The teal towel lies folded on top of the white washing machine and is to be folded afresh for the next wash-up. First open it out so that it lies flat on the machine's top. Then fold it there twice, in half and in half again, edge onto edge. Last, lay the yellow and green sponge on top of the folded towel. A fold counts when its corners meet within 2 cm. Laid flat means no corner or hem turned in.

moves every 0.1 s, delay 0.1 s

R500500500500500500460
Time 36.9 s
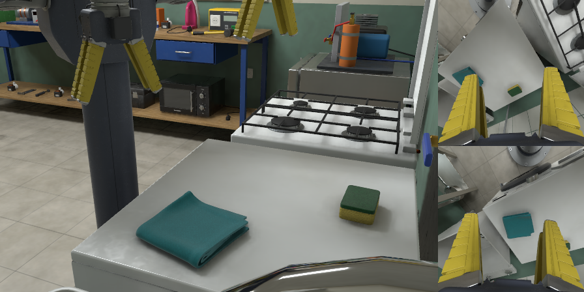C521 R454549441500600500580500560110e372485414 L526531502500600500580500560110e573482573

R506506499500506500460
R515515497500515500460
R525526496500525500500
R533535495500534500460
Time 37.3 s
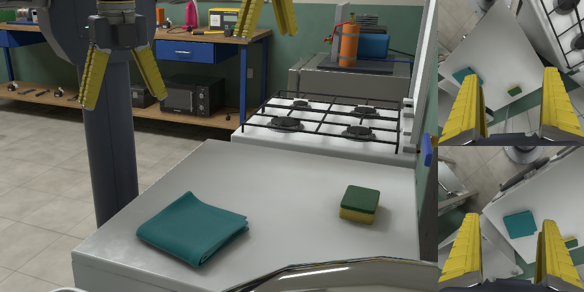C521 R458553440500600500587500548103e375487414 L526531502500600500580500560110e573482573

R537542494500540500460
R536546494500542500465
R532548495499542499500
R528550495499542499500e524548507
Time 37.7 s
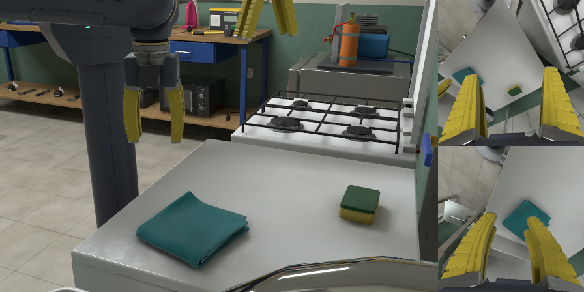C521 R472571438499600501600501494052e389501415 L526531502500600500580500560110e573482573

R524546496499537499500
R518538497499530499500
R511524498499519499500
hold
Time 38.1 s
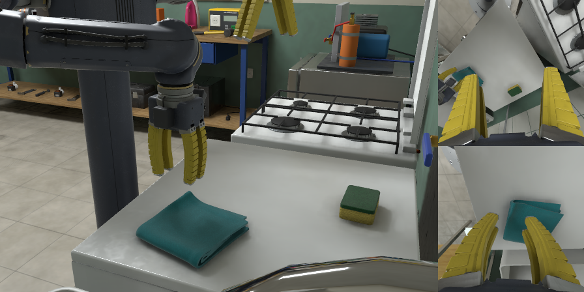C521 R481588437499600500585501448051e398517418 L526531502500600500580500560110e573482573

R501502500
R500499500500500500500
hold
hold
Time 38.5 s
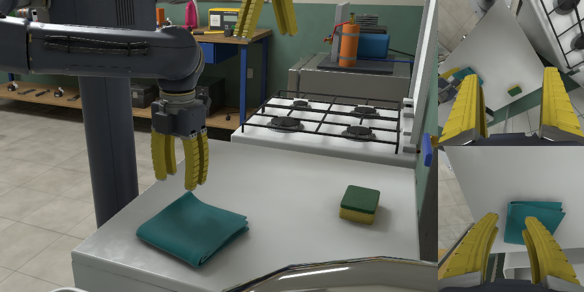C521 R482589437500600500584501445051e398520418 L526531502500600500580500560110e573482573

R501512499
R504531498
R504537499
R502526500500500500460
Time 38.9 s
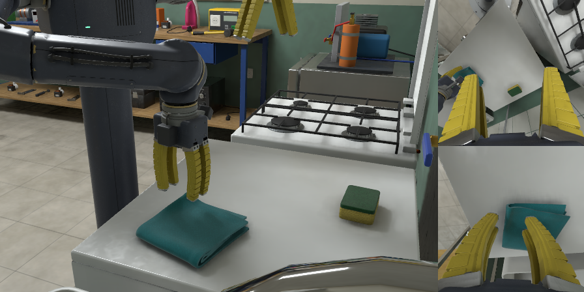C521 R483597436499600501584501445051e399523419 L526531502500600500580500560110e573482573

R500511500499500499460
R500504500499500499460
hold
R500500500500500500460
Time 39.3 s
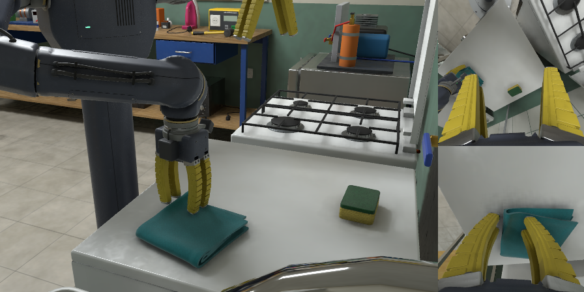C521 R483602436500600500584500445041e400527420 L526531502500600500580500560110e573482573

R500500500500500500490
R500500500500500500490
R500500500500500500494
R500500500500500500494
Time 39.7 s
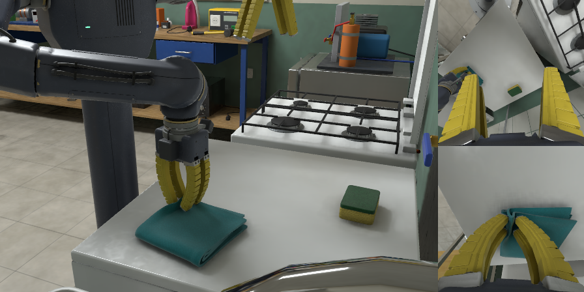C521 R483602436500600500584500445017e400527420 L526531502500600500580500560110e573482573

R500500500500500500490
R500500500500500500490
R500500500500500500493
R500500500500500500493
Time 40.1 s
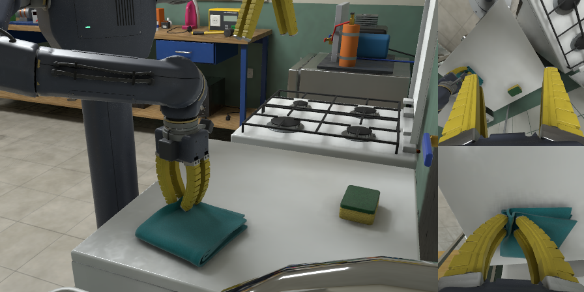C521 R483602436500600500584500445016e400527420 L526531502500600500580500560110e573482573

R500500500500500500492
R500500500500500500492
R500500500500500500492
hold
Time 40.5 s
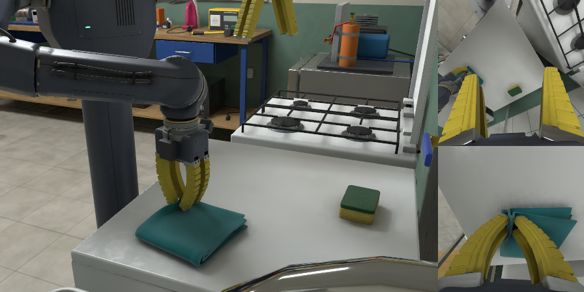C521 R483602436500600500584500445006e400527420 L526531502500600500580500560110e573482573

R500500500500500500495
hold
hold
hold
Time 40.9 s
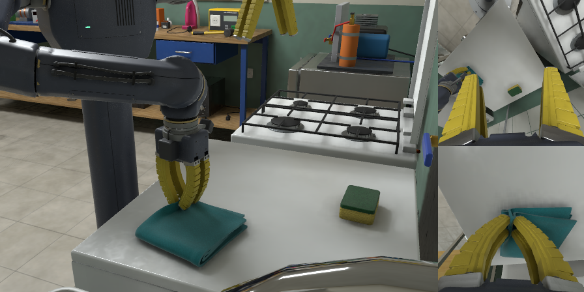C521 R483602436500600500584500445003e400527420 L526531502500600500580500560110e573482573

R499492497
R498480494
R497465489e494480494
R496454486 L500500500500500500460
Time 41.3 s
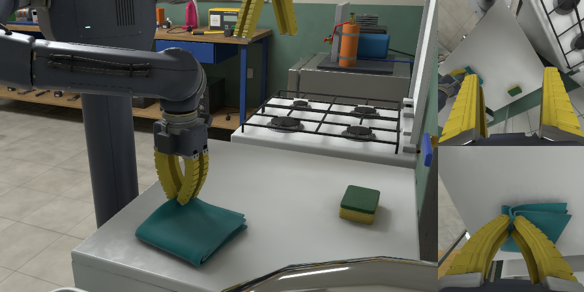C521 R483597435500600500584499445002e399525420 L526531502500600500580500560110e573482573

R498447485 L503502499500495501460
R503444487501498501500 L508504497501488504460
R508444489501496501500 L517509493502479507500
R512443490500494500500 L526513488502471508460
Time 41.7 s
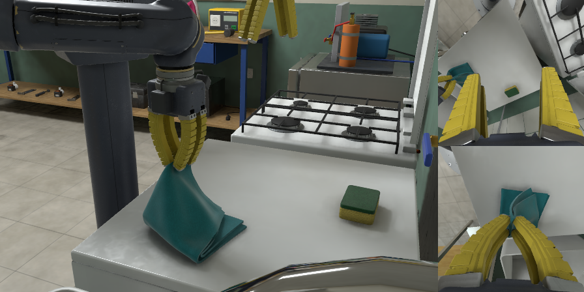C521 R483575429500600500585500447002e397512417 L528532501496600501572502569100e573483574

R513443491500493500500e512462503 L533517485503467509460
R515443491500493500500e514463505 L537519484505466510460
R515446490500494501500e515463507 L537521481506467510463
R515449490500494500500 L533520480506467509500
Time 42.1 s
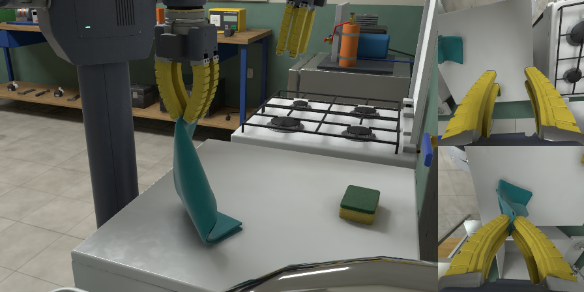C521 R488551425500600500589500455002e401496418 L542539495482598502533504594047e575491576

R515457491500492500500 L524519475502467510500
R515466490500491500500 L514518469495467512500
R516472490500491500500 L506518464490466514500
R517474489499491500500 L501517462489466517500
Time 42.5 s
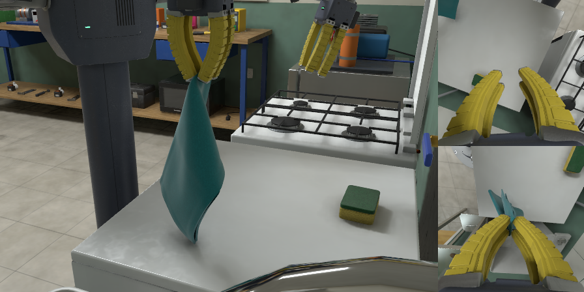C521 R495535421500600501594500465002e408482422 L551547484467594490486506599031e575502575

R517476489499490500500 L497516459490468519500
R517478489500490500500 L496516457491469522500
R514482490500492500500 L494514461493473521500
R511486492499493500500 L494511469494479518500
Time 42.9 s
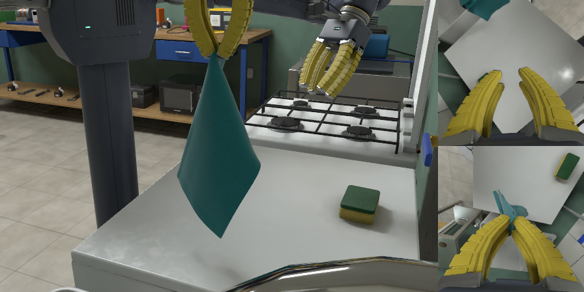C521 R502525417500600501597500478002e416475427 L550554467454580461442506581031e574519575

R507492496 L495506479496487512500
R504497498
hold
hold
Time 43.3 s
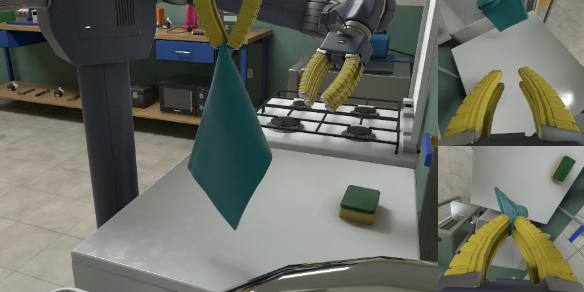C521 R504522415500600500598500482002e420472430 L549556460450571451429499571031e572528574

R500500500500499500500
hold
hold
hold
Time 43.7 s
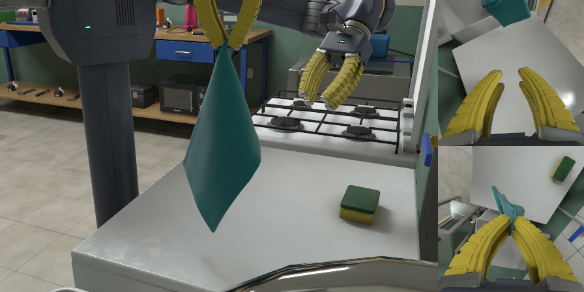C521 R504522415500600500599500483002e420472430 L549556460450571450430500571031e572528575

hold
R498507501 L492505498499499501500
R496514502 L483509497497499503500
R493523504 L472515495496500504500
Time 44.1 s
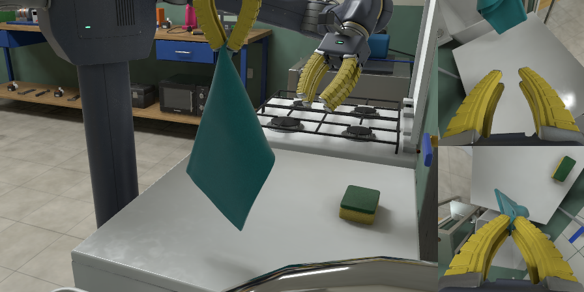C521 R504524416500600500599500483002e420472430 L547558460450570449429500570031e572529575

R492527506 L467518495495500505500
R490531508e487523488 L463520494494500506500
R489531508 L463520494494500506500
R488532509 L463519494495500505500
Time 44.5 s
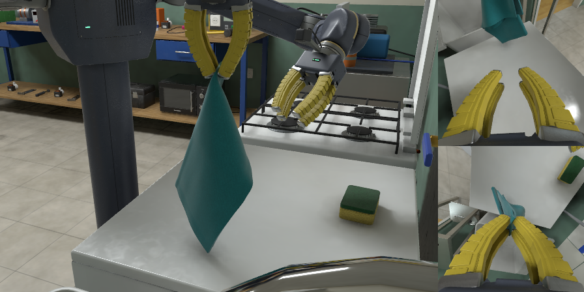C521 R500535418500600500599500483002e415479426 L533565457445562444429500570031e569538576

R486531509 L464519494495500505500
R485531511 L463520494495500505500
R484532511 L463520494496500504500
R484532512 L464519494496500504500
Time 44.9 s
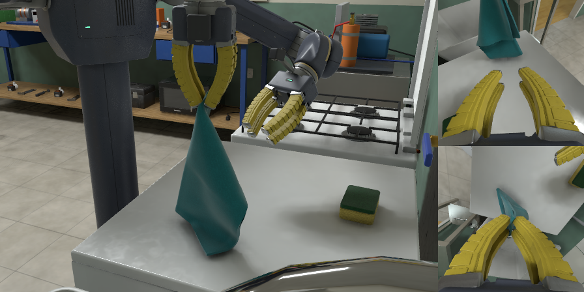C521 R494548422500600500599500483002e409488421 L518573455441554440429500570031e564549575

R484531512 L465519494496500504500
R486527510 L470516496496500504500e485525497
R489520508 L477512497497500503500e487520498
R494511504 L488506498
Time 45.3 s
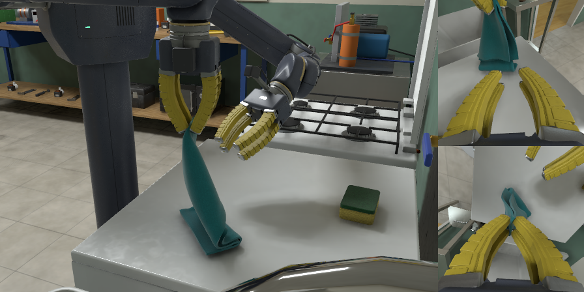C521 R488560426500600500599500483002e403496418 L505580452438548438429500570031e559559574

hold
hold
hold
hold
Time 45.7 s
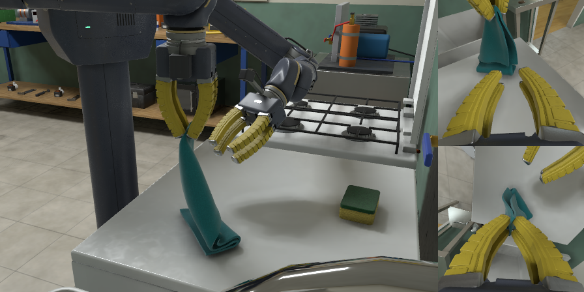C521 R487562427500600500599500483002e402498418 L503581452438547437429500570031e557562573

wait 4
Le503495500
Le510483499
Le516473498
Le517468496
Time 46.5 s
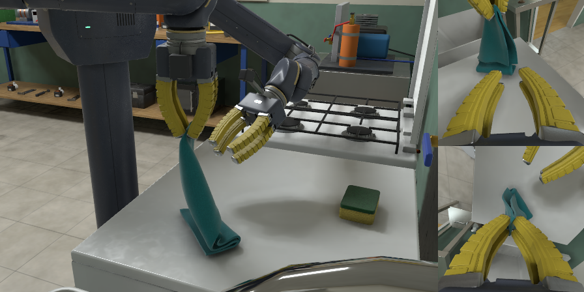C521 R487562427500600500599500483002e402498418 L503581452438547437429500570031e559559573

Le515468495
L500500500e514469494
Le512469493
Le511470492
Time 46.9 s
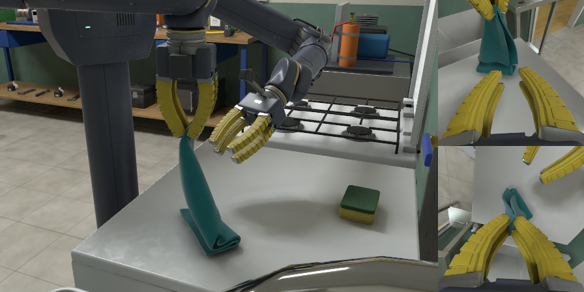C521 R487562427500600500599500483002e402498418 L503581452438547437429500570031e565546571

Le509471492
Le507472491
Le506473491
Le505474491
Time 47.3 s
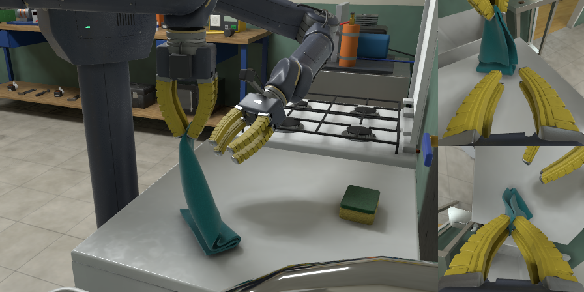C521 R487562427500600500599500483002e402498418 L503581452438547437429500570031e569534568

Le504476490
Le503478491
Le502480491
Le501481491
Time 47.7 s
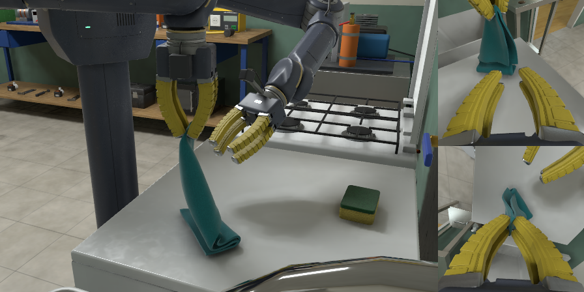C521 R487562427500600500599500483002e402498418 L503581452438547437429500570031e571524564

Le501482492
Le500484492
Le500485493
Le500486493
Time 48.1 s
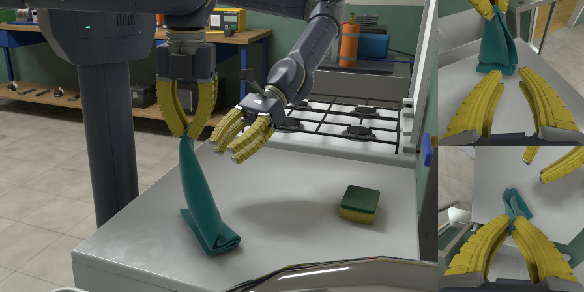C521 R487562427500600500599500483002e402498418 L503581452438547437429500570031e571517561

Le499487493
L500500500e499488493
Le499489493
Le499489494
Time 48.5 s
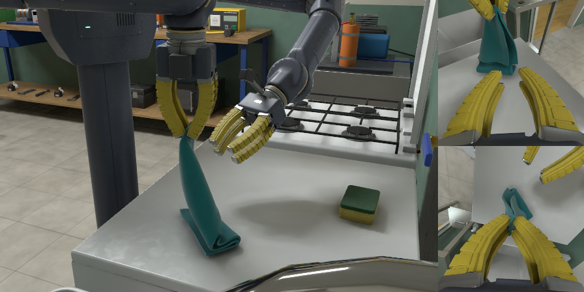C521 R487562427500600500599500483002e402498418 L503581452438547437429500570031e571512558

Le499489494
L496500502501497500500
L490500504502492499500
L484501507503485498500
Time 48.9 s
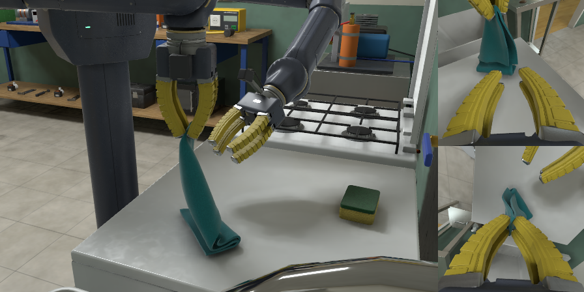C521 R487562427500600500599500483002e402498418 L502581452440548436427500568031e570508556

L480501507503480497500e500506500
L478502506502478498500e498518498
L479503504502477499500e495528493
L481501501500476499500
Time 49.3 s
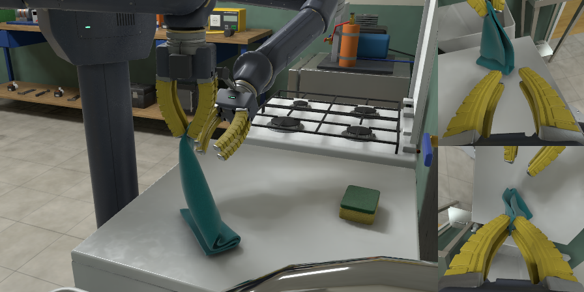C521 R487562427500600500599500483002e402498418 L494582455461552424411500546031e570511556

L482501499498476499500
L482502497496477500500
L483502495494477501500
L488506485495483501500
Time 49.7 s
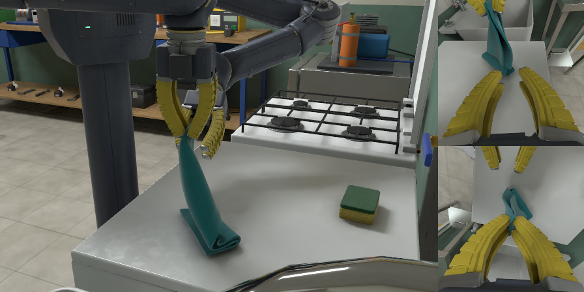C521 R487562427500600500599500483002e402498418 L486582454487550414401500514031e565527550

L494514472497492500500
L500516468
L500513475
L500509482
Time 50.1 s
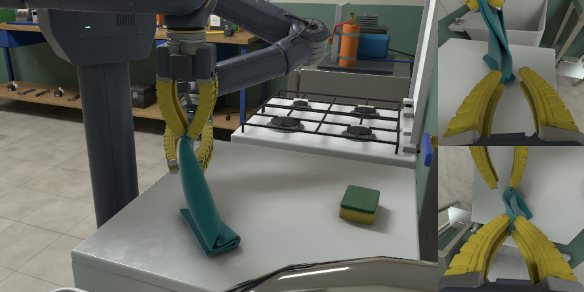C521 R487562427500600500599500483002e402498418 L484587444497547412400500503031e557539541

L499508484
L494508486
L489507487
L488506489
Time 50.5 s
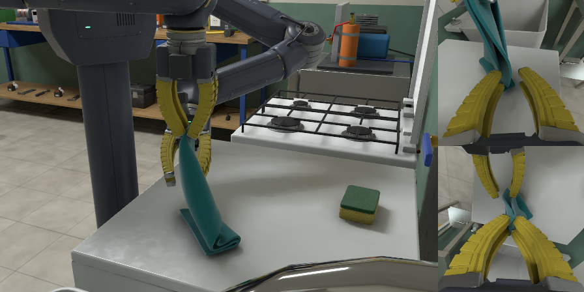C521 R487562427500600500599500483002e402498418 L482591438497547412400500503031e554540537

L489505491500500500468
L493503495
hold
hold
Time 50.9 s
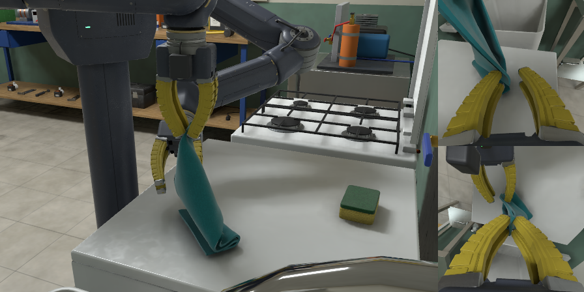C521 R487562427500600500599500483002e402498418 L478593435497547412400500503031e550543533

hold
hold
hold
hold
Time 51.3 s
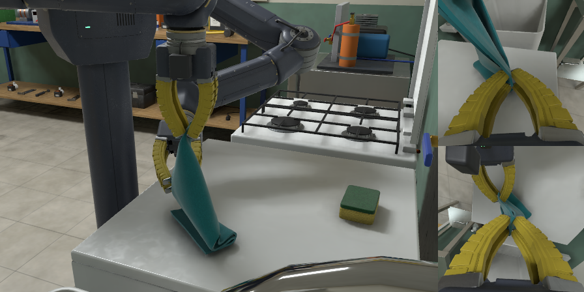C521 R487562427500600500599500483002e402498418 L478593435497547412400500503001e550543533

hold
hold
hold
hold
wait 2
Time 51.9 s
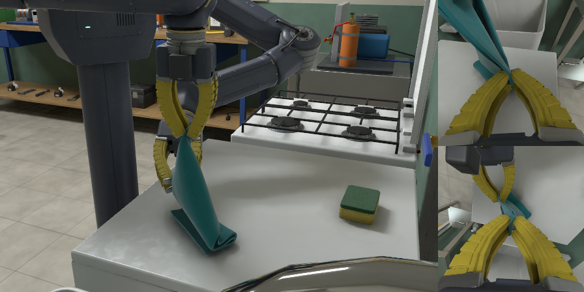C521 R487562427500600500599500483002e402498418 L478593435497547412400500504000e550542533

L505487515
L509474531
L511464536504500500500e523471516
L508461530508500500500e519458506
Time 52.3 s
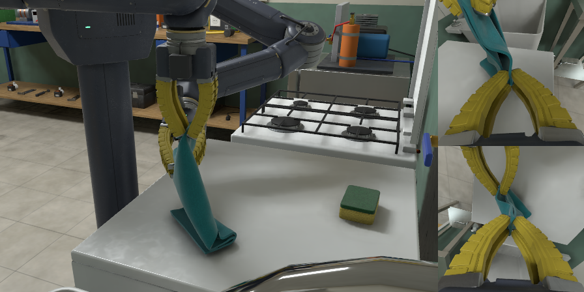C521 R487562427500600500599500483002e402498418 L481586443497547412400500503000e554540537

L507456523512500499500
R499500500500500500530 L506456521513500499500
L503470513509500500500
L500489505504500500500
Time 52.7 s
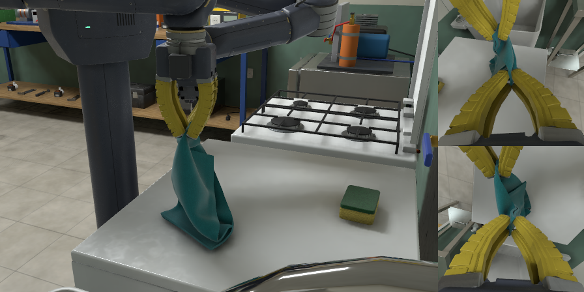C521 R487562427500600500598500483002e402498418 L483568453497560420400500503000e561520538

hold
hold
hold
R500500499 L501498499501500500500
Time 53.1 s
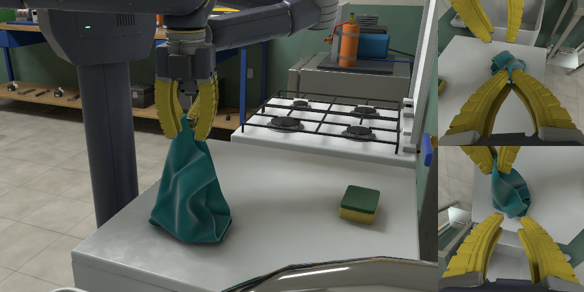C521 R487562427500600500599500483031e402498418 L483568453497561421400500503000e561516537

R497498494502503498500 L506490497505498501500
R494496488505507497500 L513480495511495501500
R490495480508511495500 L520469493516492501500
R489495477510514494509 L524462492520490501500
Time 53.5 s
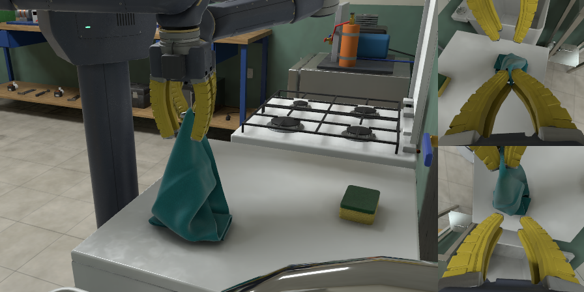C521 R486561424503600504597498477031e399499417 L487562452500569427400499499000e561508536

R489495477511515494500 L525459491522487502500
R492497480512514494500 L523459492522485504500
R497501485514511492500e480525497 L522460492518480509500
R500504489515509489500 L521462493514475513500
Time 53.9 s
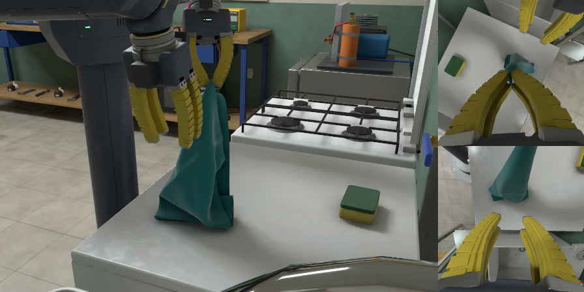C521 R482559415514597519590496457041e389504415 L497546448508587451402497479000e557480533

R502507492516508487500 L520463493512471514500
R502507492517508487500 L520463493512470514500
R502508492518507488500 L520463493513470512500
R502508492518507489500 L519466494513469511500
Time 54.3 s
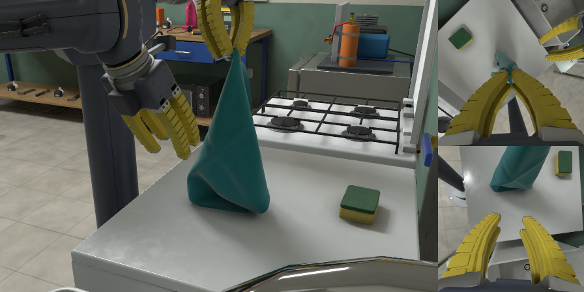C521 R483562411533586539584493446041e382516414 L505530445505595470421486441000e552464534

R503509493518507489500 L517467494513469509500
R502508494518507489500 L516469495513469507500
R502507495519506489500 L514473495513469506500
R502505496518505490500 L512477496512468504500
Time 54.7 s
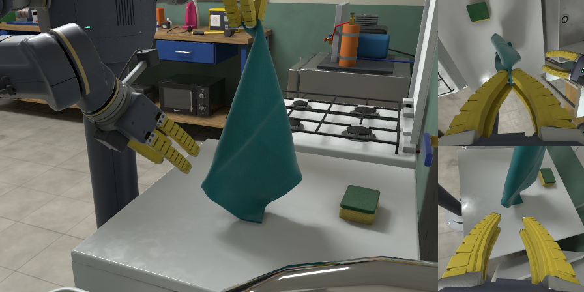C521 R484565408549568555577496436041e379528416 L513517443502599490456491411000e544452531

R502503498512503493500 L507486498508467503500e482489489
L503493499504466501500e490493494
R500500500501501499500 L501499500502466500500e497498498
L500499500500466499500e499500499
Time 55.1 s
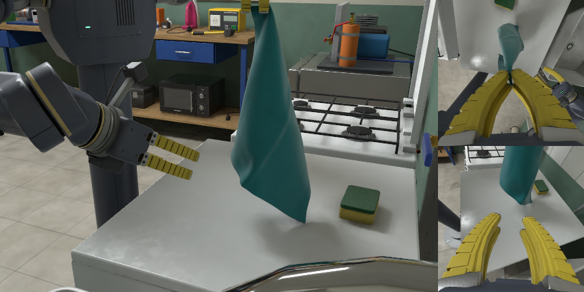C521 R484566408556555562575500433041e379535418 L516512442500600500502500400000e536447526

L499499500500465500500e500500500
L500499501500465500500e500499501
L500499500500466500500e500500500
L500501500500469500500e502503500
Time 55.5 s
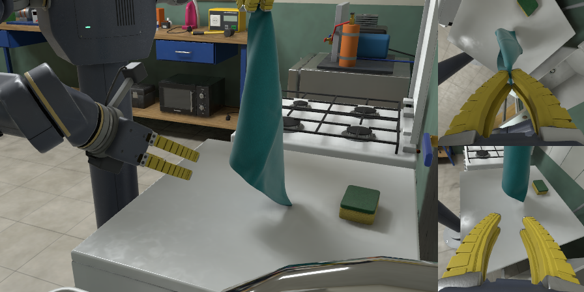C521 R484566408556554562574500433041e379535418 L515512442500600500549500413000e536447526

L500505500500476500500e503505499
L500511500500485500500e502504499
L500515500500490500500
L500517500500491500500
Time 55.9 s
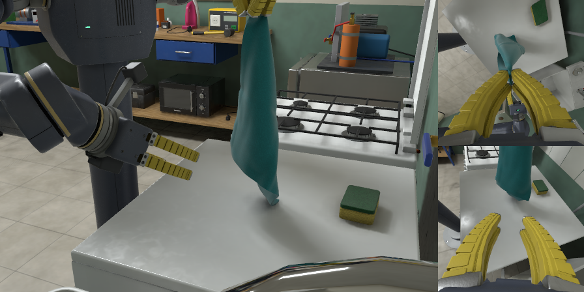C521 R484566408556555562574500433041e379535418 L515514442500600500573500432000e537448526

L500516500500492500500
L500512500500494500500
L500506500
L500502500
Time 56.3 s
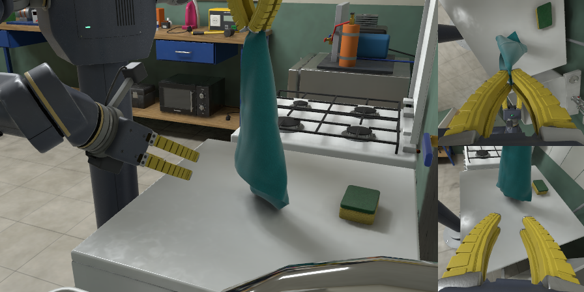C521 R484566407556555562574500433041e379535418 L515520442500600500580500440000e537450525

hold
hold
hold
hold
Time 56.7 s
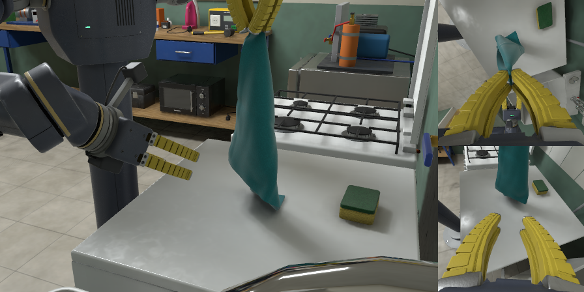C521 R484566408556555562574500433041e379535418 L515520442500600500580500440000e537450525

hold
hold
hold
hold
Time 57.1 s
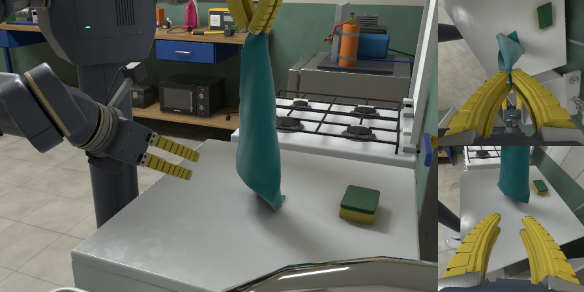C521 R484566408556555562574500433041e379535418 L515520442500600500580500440000e537450525

hold
hold
hold
hold
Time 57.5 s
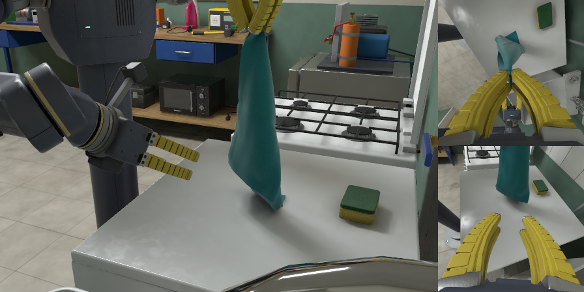C521 R484566408556555562574500433041e379535418 L515520442500600500580500440000e537450525

hold
hold
hold
hold
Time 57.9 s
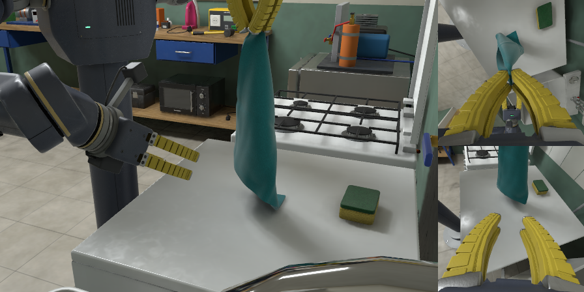C521 R484566408556555562574500433041e379535418 L515520442500600500580500440000e537450525

hold
hold
hold
hold
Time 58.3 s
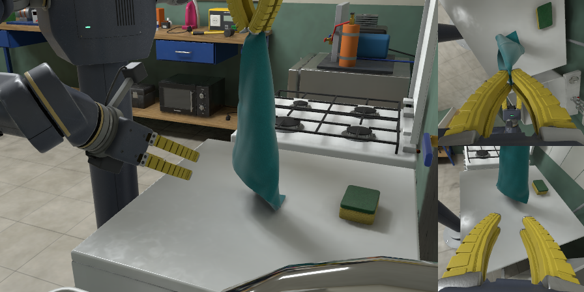C521 R484566408556555562574500433041e379535418 L515520442500600500580500440000e537450525

hold
hold
hold
hold
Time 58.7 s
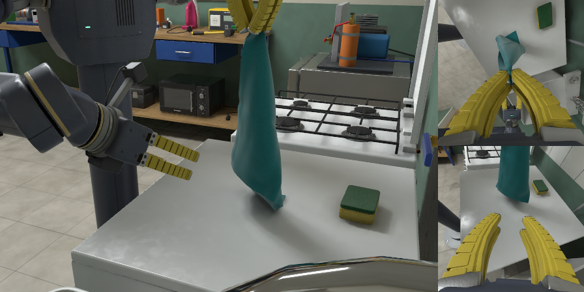C521 R484566408556555562574500433041e379535418 L515520442500600500580500440000e537450525

hold
hold
hold
hold
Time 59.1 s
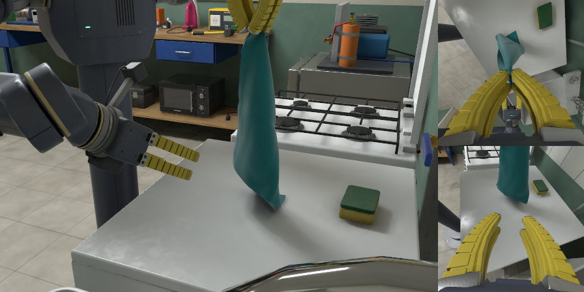C521 R484566408556555562574500433041e379535418 L515520442500600500580500440000e537450525

hold
hold
hold
hold
hold
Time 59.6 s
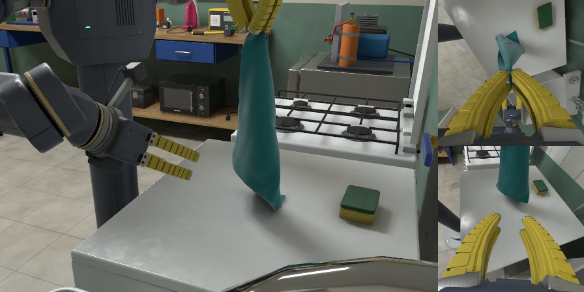C521 R484566408556555562574500433041e379535418 L515520442500600500580500440000e537450525

hold
hold
hold
hold
hold
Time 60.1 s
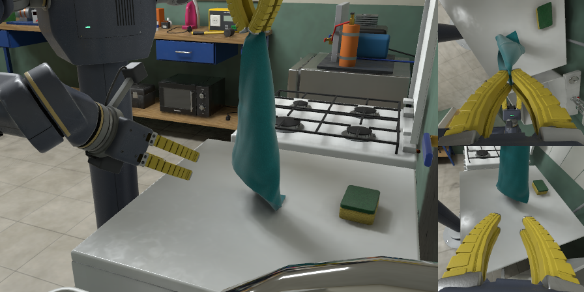C521 R484566408556555562574500433041e379535418 L515520442500600500580500440000e537450525

hold
hold
L500495500500493500500
L500490500500485500500e497494501
L500483500500477500500e497494502
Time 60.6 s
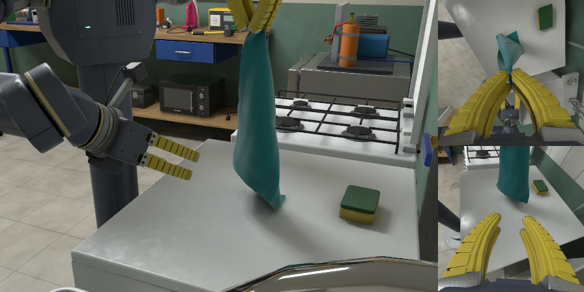C521 R484566407556555562574500433041e379535418 L515519442500600500583500445000e537449525

L500482500500472500500e498495502
L500482500500469500500e498496502
L499486500500468500500e497496501
L501492500500468500500e498497500
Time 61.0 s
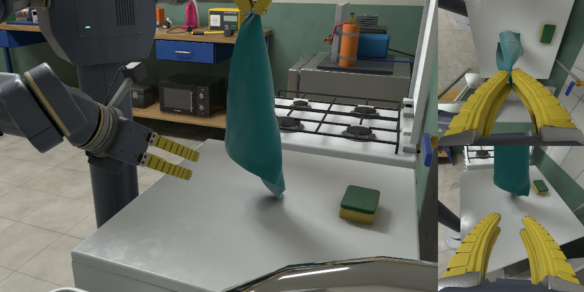C521 R484566408556555562574500433041e379535418 L515512442500600500598500482000e536447526

L500497500500468500500e498498500
L500500500500469500500e500500500
L500501500500469500500e500501500
L500501500500468500500e502503499
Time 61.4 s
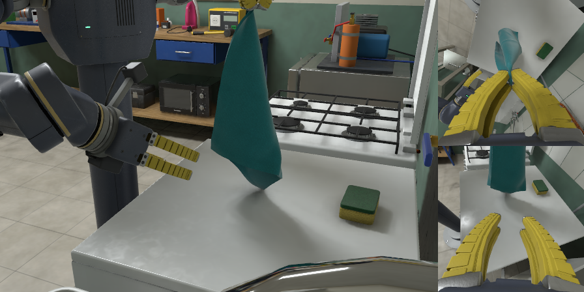C521 R484566408556555562574500433041e379535418 L515511442500600500596500527000e535446526

L500500500500468501500e500501500
L500500500500469501500e501501500
L500499500500469500500e499498500
L500500500500469500500e500500500
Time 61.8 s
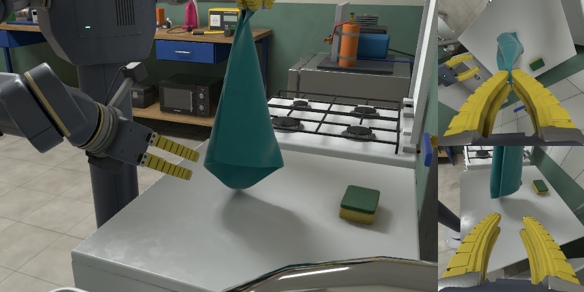C521 R484566408556555562574500433041e379535418 L515511442500600500575500566000e536447526

L500501500500472500500e499499500
L500507500500479500500
L500512500500487500500
L500516500500492500500
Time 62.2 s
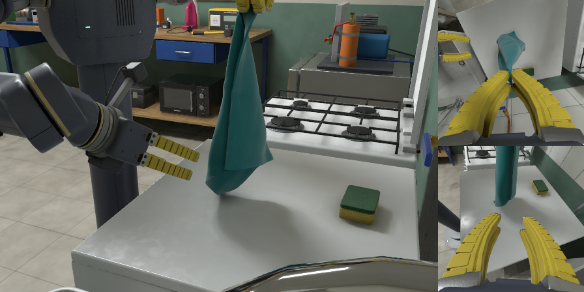C521 R484566408556555562574500433041e379535418 L515513442500600500547500588000e535446526

L501517500500493500500
L500516500500494500500
L499512500500495500500
L500507500
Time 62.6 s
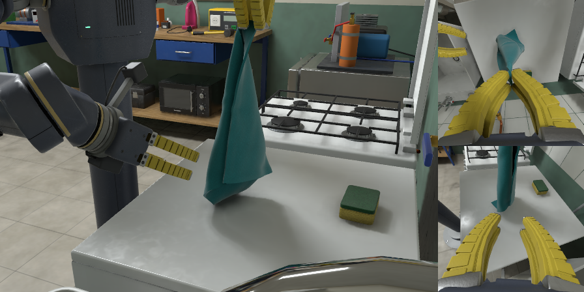C521 R484566408556555562574500433041e379535418 L515519442500600500539500592000e536448525

hold
hold
hold
hold
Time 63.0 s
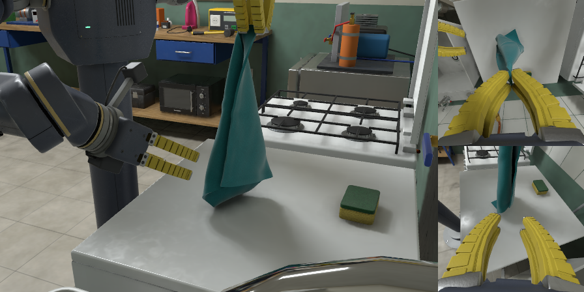C521 R484566408556555562574500433041e379535418 L515521442500600500537500593000e536449525

hold
hold
hold
hold
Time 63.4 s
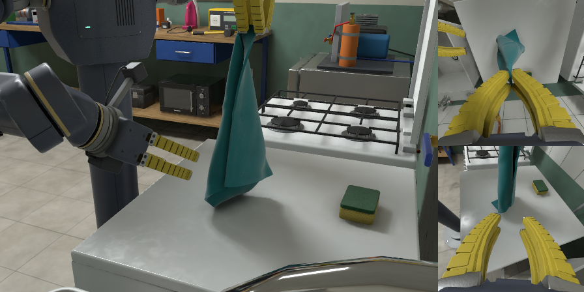C521 R484566408556555562574500433041e379535418 L515520442500600500538500593000e536449525

hold
hold
hold
hold
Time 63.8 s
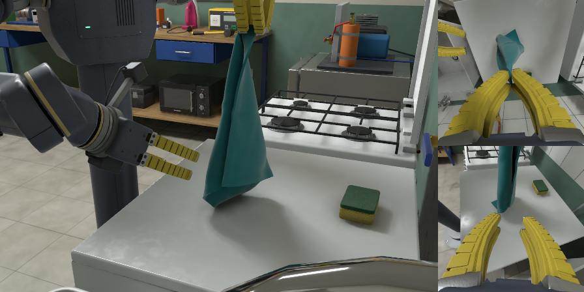C521 R484566408556555562574500433041e379535418 L515520442500600500538500593000e536449525

hold
hold
hold
hold
hold
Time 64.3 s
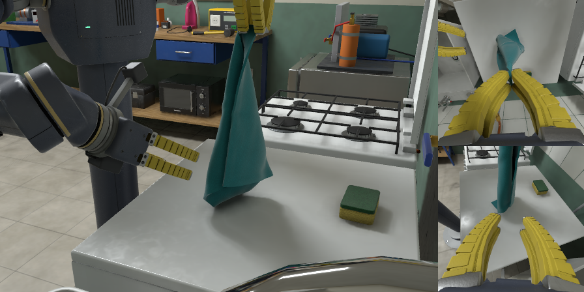C521 R484566408556555562574500433041e379535418 L515520442500600500538500593000e536449525

hold
L501506496
L503513492
L506519487e505524488
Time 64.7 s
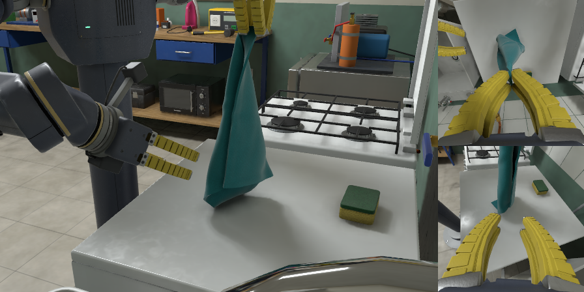C521 R484566408556555562574500433041e379535418 L516522441500600500538500593000e536449525

L508521483e505529485
L510519480
L510513477
L511508476
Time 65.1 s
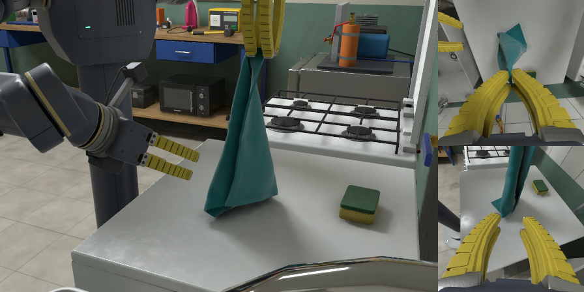C521 R484566407556555562574500433041e379535418 L519530434500600500537500593000e537459519

L511507476
L509504480
L507501484e492513488
L505499489e496513492
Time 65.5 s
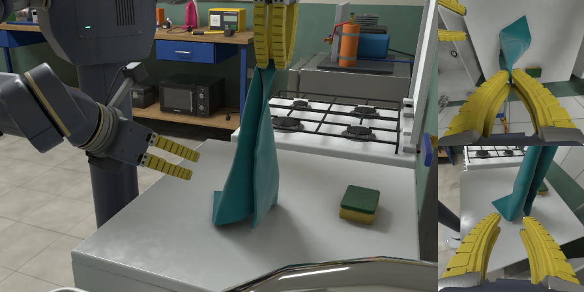C521 R484566407556555562574500433041e379535418 L523532425500600500538500593000e533466511

L503500492e498511494
L502500496
hold
hold
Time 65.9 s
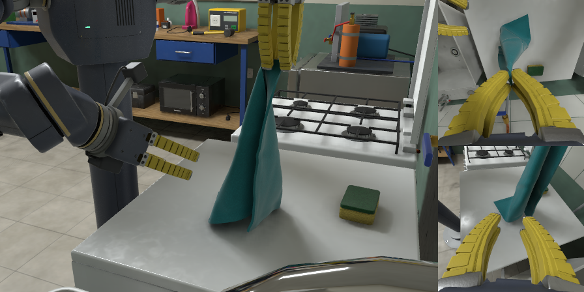C521 R484566408556555562574500433041e379535418 L525532422500600500538500593000e531470508

hold
hold
hold
hold
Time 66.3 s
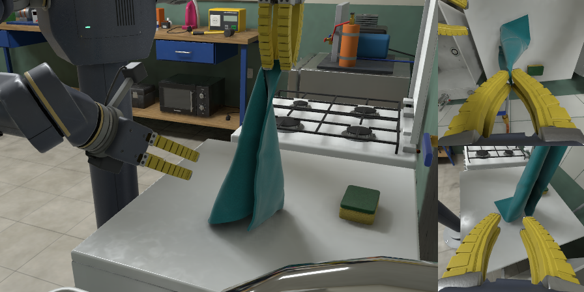C521 R484566407556555562574500433041e379535418 L525532422500600500538500593000e531470509

hold
hold
hold
hold
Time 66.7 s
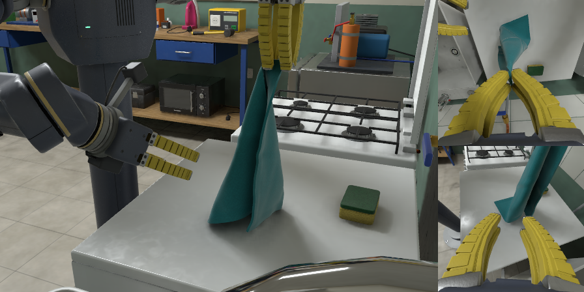C521 R484566407556555562574500433041e379535418 L525532422500600500538500593000e531470509

hold
hold
hold
hold
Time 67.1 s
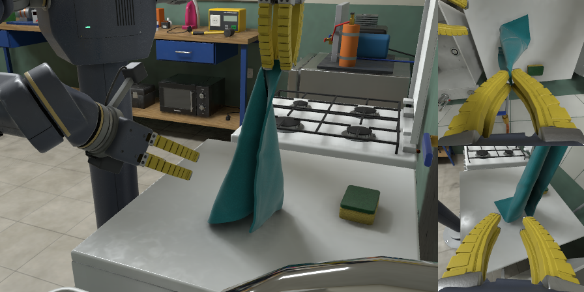C521 R484566408556555562574500433041e379535418 L525532422500600500538500593000e531470509

hold
hold
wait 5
R501501500500500500491
R508507496500502501500
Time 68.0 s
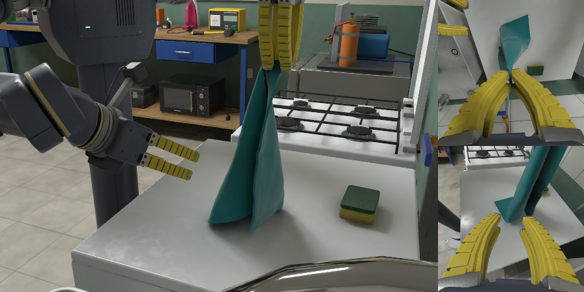C521 R484566407556555562574500433041e379535418 L525532422500600500538500593000e531470509

R516516492499506502500
R526525489498510503500
R532530489497512503500
R535533491497513503500
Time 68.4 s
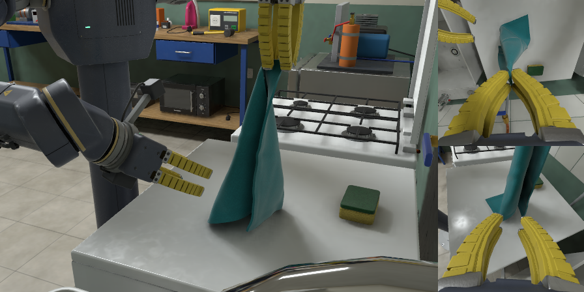C521 R492573404560557556568501426033e384537420 L525532422500600500538500593000e531470509

R534534495497513503500
R533533502497511502500
R532530508498508501500
R528526512
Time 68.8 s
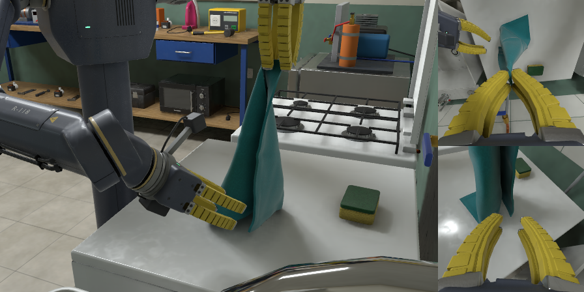C521 R506587403566561544555500417033e394543424 L525532422500600500538500593000e531470509

R523521512
R517516510499501500500
R514513509
R514511506
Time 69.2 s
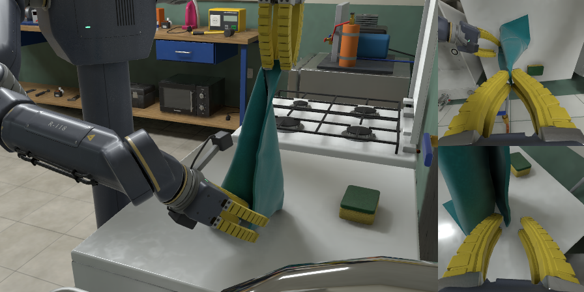C521 R514595408567561542553500415033e402547428 L525532422500600500538500593000e531470509

R515511504
R513509502
R509507501
R505503500
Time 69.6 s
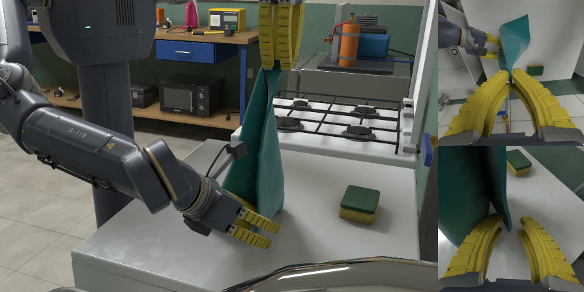C521 R520599410567561542553500415033e409548431 L525532422500600500538500593000e531470509

R502501500
hold
R500501500500500500467
hold
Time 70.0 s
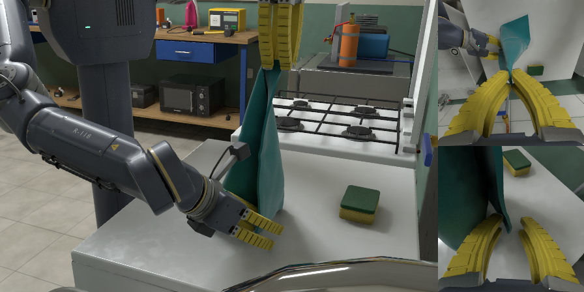C521 R521600410567562542553500415033e411548432 L525532422500600500538500593000e531470509

R500500500
hold
hold
hold
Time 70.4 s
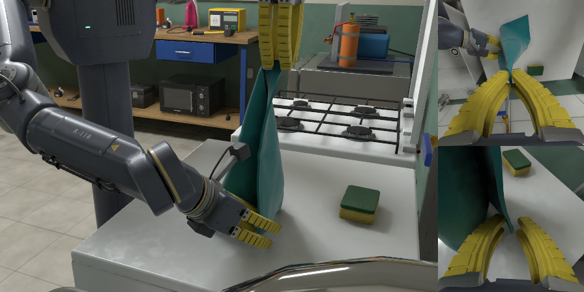C521 R521600410567561542553500415016e411548432 L525532422500600500538500593000e531470509

hold
hold
hold
hold
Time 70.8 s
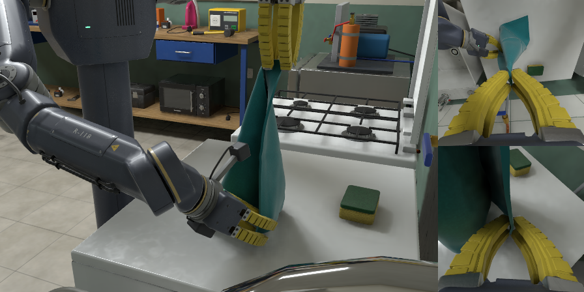C521 R521600410567561542553500415000e411548432 L525532422500600500538500593000e531470509

hold
hold
hold
hold
hold
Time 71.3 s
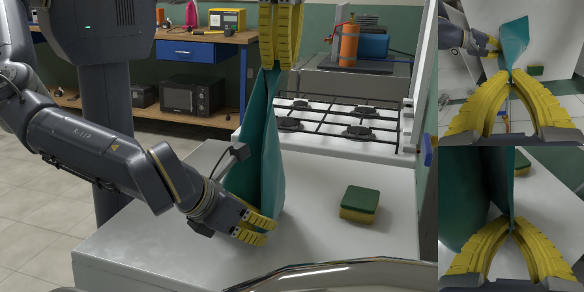C521 R521600410567561542553500415000e411548432 L525532422500600500538500593000e531470509

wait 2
R498494503500502503500 L503498507500507500500
R495486506501503506500 L507496514500516500500
R491477509501505509500 L511494523500525500500
R489474512501506511500 L513493527500531500500
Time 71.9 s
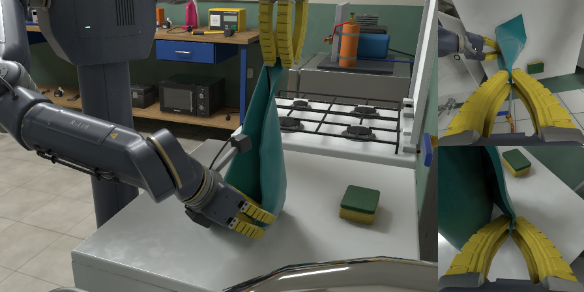C521 R519596411565565540550503414000e408547431 L527531426501600500551500586000e534469511

R488471515501507512500 L515493530500533500500
R488471517502507512500e485482488 L515494531501534501500
R487472519502507512500 L515496531501534500500
R486473522501507512500 L515496531501534500500
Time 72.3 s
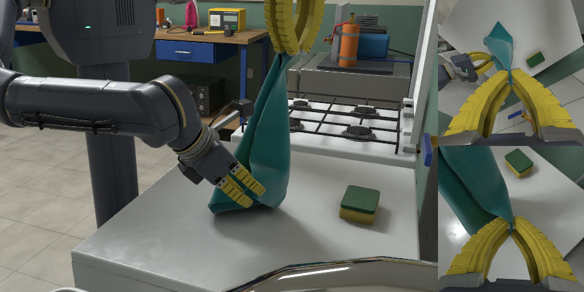C521 R514585418557575535540512409000e399540424 L532528439500600500585500553000e546470522

R485473528501507512500 L515497531501534500500
R484474534501508512500 L516498530501534500500
R484475538501508512500 L515500530501534500500
R484475540500508512500 L515499531501534500500
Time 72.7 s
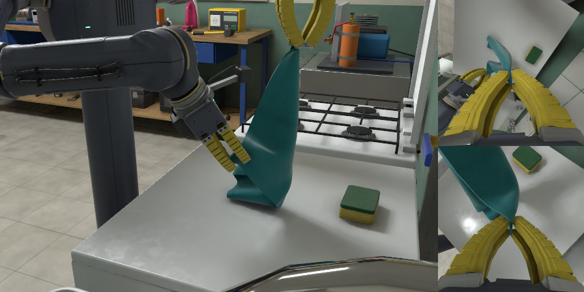C521 R508574430548583529527517405000e394532420 L539527451501600500600499507000e556474534

R485476541500508512500 L515500530501534500500
R486477543500509512500 L515501529501534500500
R489479546500509511500e515482500 L514502529500532500500
R492480549499508510500 L513504529500531501500
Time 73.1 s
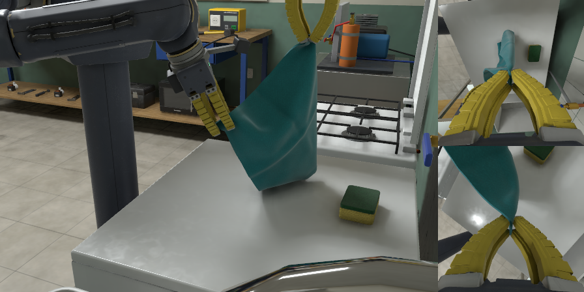C521 R501564447537590522511519403000e395522418 L544527464501600500591499459000e564480545

R494482551499508510500 L513505528501531500500
R495482552499508510500 L513506527501531500500
R496482553499508510500 L514507526501530500500
R497482553498508510500 L514508527500530500500e510521523
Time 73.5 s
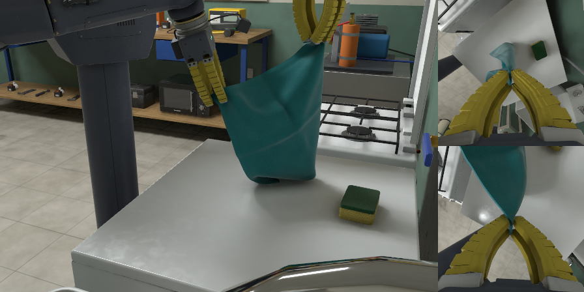C521 R498556467527595516497518402000e404515420 L550529475500600500565500424000e570487556

R499483553498508509500 L513507526500529500500e509521523
R501484552498508508500 L512508526500528500500
R504485551498508508500 L512508524501528500500
R506486552498508508500 L512509524501527500500
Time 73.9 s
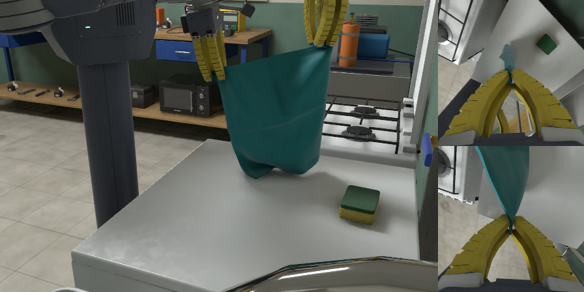C521 R498550489517598510483513402000e421506426 L555533486500600499529500404000e573495567

R507486552497508508500 L512509524500526500500
R507486552497508507500e547485537 L512510524500526500500
R509486552497508507500 L511510523501527500500
R510487551497507507500 L511510522501526500500e503510522
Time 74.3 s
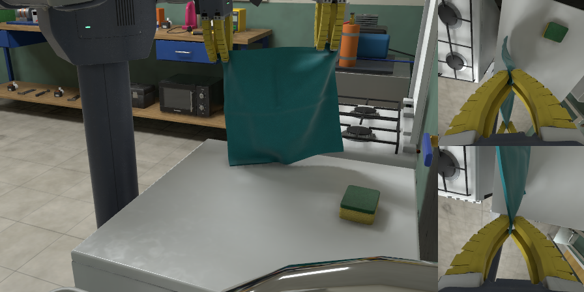C521 R501544511507600504471506405000e440498440 L560536496500600500491500400000e575502576

R509489543498506506500 L509508519500522500500e502507521
R506492533498505504500 L507506514500516500500
R503495517 L503504507500509500500
hold
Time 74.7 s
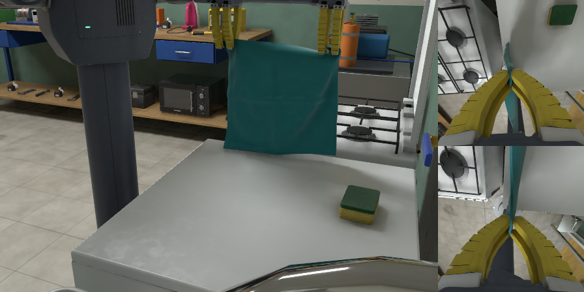C521 R504540527500600500463500407000e455492455 L563540503500600500464500407000e576506584

hold
hold
hold
hold
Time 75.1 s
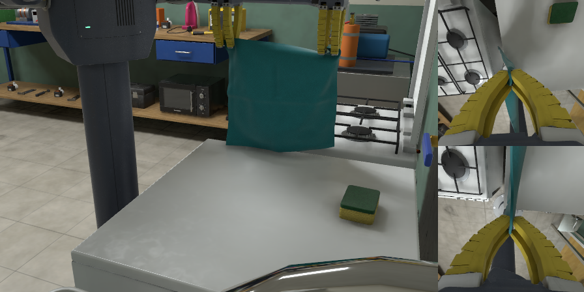C521 R504539528500600500463500407000e456492457 L563540504500600500463500407000e576506585

hold
hold
hold
hold
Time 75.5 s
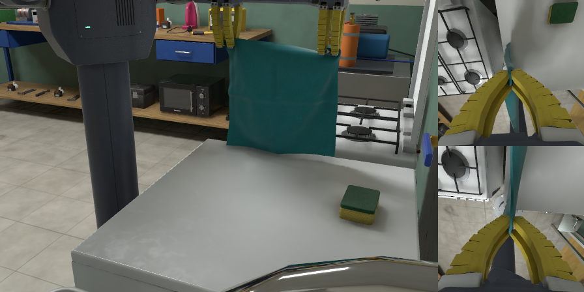C521 R504539528500600500463500407000e456492456 L563540504500600500463500407000e576506585

hold
hold
hold
hold
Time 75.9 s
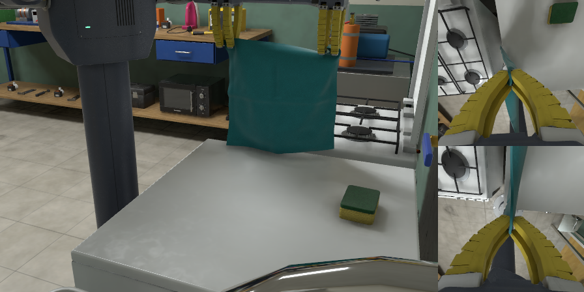C521 R504539528500600500463500407000e456492456 L563540504500600500463500407000e576506585

hold
hold
hold
hold
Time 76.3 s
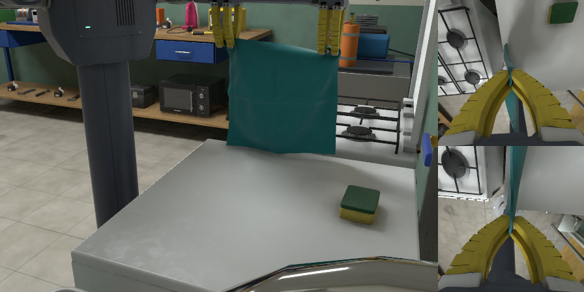C521 R504539528500600500463500407000e456492456 L563540504500600500463500407000e576506585

hold
hold
R493511484 L493511483
R486522467 L486522466
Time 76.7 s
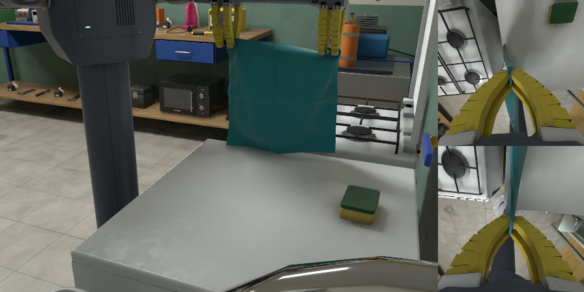C521 R504540527500600500463500407000e456492456 L563540503500600500463500407000e576506585

R482530455 L481530455
R482532456 L482531456
R482533458 L483533458
R482535457e466525471 L482535457e484531459
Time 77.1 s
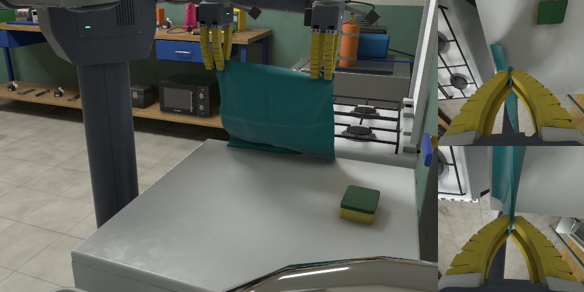C521 R497552510500600500463500407000e445499444 L556552486499600501463500407000e573513569

R482536458499501499500 L482536458500500501500
R482536459 L482537459501500503500
R483536458499500498500 L483537459501500504500
R483537459499500497500 L483537459501501505500
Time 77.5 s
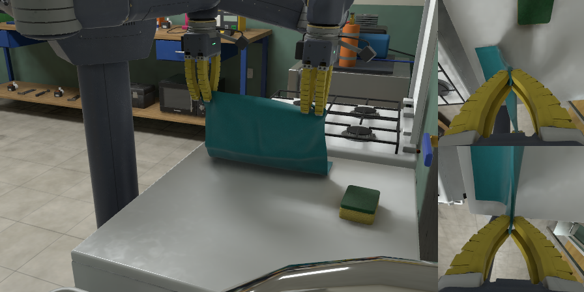C521 R490567492501600500462500407000e430509432 L549567468496600502463501407000e566525552

R484538461498500496500 L483538461501501506500
R484540461498500497500 L483540461502500506500
R485542463498500497500 L485542464502500505500
R486543465498500497500 L485544465501500505500
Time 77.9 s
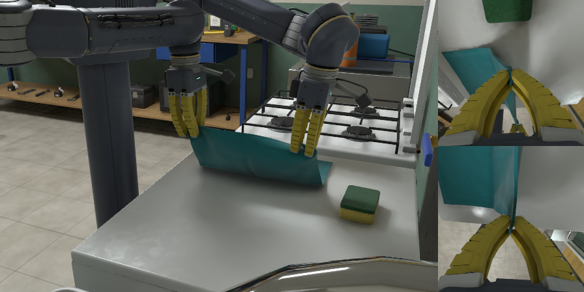C521 R483583476506600498463500407000e414518424 L542583452487599506463501407000e555535536

R485542465499500497500 L485542464501500504500
R484538462499501497500 L485538462501500503500
R484529461498501497500 L484528461499500500500
R486518465498500497500 L486519465498500497500
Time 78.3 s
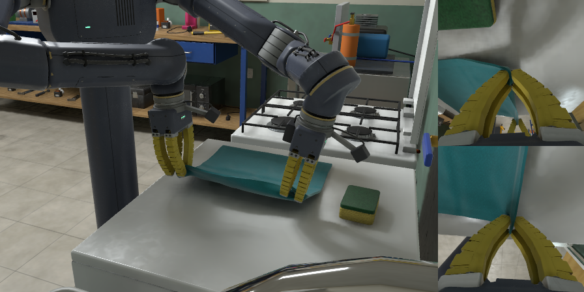C521 R477600460510599496462500407000e399528420 L536600437481598509463501407000e539542520

R490509475499500497500 L491509474497500495500
R493504484499500498540 L495503483497500495540
R497501494 L499500492
L500500497499500498500
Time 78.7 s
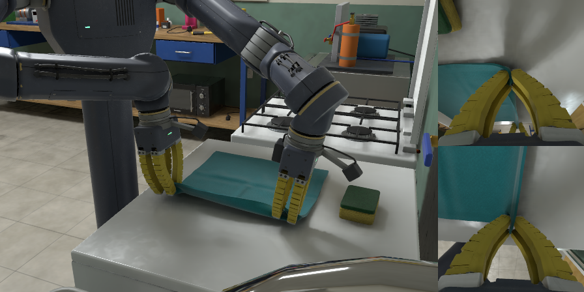C521 R473603451513599495463500407000e389530418 L532604427486599506463500407000e528541509

R500500499
hold
hold
hold
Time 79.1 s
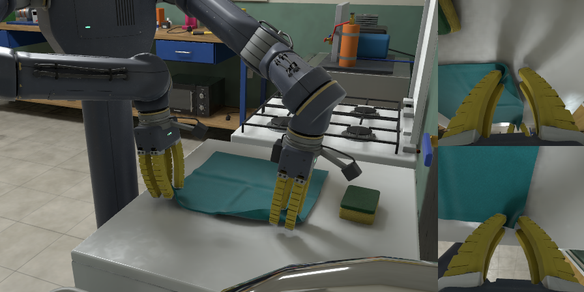C521 R473604451513599495463500407027e389530418 L532604427487599506463500407039e528541509

hold
R500496500500500500495 L500496500500500500495
R500476500 L500477500
R501455500501500501500 L500455500499500499500
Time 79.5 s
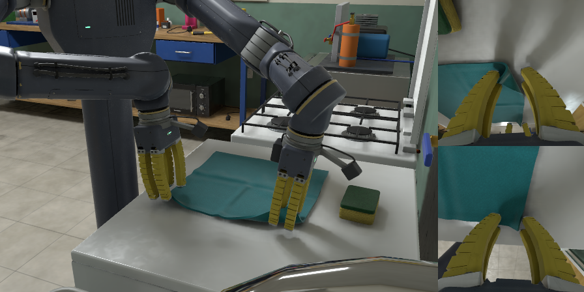C521 R473602451513599495463500407041e389530418 L532603427487599506463501407041e528541509

R503443497503500507500 L498442499496500493500
R504446495505500513500 L497445499495500488500
R504464496505500511500 L497466499497500491500
R502486499 L499487500499500496500
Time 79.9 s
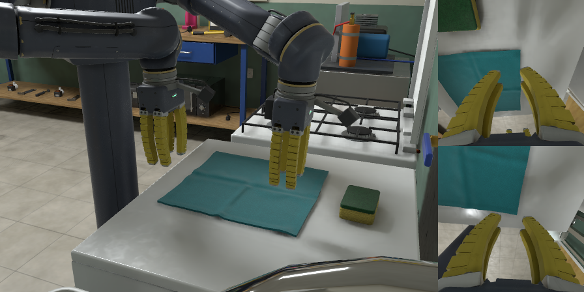C521 R474581450502600499463500407041e393515416 L531581427499600500463499407037e535534512

hold
hold
hold
R500500500
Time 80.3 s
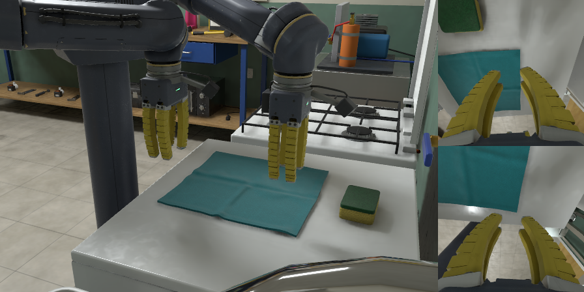C521 R475580450500600500463500407037e395512416 L531580427500600500463500407037e536533512

hold
hold
R501519496501501499500e497517501 L499519494502501500500
R502538492502502499500e494531503 L498537488503502499500
R501547490503502499500 L497547486504503499500
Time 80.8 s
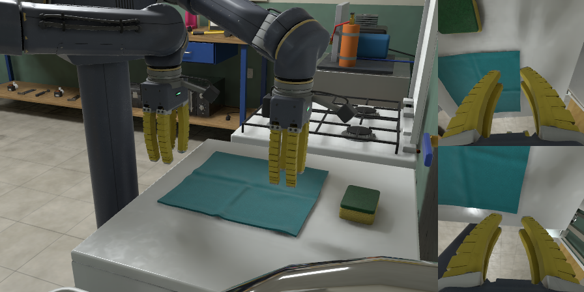C521 R475584449501600501462501408037e395514417 L531584425500600502462501407037e534533511

R501541492503502499500 L498542489503502498500
R501534495502502498500 L498535493502502498500
R500528496 L499528495
R500520499501500499500 L500521498
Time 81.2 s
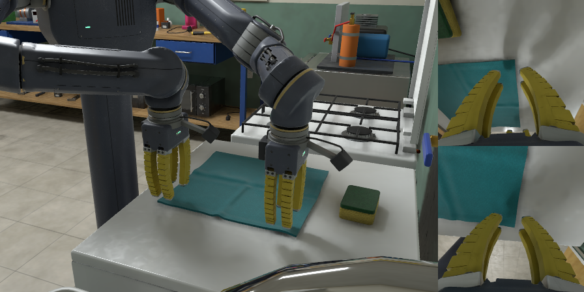C521 R475600446502600505459506409037e393526418 L530600421502600506459506409037e523537504

R500515500 L500516500
R500509500 L500510499
hold
hold
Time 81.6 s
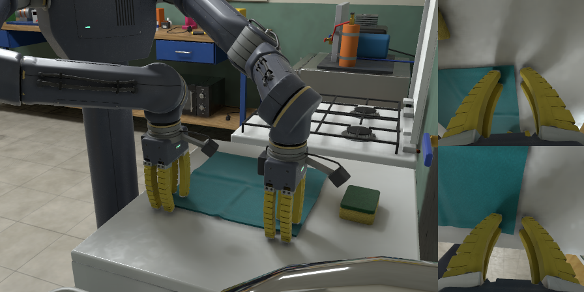C521 R475606445502600506460506409037e392531419 L531606421502600506459506409037e520540503

hold
R500500500 L499500500
R500503500 L499503500
R500506500 L500505500
R500506500
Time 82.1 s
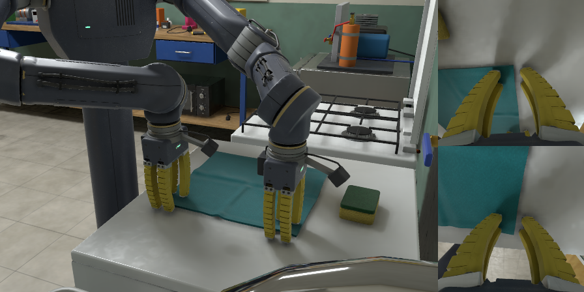C521 R475606446503600506460506409037e392531419 L530606421503600505459506409037e520540503

R500503500
hold
R500502501500500500491 L500502501500500500491
R501502502 L501502502
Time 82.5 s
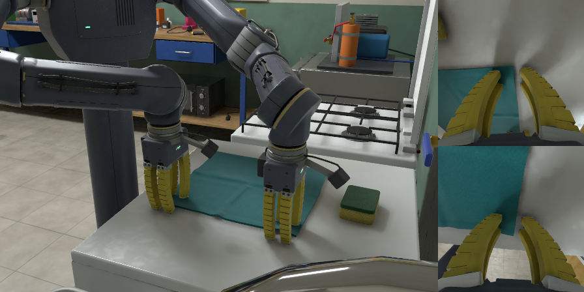C521 R475607445502600506459506409037e392531419 L530607421502600505459506409037e519540503

R502502504500500500484 L502502504500500500484
R502502505 L502502505
R502501505500500500481 L502501505500500500487
R502501504 L502501505
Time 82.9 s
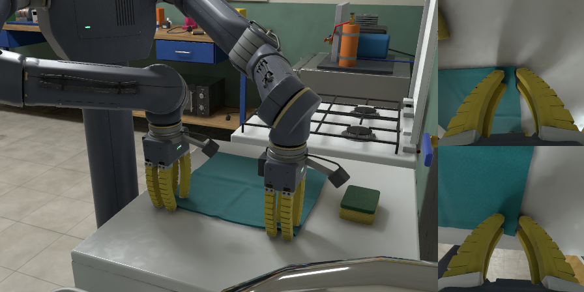C521 R476607447502600506459506409022e393532420 L531607422503600505459506409022e521541504

R502501503 L502502504
R501501502
L501501501
hold
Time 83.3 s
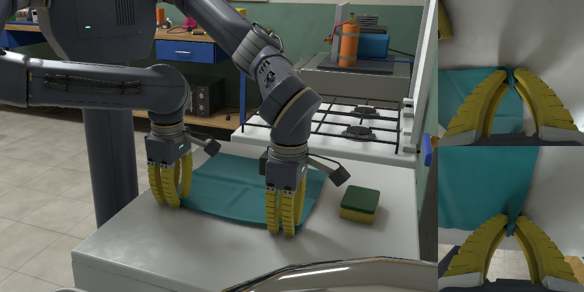C521 R476607448503600506459506409014e394532420 L531607423503600505459506409014e523542506

hold
R501499501500500500493 L501500502500500500493
R501498503500500500493 L501499503500500500493
R501498503500500500493 L501499502500500500493
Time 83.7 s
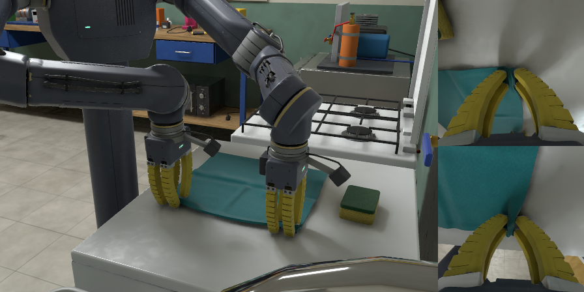C521 R476607448503600506459506409014e394532420 L532607424503600505459506409014e523542506

L501499500500500500494
hold
hold
hold
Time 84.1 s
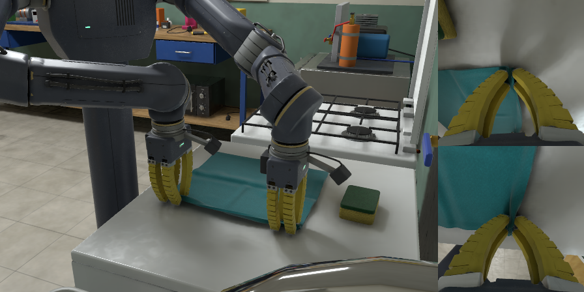C521 R477606449502600506459506409007e394532420 L532607424503600505459506409007e524542507

hold
hold
R503492505499500500500 L502492506499500501500
R506483512498500501500 L505482513498500501500
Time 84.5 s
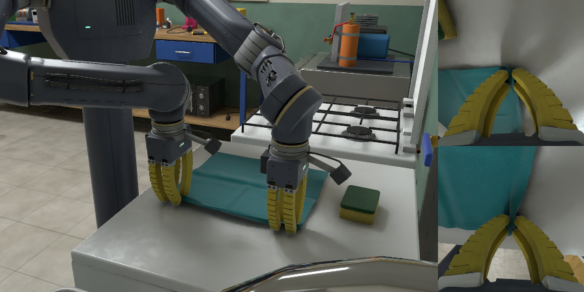C521 R477606449502600506459506409007e394532420 L532607424503600505459506409005e524542507

R510473521496500502500 L510472521497500502500
R511468526496500502500 L511467525496500502500
R513466530497500502500 L514465530
R514466532 L515466534
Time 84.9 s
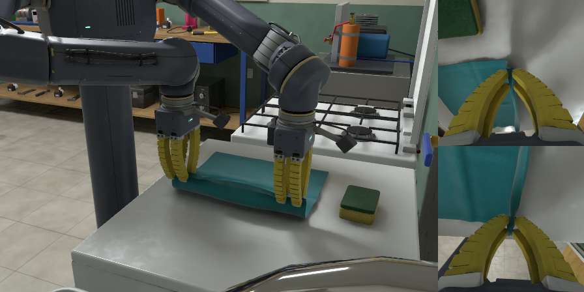C521 R481595458501600501459501409007e401525420 L536595433501600500459500409005e536543517

R515468534 L515468535501499501500
R515471535 L515471536
R516480536 L516480537
R516492537 L517491539
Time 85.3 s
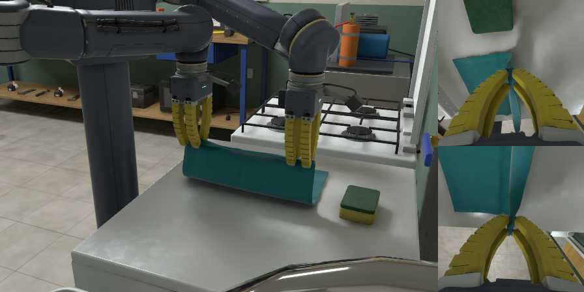C521 R487582472500600500459500409007e413518424 L542582447501600500460500408005e550539530

R517505539500499500500 L518505540
R518515540 L518515541
R517524537 L517524539
R514527533 L515527534
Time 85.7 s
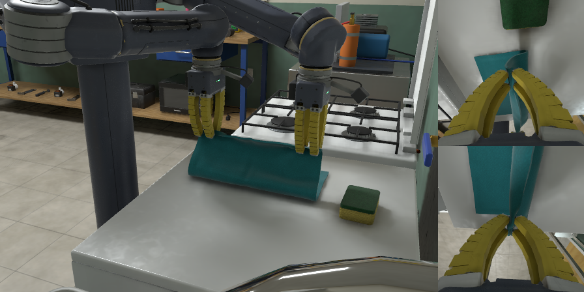C521 R494585488500600500460500408007e427519431 L549585464501600500460500408005e559539546

R511525527 L512526527
R508521520 L509521520
R505512510 L504512511
hold
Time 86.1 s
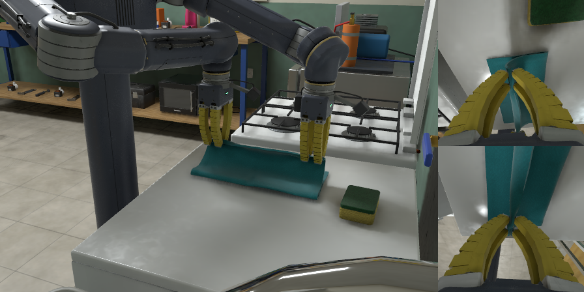C521 R498595498500600500460500408007e435527439 L553595474500600500460500408005e562546558

hold
hold
R500500500
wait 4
R502509506e503510506 L503508506
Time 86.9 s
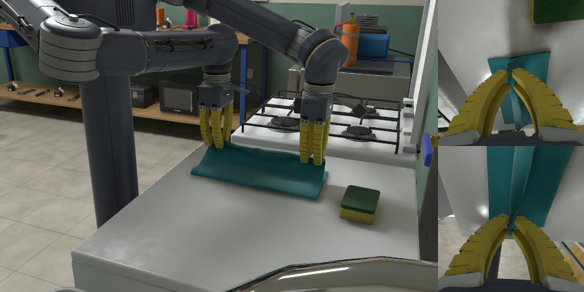C521 R498595499500600500460500408007e435528440 L553595474500600501460501408005e562546559

R505517512 L505516512
R506518514 L506519514
R505513511 L505515511
R502511508 L503511508e498510509
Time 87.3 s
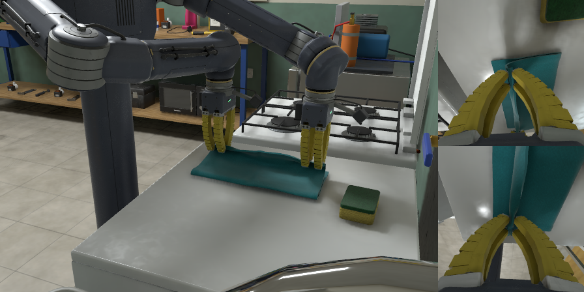C521 R500600502500600500460500408007e438533443 L555600478500600501460501408005e562549563

R502508506500500500513 L503508506500500500515
R501504503 L501504503
R501501501
L500500500
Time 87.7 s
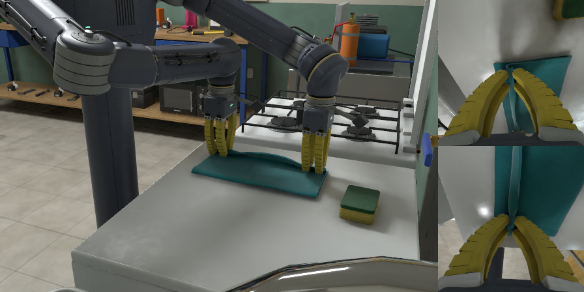C521 R500603505500600500460500408007e439535445 L556604481500600501460500408012e561552566

hold
hold
R500500500500500500515 L500500501500500500515
R501499503 L501499504
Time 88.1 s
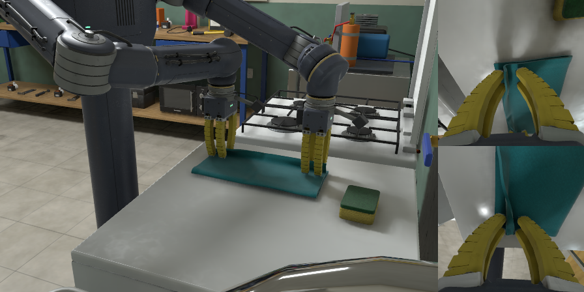C521 R500603505500600500460500408021e439535445 L556604481500600501460500408021e561552566

R503496507 L503495507
R505486512 L505486511
R506477513500500500508 L507477513500499500495
R502468510 L506473512500493500500
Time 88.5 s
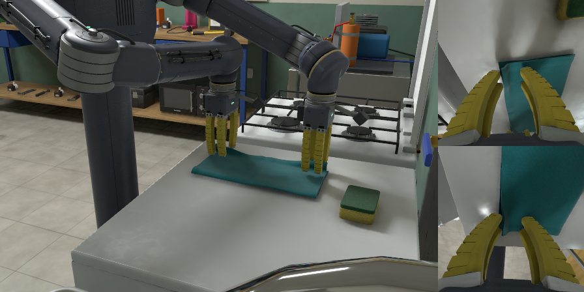C521 R501601507500600500460500408037e441534446 L557601483500600500460500408037e562550569

R496465502 L503475508500486501500
R487464492 L500480502500478501500
R480466485 L499486497500472500500
R476468480 L498491495500470500500
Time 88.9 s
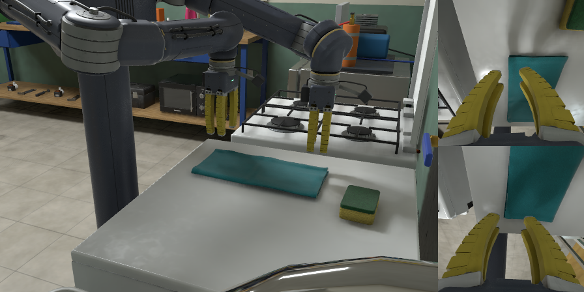C521 R500587509500600500460500408046e442525444 L558591487500600500478500403033e567542572

R474469478e475482476 L498492494500470500500
R471470476 L498492494500469500500
R468471474 L497492493501469500500e501491492
R466471471 L497492492500469500500
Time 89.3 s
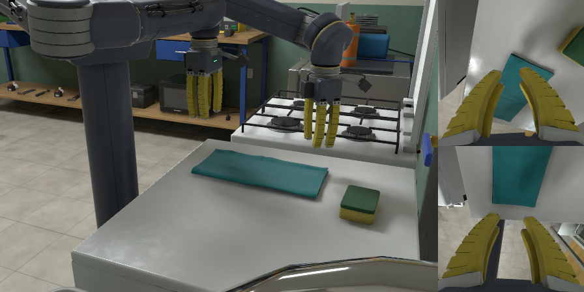C521 R489574500501600500460500408046e433517435 L557587485500600500521500402033e568537570

R463472469 L496493491500469500500
R460473465 L495494490500469500500
R456475462 L495495489500469501500
R453477459 L495495488500469500500
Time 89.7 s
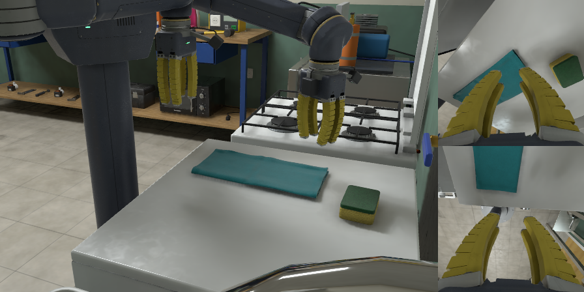C521 R474562487501600500460500408046e416507423 L556584481500600500561500421033e569533566

R452478458 L495495487500470500500
R457482462e439487485 L495496488500475500500
R466487470 L496497490500481500500
R481494484 L498499495500489500500
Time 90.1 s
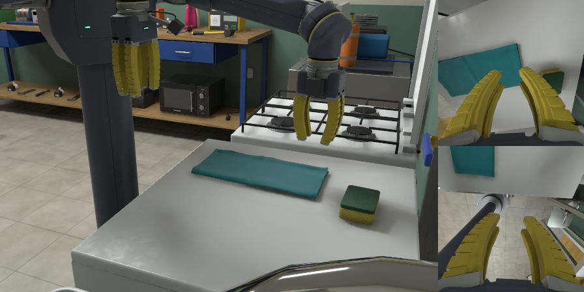C521 R455553470501600500460500408046e389500415 L554583476500600500588500452033e569528561

R493498494
hold
hold
L501522500
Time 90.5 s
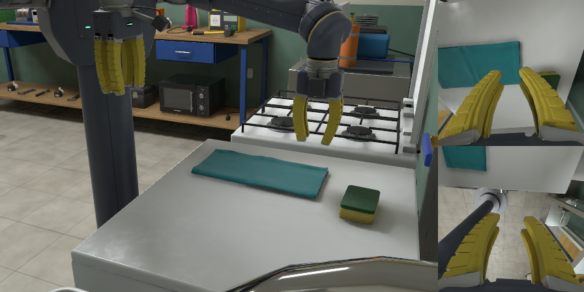C521 R451552466500600500460500408046e382499413 L553582475500600500592500461033e568527559

L502543501e492530503
L501549502
L501538501
L501528500
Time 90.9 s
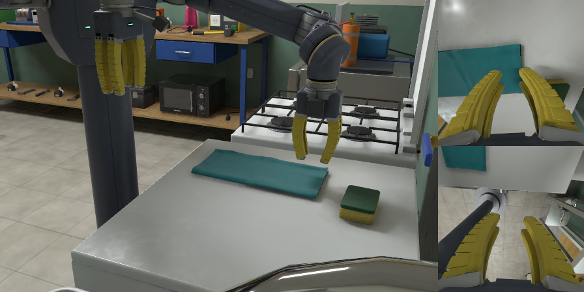C521 R451552466500600500460500408046e382499414 L554595475500600501592501461033e566536560

L500521500
L500511500
hold
hold
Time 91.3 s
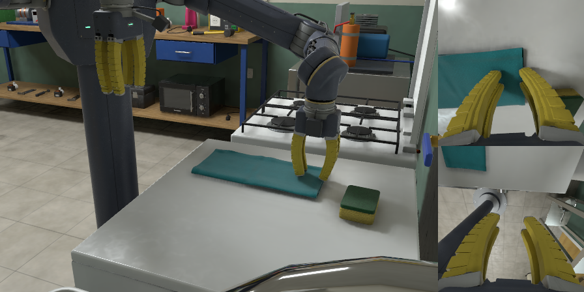C521 R451552466500600500460500408046e382499414 L554604475500600500592500461033e564542560

hold
L500502500
L500506500
L500508500
L500507500
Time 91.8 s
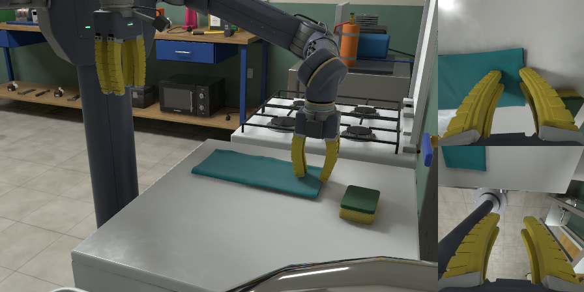C521 R451552466500600500460500408046e382499414 L554605475500600500592500461033e564542560

hold
hold
L499503501500500500492
L497503502
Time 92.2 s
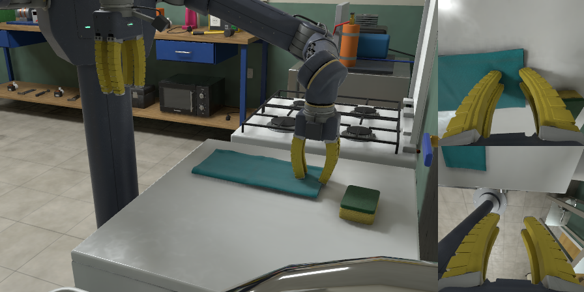C521 R451552466500600500460500408046e382499414 L554606475500600500592500461033e564543560

L496504502500500500490
L495504502
L495503502
L496503503501500500490
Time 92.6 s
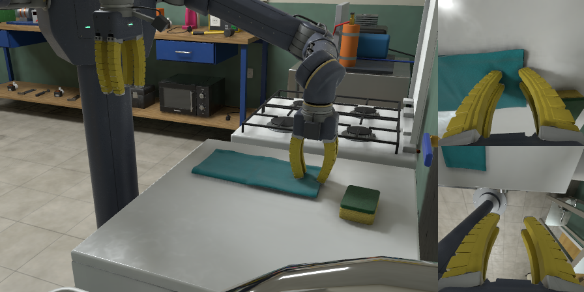C521 R451552466500600500460500408046e382499414 L553606475500600500592500461027e564543561

L497503502501500501490
hold
L499503501500500500497
hold
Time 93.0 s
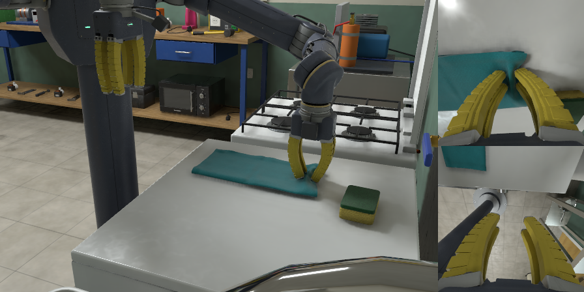C521 R451552466500600500460500408046e382499414 L552606476500600500592501461016e564543561

hold
L499501501500500500493
L497500502500500500493
L498500502500500500495
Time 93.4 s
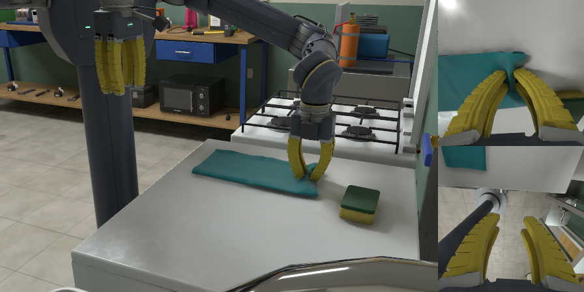C521 R451552466500600500460500408046e382499414 L552606476500600500592500460009e564543561

L499501501
hold
hold
hold
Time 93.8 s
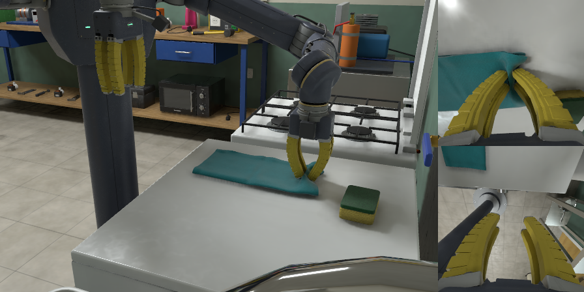C521 R451552466500600500460500408046e382499414 L551606476500600500592500460006e564543561

hold
hold
hold
L495491502500499500490
L490480505
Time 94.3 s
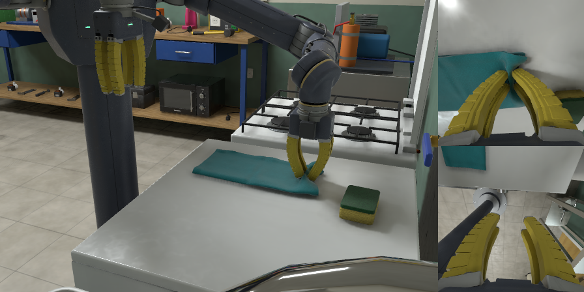C521 R451552466500600500460500408046e382499414 L551606476500600500592500461006e564543561

L483470509500500500500
L476466512
L468467515
L463471517
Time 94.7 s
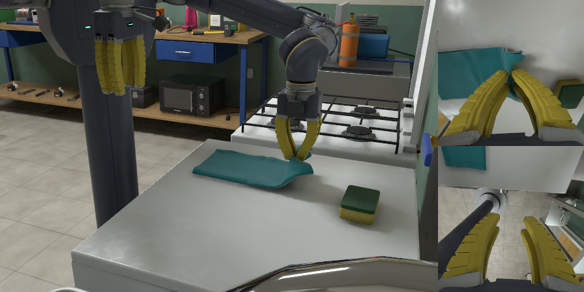C521 R451552466500600500460500408046e382499414 L543594480501600499592499461004e567536563

L460479519
L459488520
L457499521e499501496
L457509520e496509495
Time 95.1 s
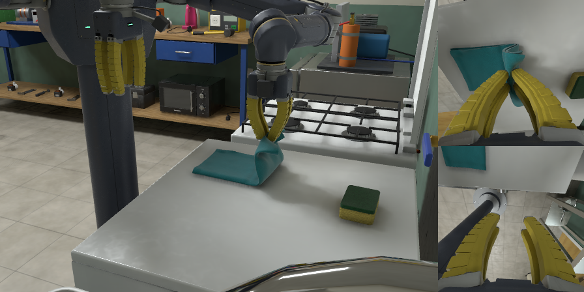C521 R451552466500600500460500408046e382499414 L526586488501600499592499461004e569530563

L458519520501499501500e493516494
L460523519
L466524516
L474521512
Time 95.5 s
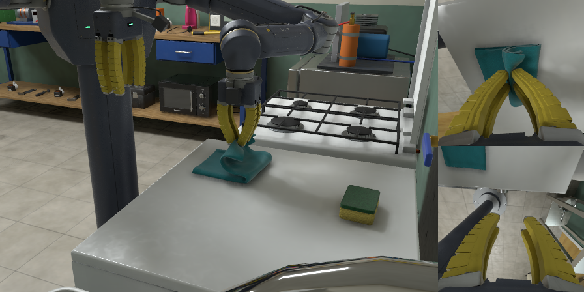C521 R451552466500600500460500408046e382499414 L509594496501600500592499462004e567535561

L482516509
L489510506
L494505503
hold
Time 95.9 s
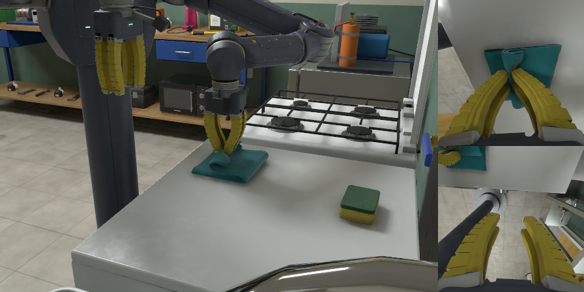C521 R451552466500600500460500408046e382499414 L503600499500600500592500462004e564541560

hold
hold
L501502499500498500500
L501505499500497500500
L501506499500496500500
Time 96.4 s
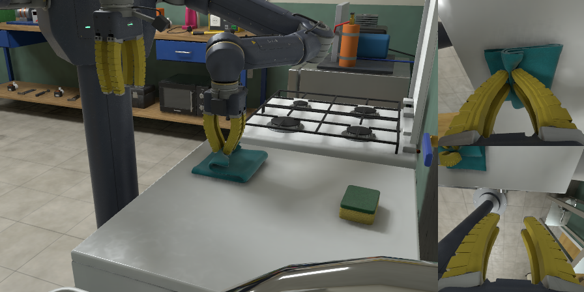C521 R451552466500600500460500408046e382499414 L502600499500600500593500463004e564541559

L501505499500496500522
L501503499500497500500
L500502500
hold
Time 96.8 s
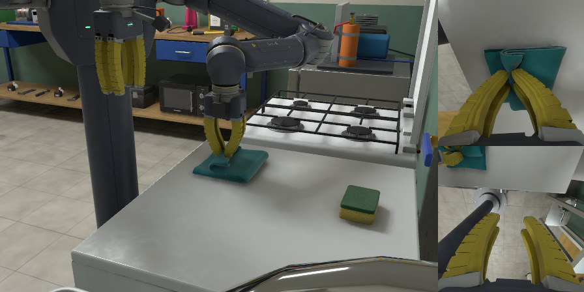C521 R451552466500600500460500408046e382499414 L503602499500600500594500467004e564542560

hold
hold
L500500500500500500517
L496499501
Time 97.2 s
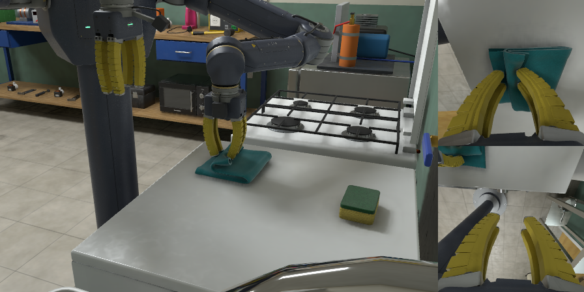C521 R451552466500600500460500408046e382499414 L503602499500600500595500467027e564542560

L493496503500500500515
L494485503
L498474501500500500540e505483494
L502467497500500500540
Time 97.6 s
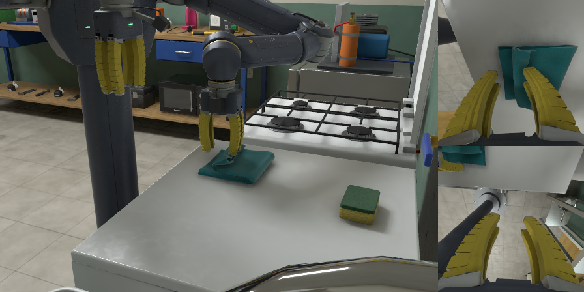C521 R451552466500600500460500408046e382499414 L501598499500600500595500467053e564540558

L506467494500501500531
L514476488
L521487482500501500500
L527493477500502500500
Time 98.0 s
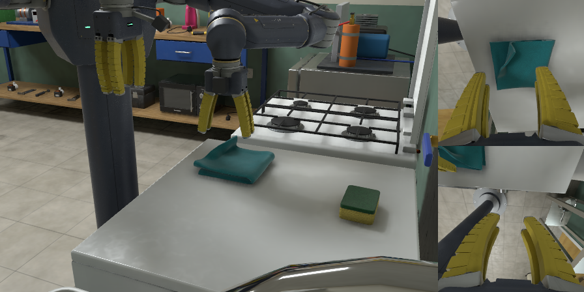C521 R451552466500600500460500408046e382499414 L505587496501600499594499466090e566531556

L531494474e501499502
L534495471499502499500e500501500
L536496469499502499500e499501498
L539495466499502499500e498500494
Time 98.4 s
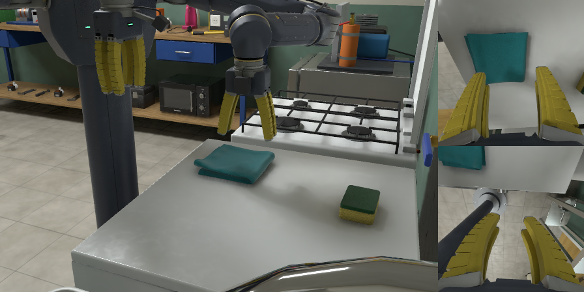C521 R451552466500600500460500408046e382499414 L518584485501600499593499464090e567530556

L542496464499502499500
L545497462499502499500
L547497460498502499500
L550496457498502499500
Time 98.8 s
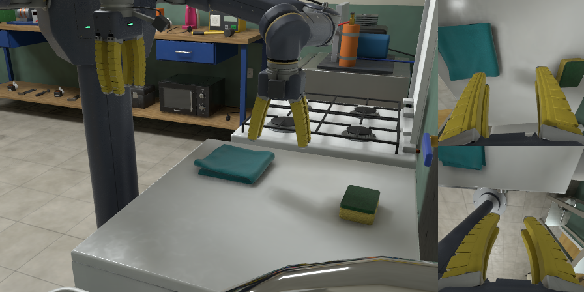C521 R451552466500600500460500408046e383499414 L535583470501600499592499461090e565529553

L550497457499502498500e487502474
L544498462499502498500
L533500471
L519499484
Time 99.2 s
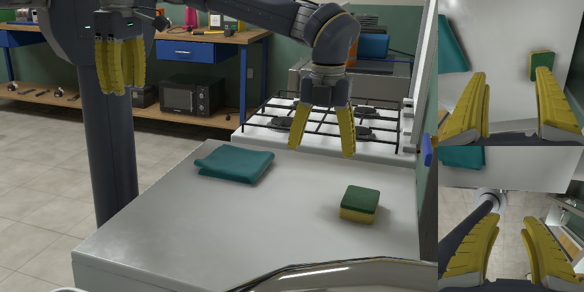C521 R451552466500600500460500408046e383499414 L555582455501600498591499458090e561529542

L507500494
hold
hold
L491504507
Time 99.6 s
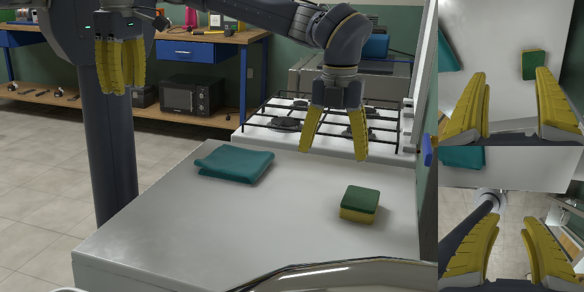C521 R451552466500600500460500408046e383499414 L558582452502600498591497458090e559529539

L481508516
L471513524501499501500
L467516528502499502500
L465520530502499502500
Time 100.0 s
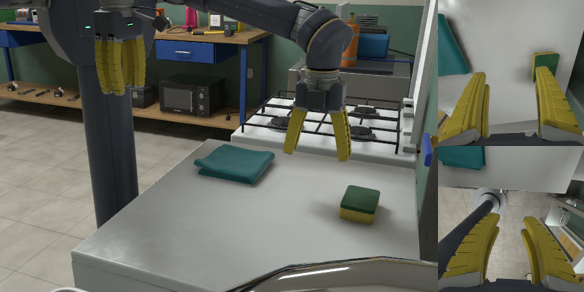C521 R451552466500600500460500408046e382499414 L549585459502600498591498459090e561531544

L467522529
L472523524
L477525519501500501500e498519511
L483523514
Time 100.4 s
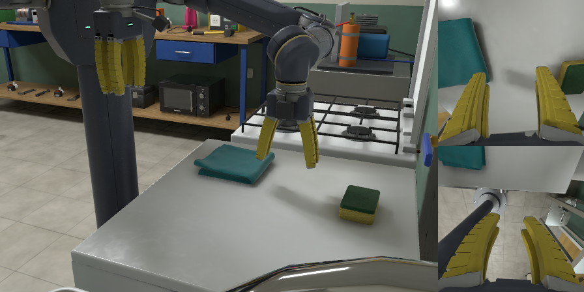C521 R451552466500600500460500408046e382499414 L536594469501600499592499460090e563536552

L488518510
L494509505
hold
hold
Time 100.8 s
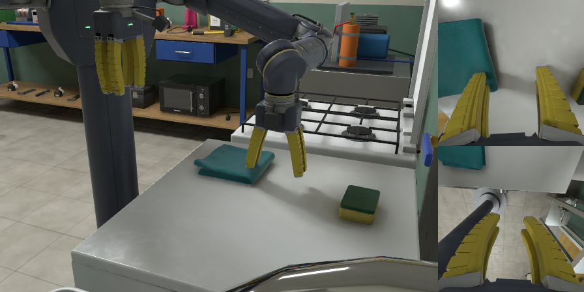C521 R451552466500600500460500408046e382499414 L532600473500600500592500460090e562541554

L501500500
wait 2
L500503500
L500506500
L500506500
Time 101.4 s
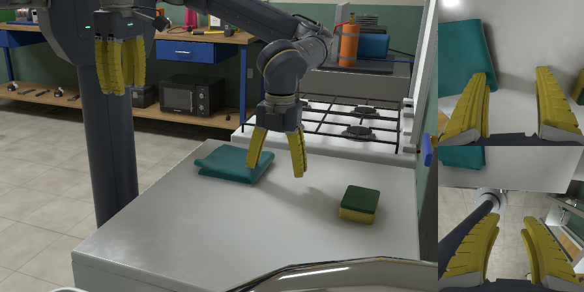C521 R451552466500600500460500408046e382499414 L532601473500600500592500460090e562542554

L500504500
L500502499
L501501499
L503500499
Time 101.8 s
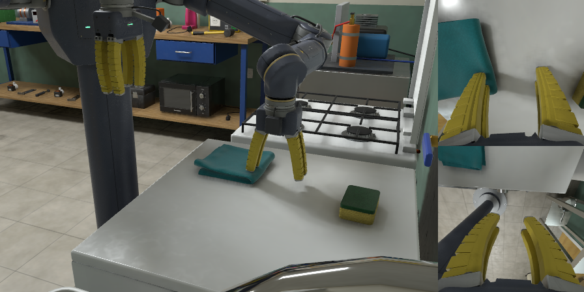C521 R451552466500600500460500408046e382499414 L532603473500600500591500460090e561543554

L504500498
L505500498
L504499498
L503496499
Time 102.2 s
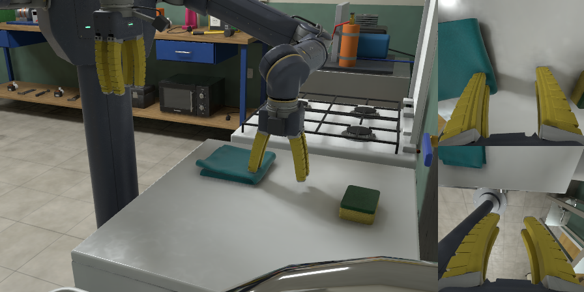C521 R451552466500600500460500408046e382499414 L534603472500600500591500460090e561543554

L503491499
L508481496
L516472493
L523472486
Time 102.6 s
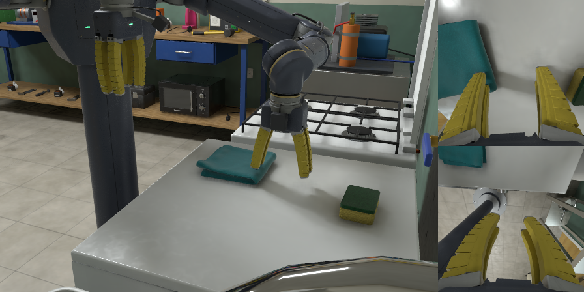C521 R451552466500600500460500408046e382499414 L536599471500600500591500460090e562540554

L527479480
L530486474499501499500
L532490471e492497480
L534493468499501499500
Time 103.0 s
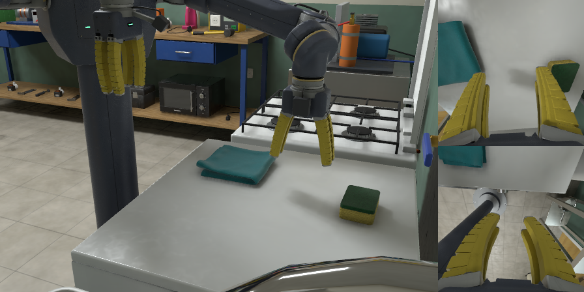C521 R451552466500600500460500408046e383499414 L546589464500600499591500459090e563533549

L534494466498501499500
L530495469
L523497476499500498500
L512499486499500498500
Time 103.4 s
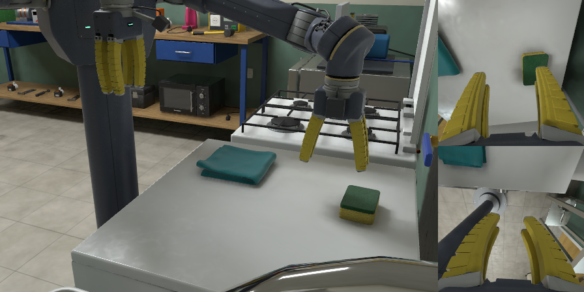C521 R451552466500600500460500408046e383499414 L560587451500600498591499458090e558532538

hold
hold
L500500500
L502502498
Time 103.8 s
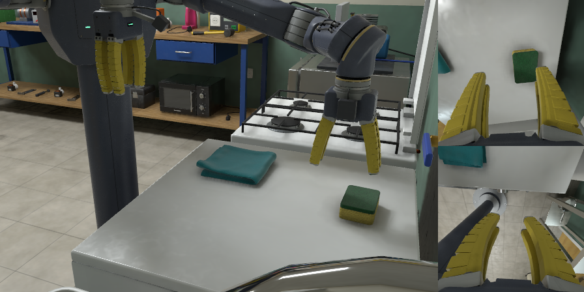C521 R451552466500600500460500408046e383499414 L563586448502600497591497458090e556531535

L514512490
L524524482
L520530483
L510530491
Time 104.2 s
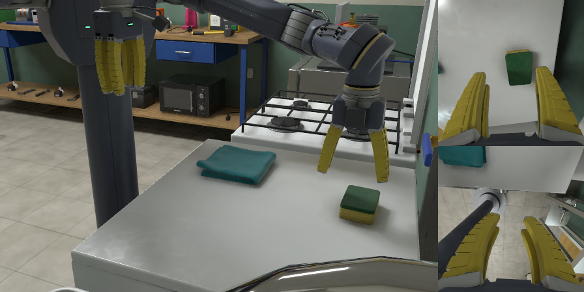C521 R451552466500600500460500408046e383499414 L568591444502600497591498458090e552532530

L504531497
L502530499
L500519499
hold
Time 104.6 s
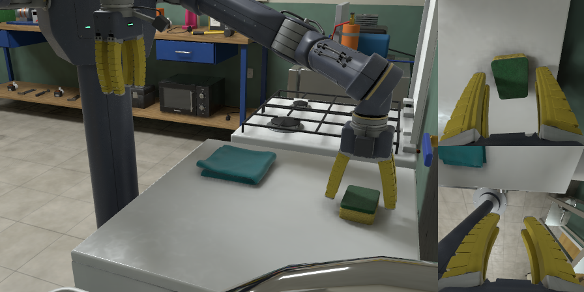C521 R451552466500600500460500408046e383499414 L571604442501600498591498458090e547537526

hold
L500500500500500500460
L500500500500500500460
L500500500500500500460
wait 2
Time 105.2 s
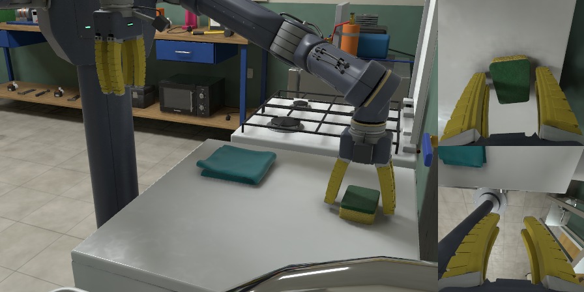C521 R451552466500600500460500408046e382499414 L571605441502600497591497458090e547538526

hold
hold
L500500500500500500461
hold
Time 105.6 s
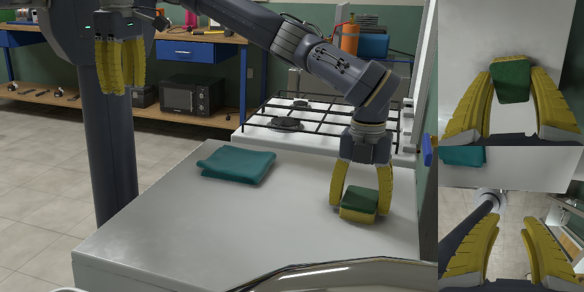C521 R451552466500600500460500408046e382499414 L571605441502600497591497458067e547538526

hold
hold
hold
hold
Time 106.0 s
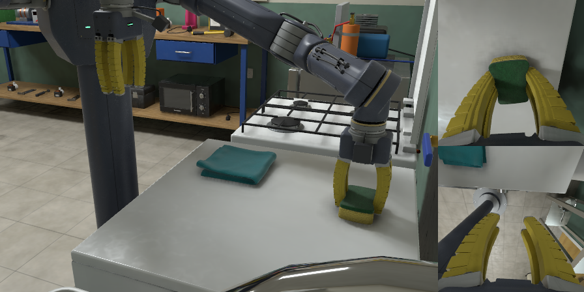C521 R451552466500600500460500408046e382499414 L571605441502600497591497458048e547538526

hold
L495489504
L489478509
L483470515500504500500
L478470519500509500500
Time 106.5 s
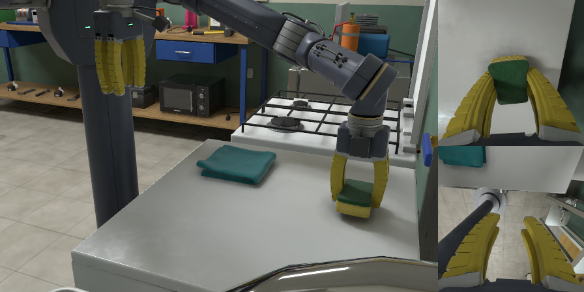C521 R451552466500600500460500408046e382499414 L569601443502600497591497458054e550537529

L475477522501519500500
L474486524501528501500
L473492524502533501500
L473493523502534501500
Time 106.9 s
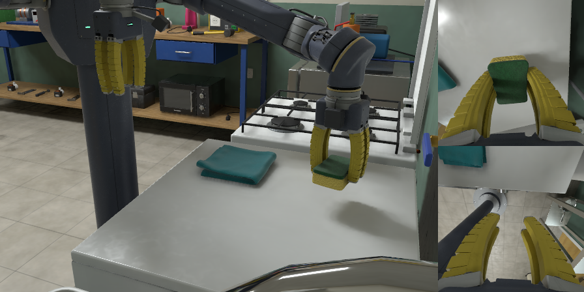C521 R451552466500600500460500408046e382499414 L559592451502600496578496437056e557537540

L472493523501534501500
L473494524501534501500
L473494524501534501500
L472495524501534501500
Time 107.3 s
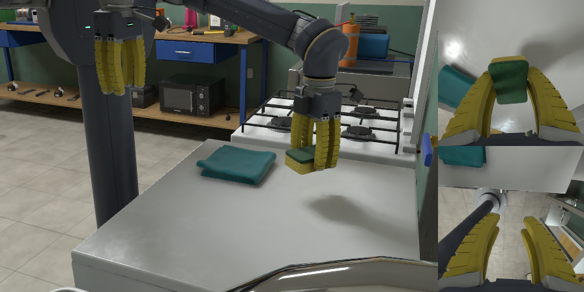C521 R451552466500600500460500408046e382499414 L548589461500600497541497409056e560538548

L471495524501534501500
L471496526500535501500
L470496526500535501500e502508513
L470497527500533501500e501508512
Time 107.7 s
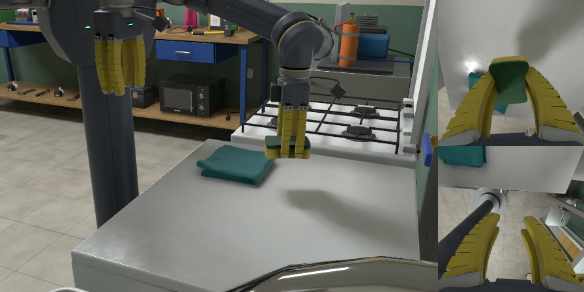C521 R451552466500600500460500408046e382499414 L537586471499600497493497400048e563539554

L467501528501525501500e501507511
L464505531501516500500e501507512
L460511535
L460516536500502501500
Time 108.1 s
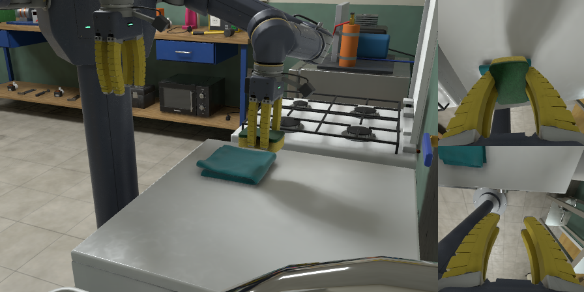C521 R451552466500600500460500408046e382499414 L523586482498600498458497409048e563543559

L466518529
L476518521501500501500
L487519511
L496519504e493517506
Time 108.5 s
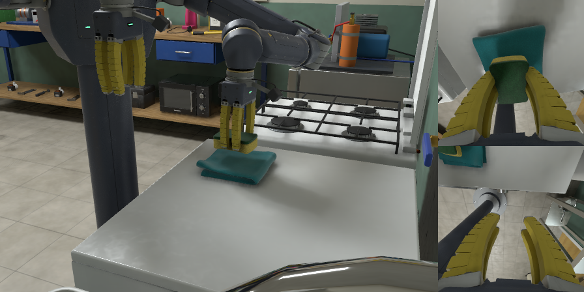C521 R451552466500600500460500408046e382499414 L509593494497600497456497410048e562548564

L500516500
L500512500
L500507500
hold
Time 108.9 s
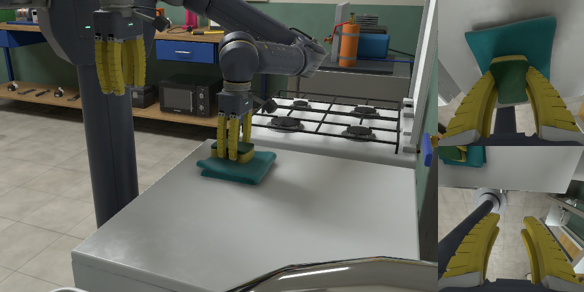C521 R451552466500600500460500408046e382499414 L508600495497600498456497410048e560553565

hold
hold
L500500500500500500530
hold
hold
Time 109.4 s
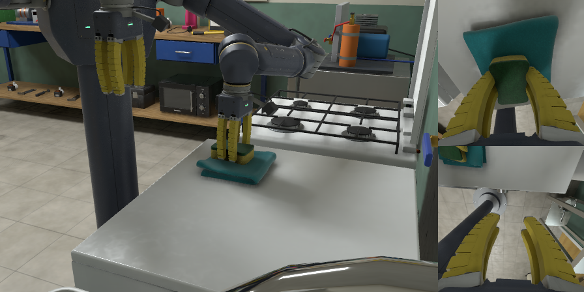C521 R451552466500600500460500408046e382499414 L508600495497600498456497410048e560554566

hold
hold
hold
L500493500
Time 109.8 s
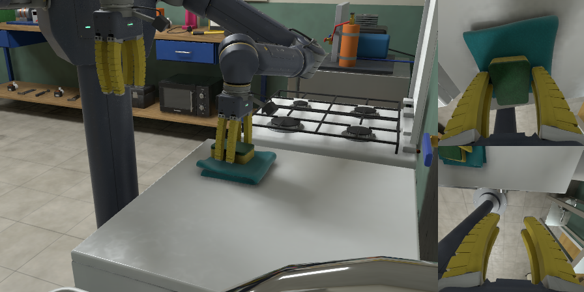C521 R451552466500600500460500408046e382499414 L508601495497600498456497410079e560554566

L500480500
L501465500
L502454501
L507451505e515461496
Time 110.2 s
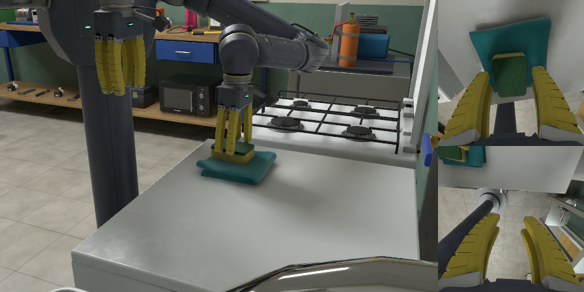C521 R451552466500600500460500408046e382499414 L508593495497600498456497410079e562547564

L515454513e516464509
L524459520
L531462525
L535465529
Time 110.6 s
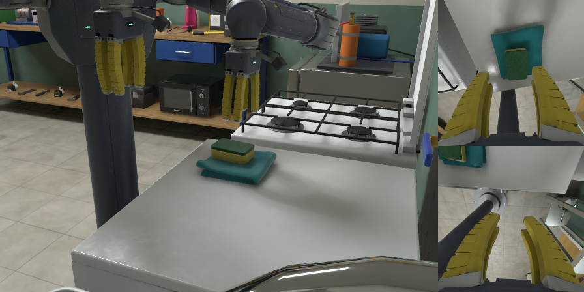C521 R451552466500600500460500408046e382499414 L514574500497600498456497410079e569532567

L538466532
L536470531
L531477526e506484540
L521487517
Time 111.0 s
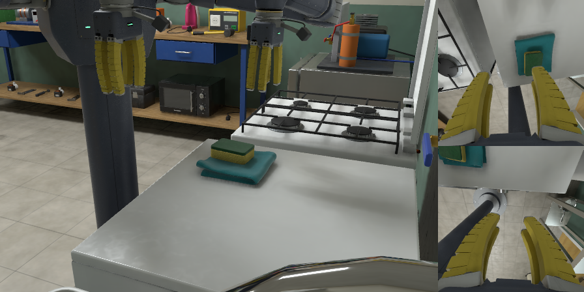C521 R451552466500600500460500408046e382499414 L529560513497600498456497410079e575519586

L510495508
hold
hold
hold
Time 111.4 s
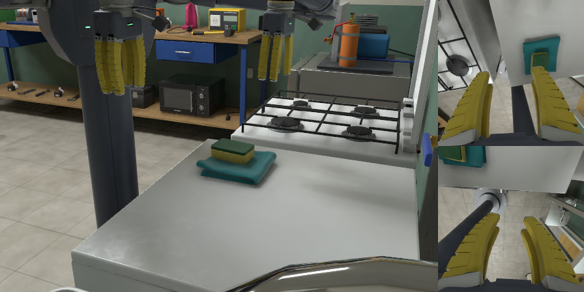C521 R451552466500600500460500408046e382499414 L534556517497600498456497410079e575517593

hold
hold
hold
hold
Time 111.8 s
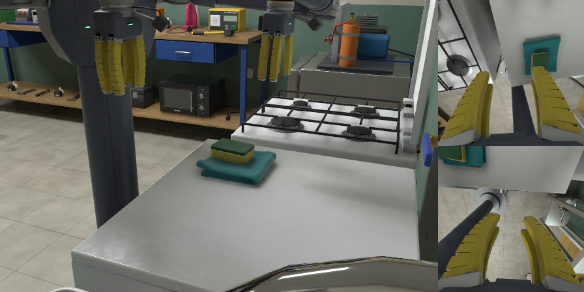C521 R451552466500600500460500408046e382499414 L534557517497600498456497410079e575517592

hold
hold
hold
hold
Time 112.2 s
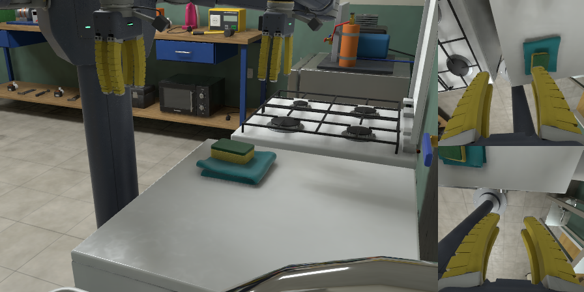C521 R451552466500600500460500408046e382499414 L534557517497600498456497410079e575517592

done
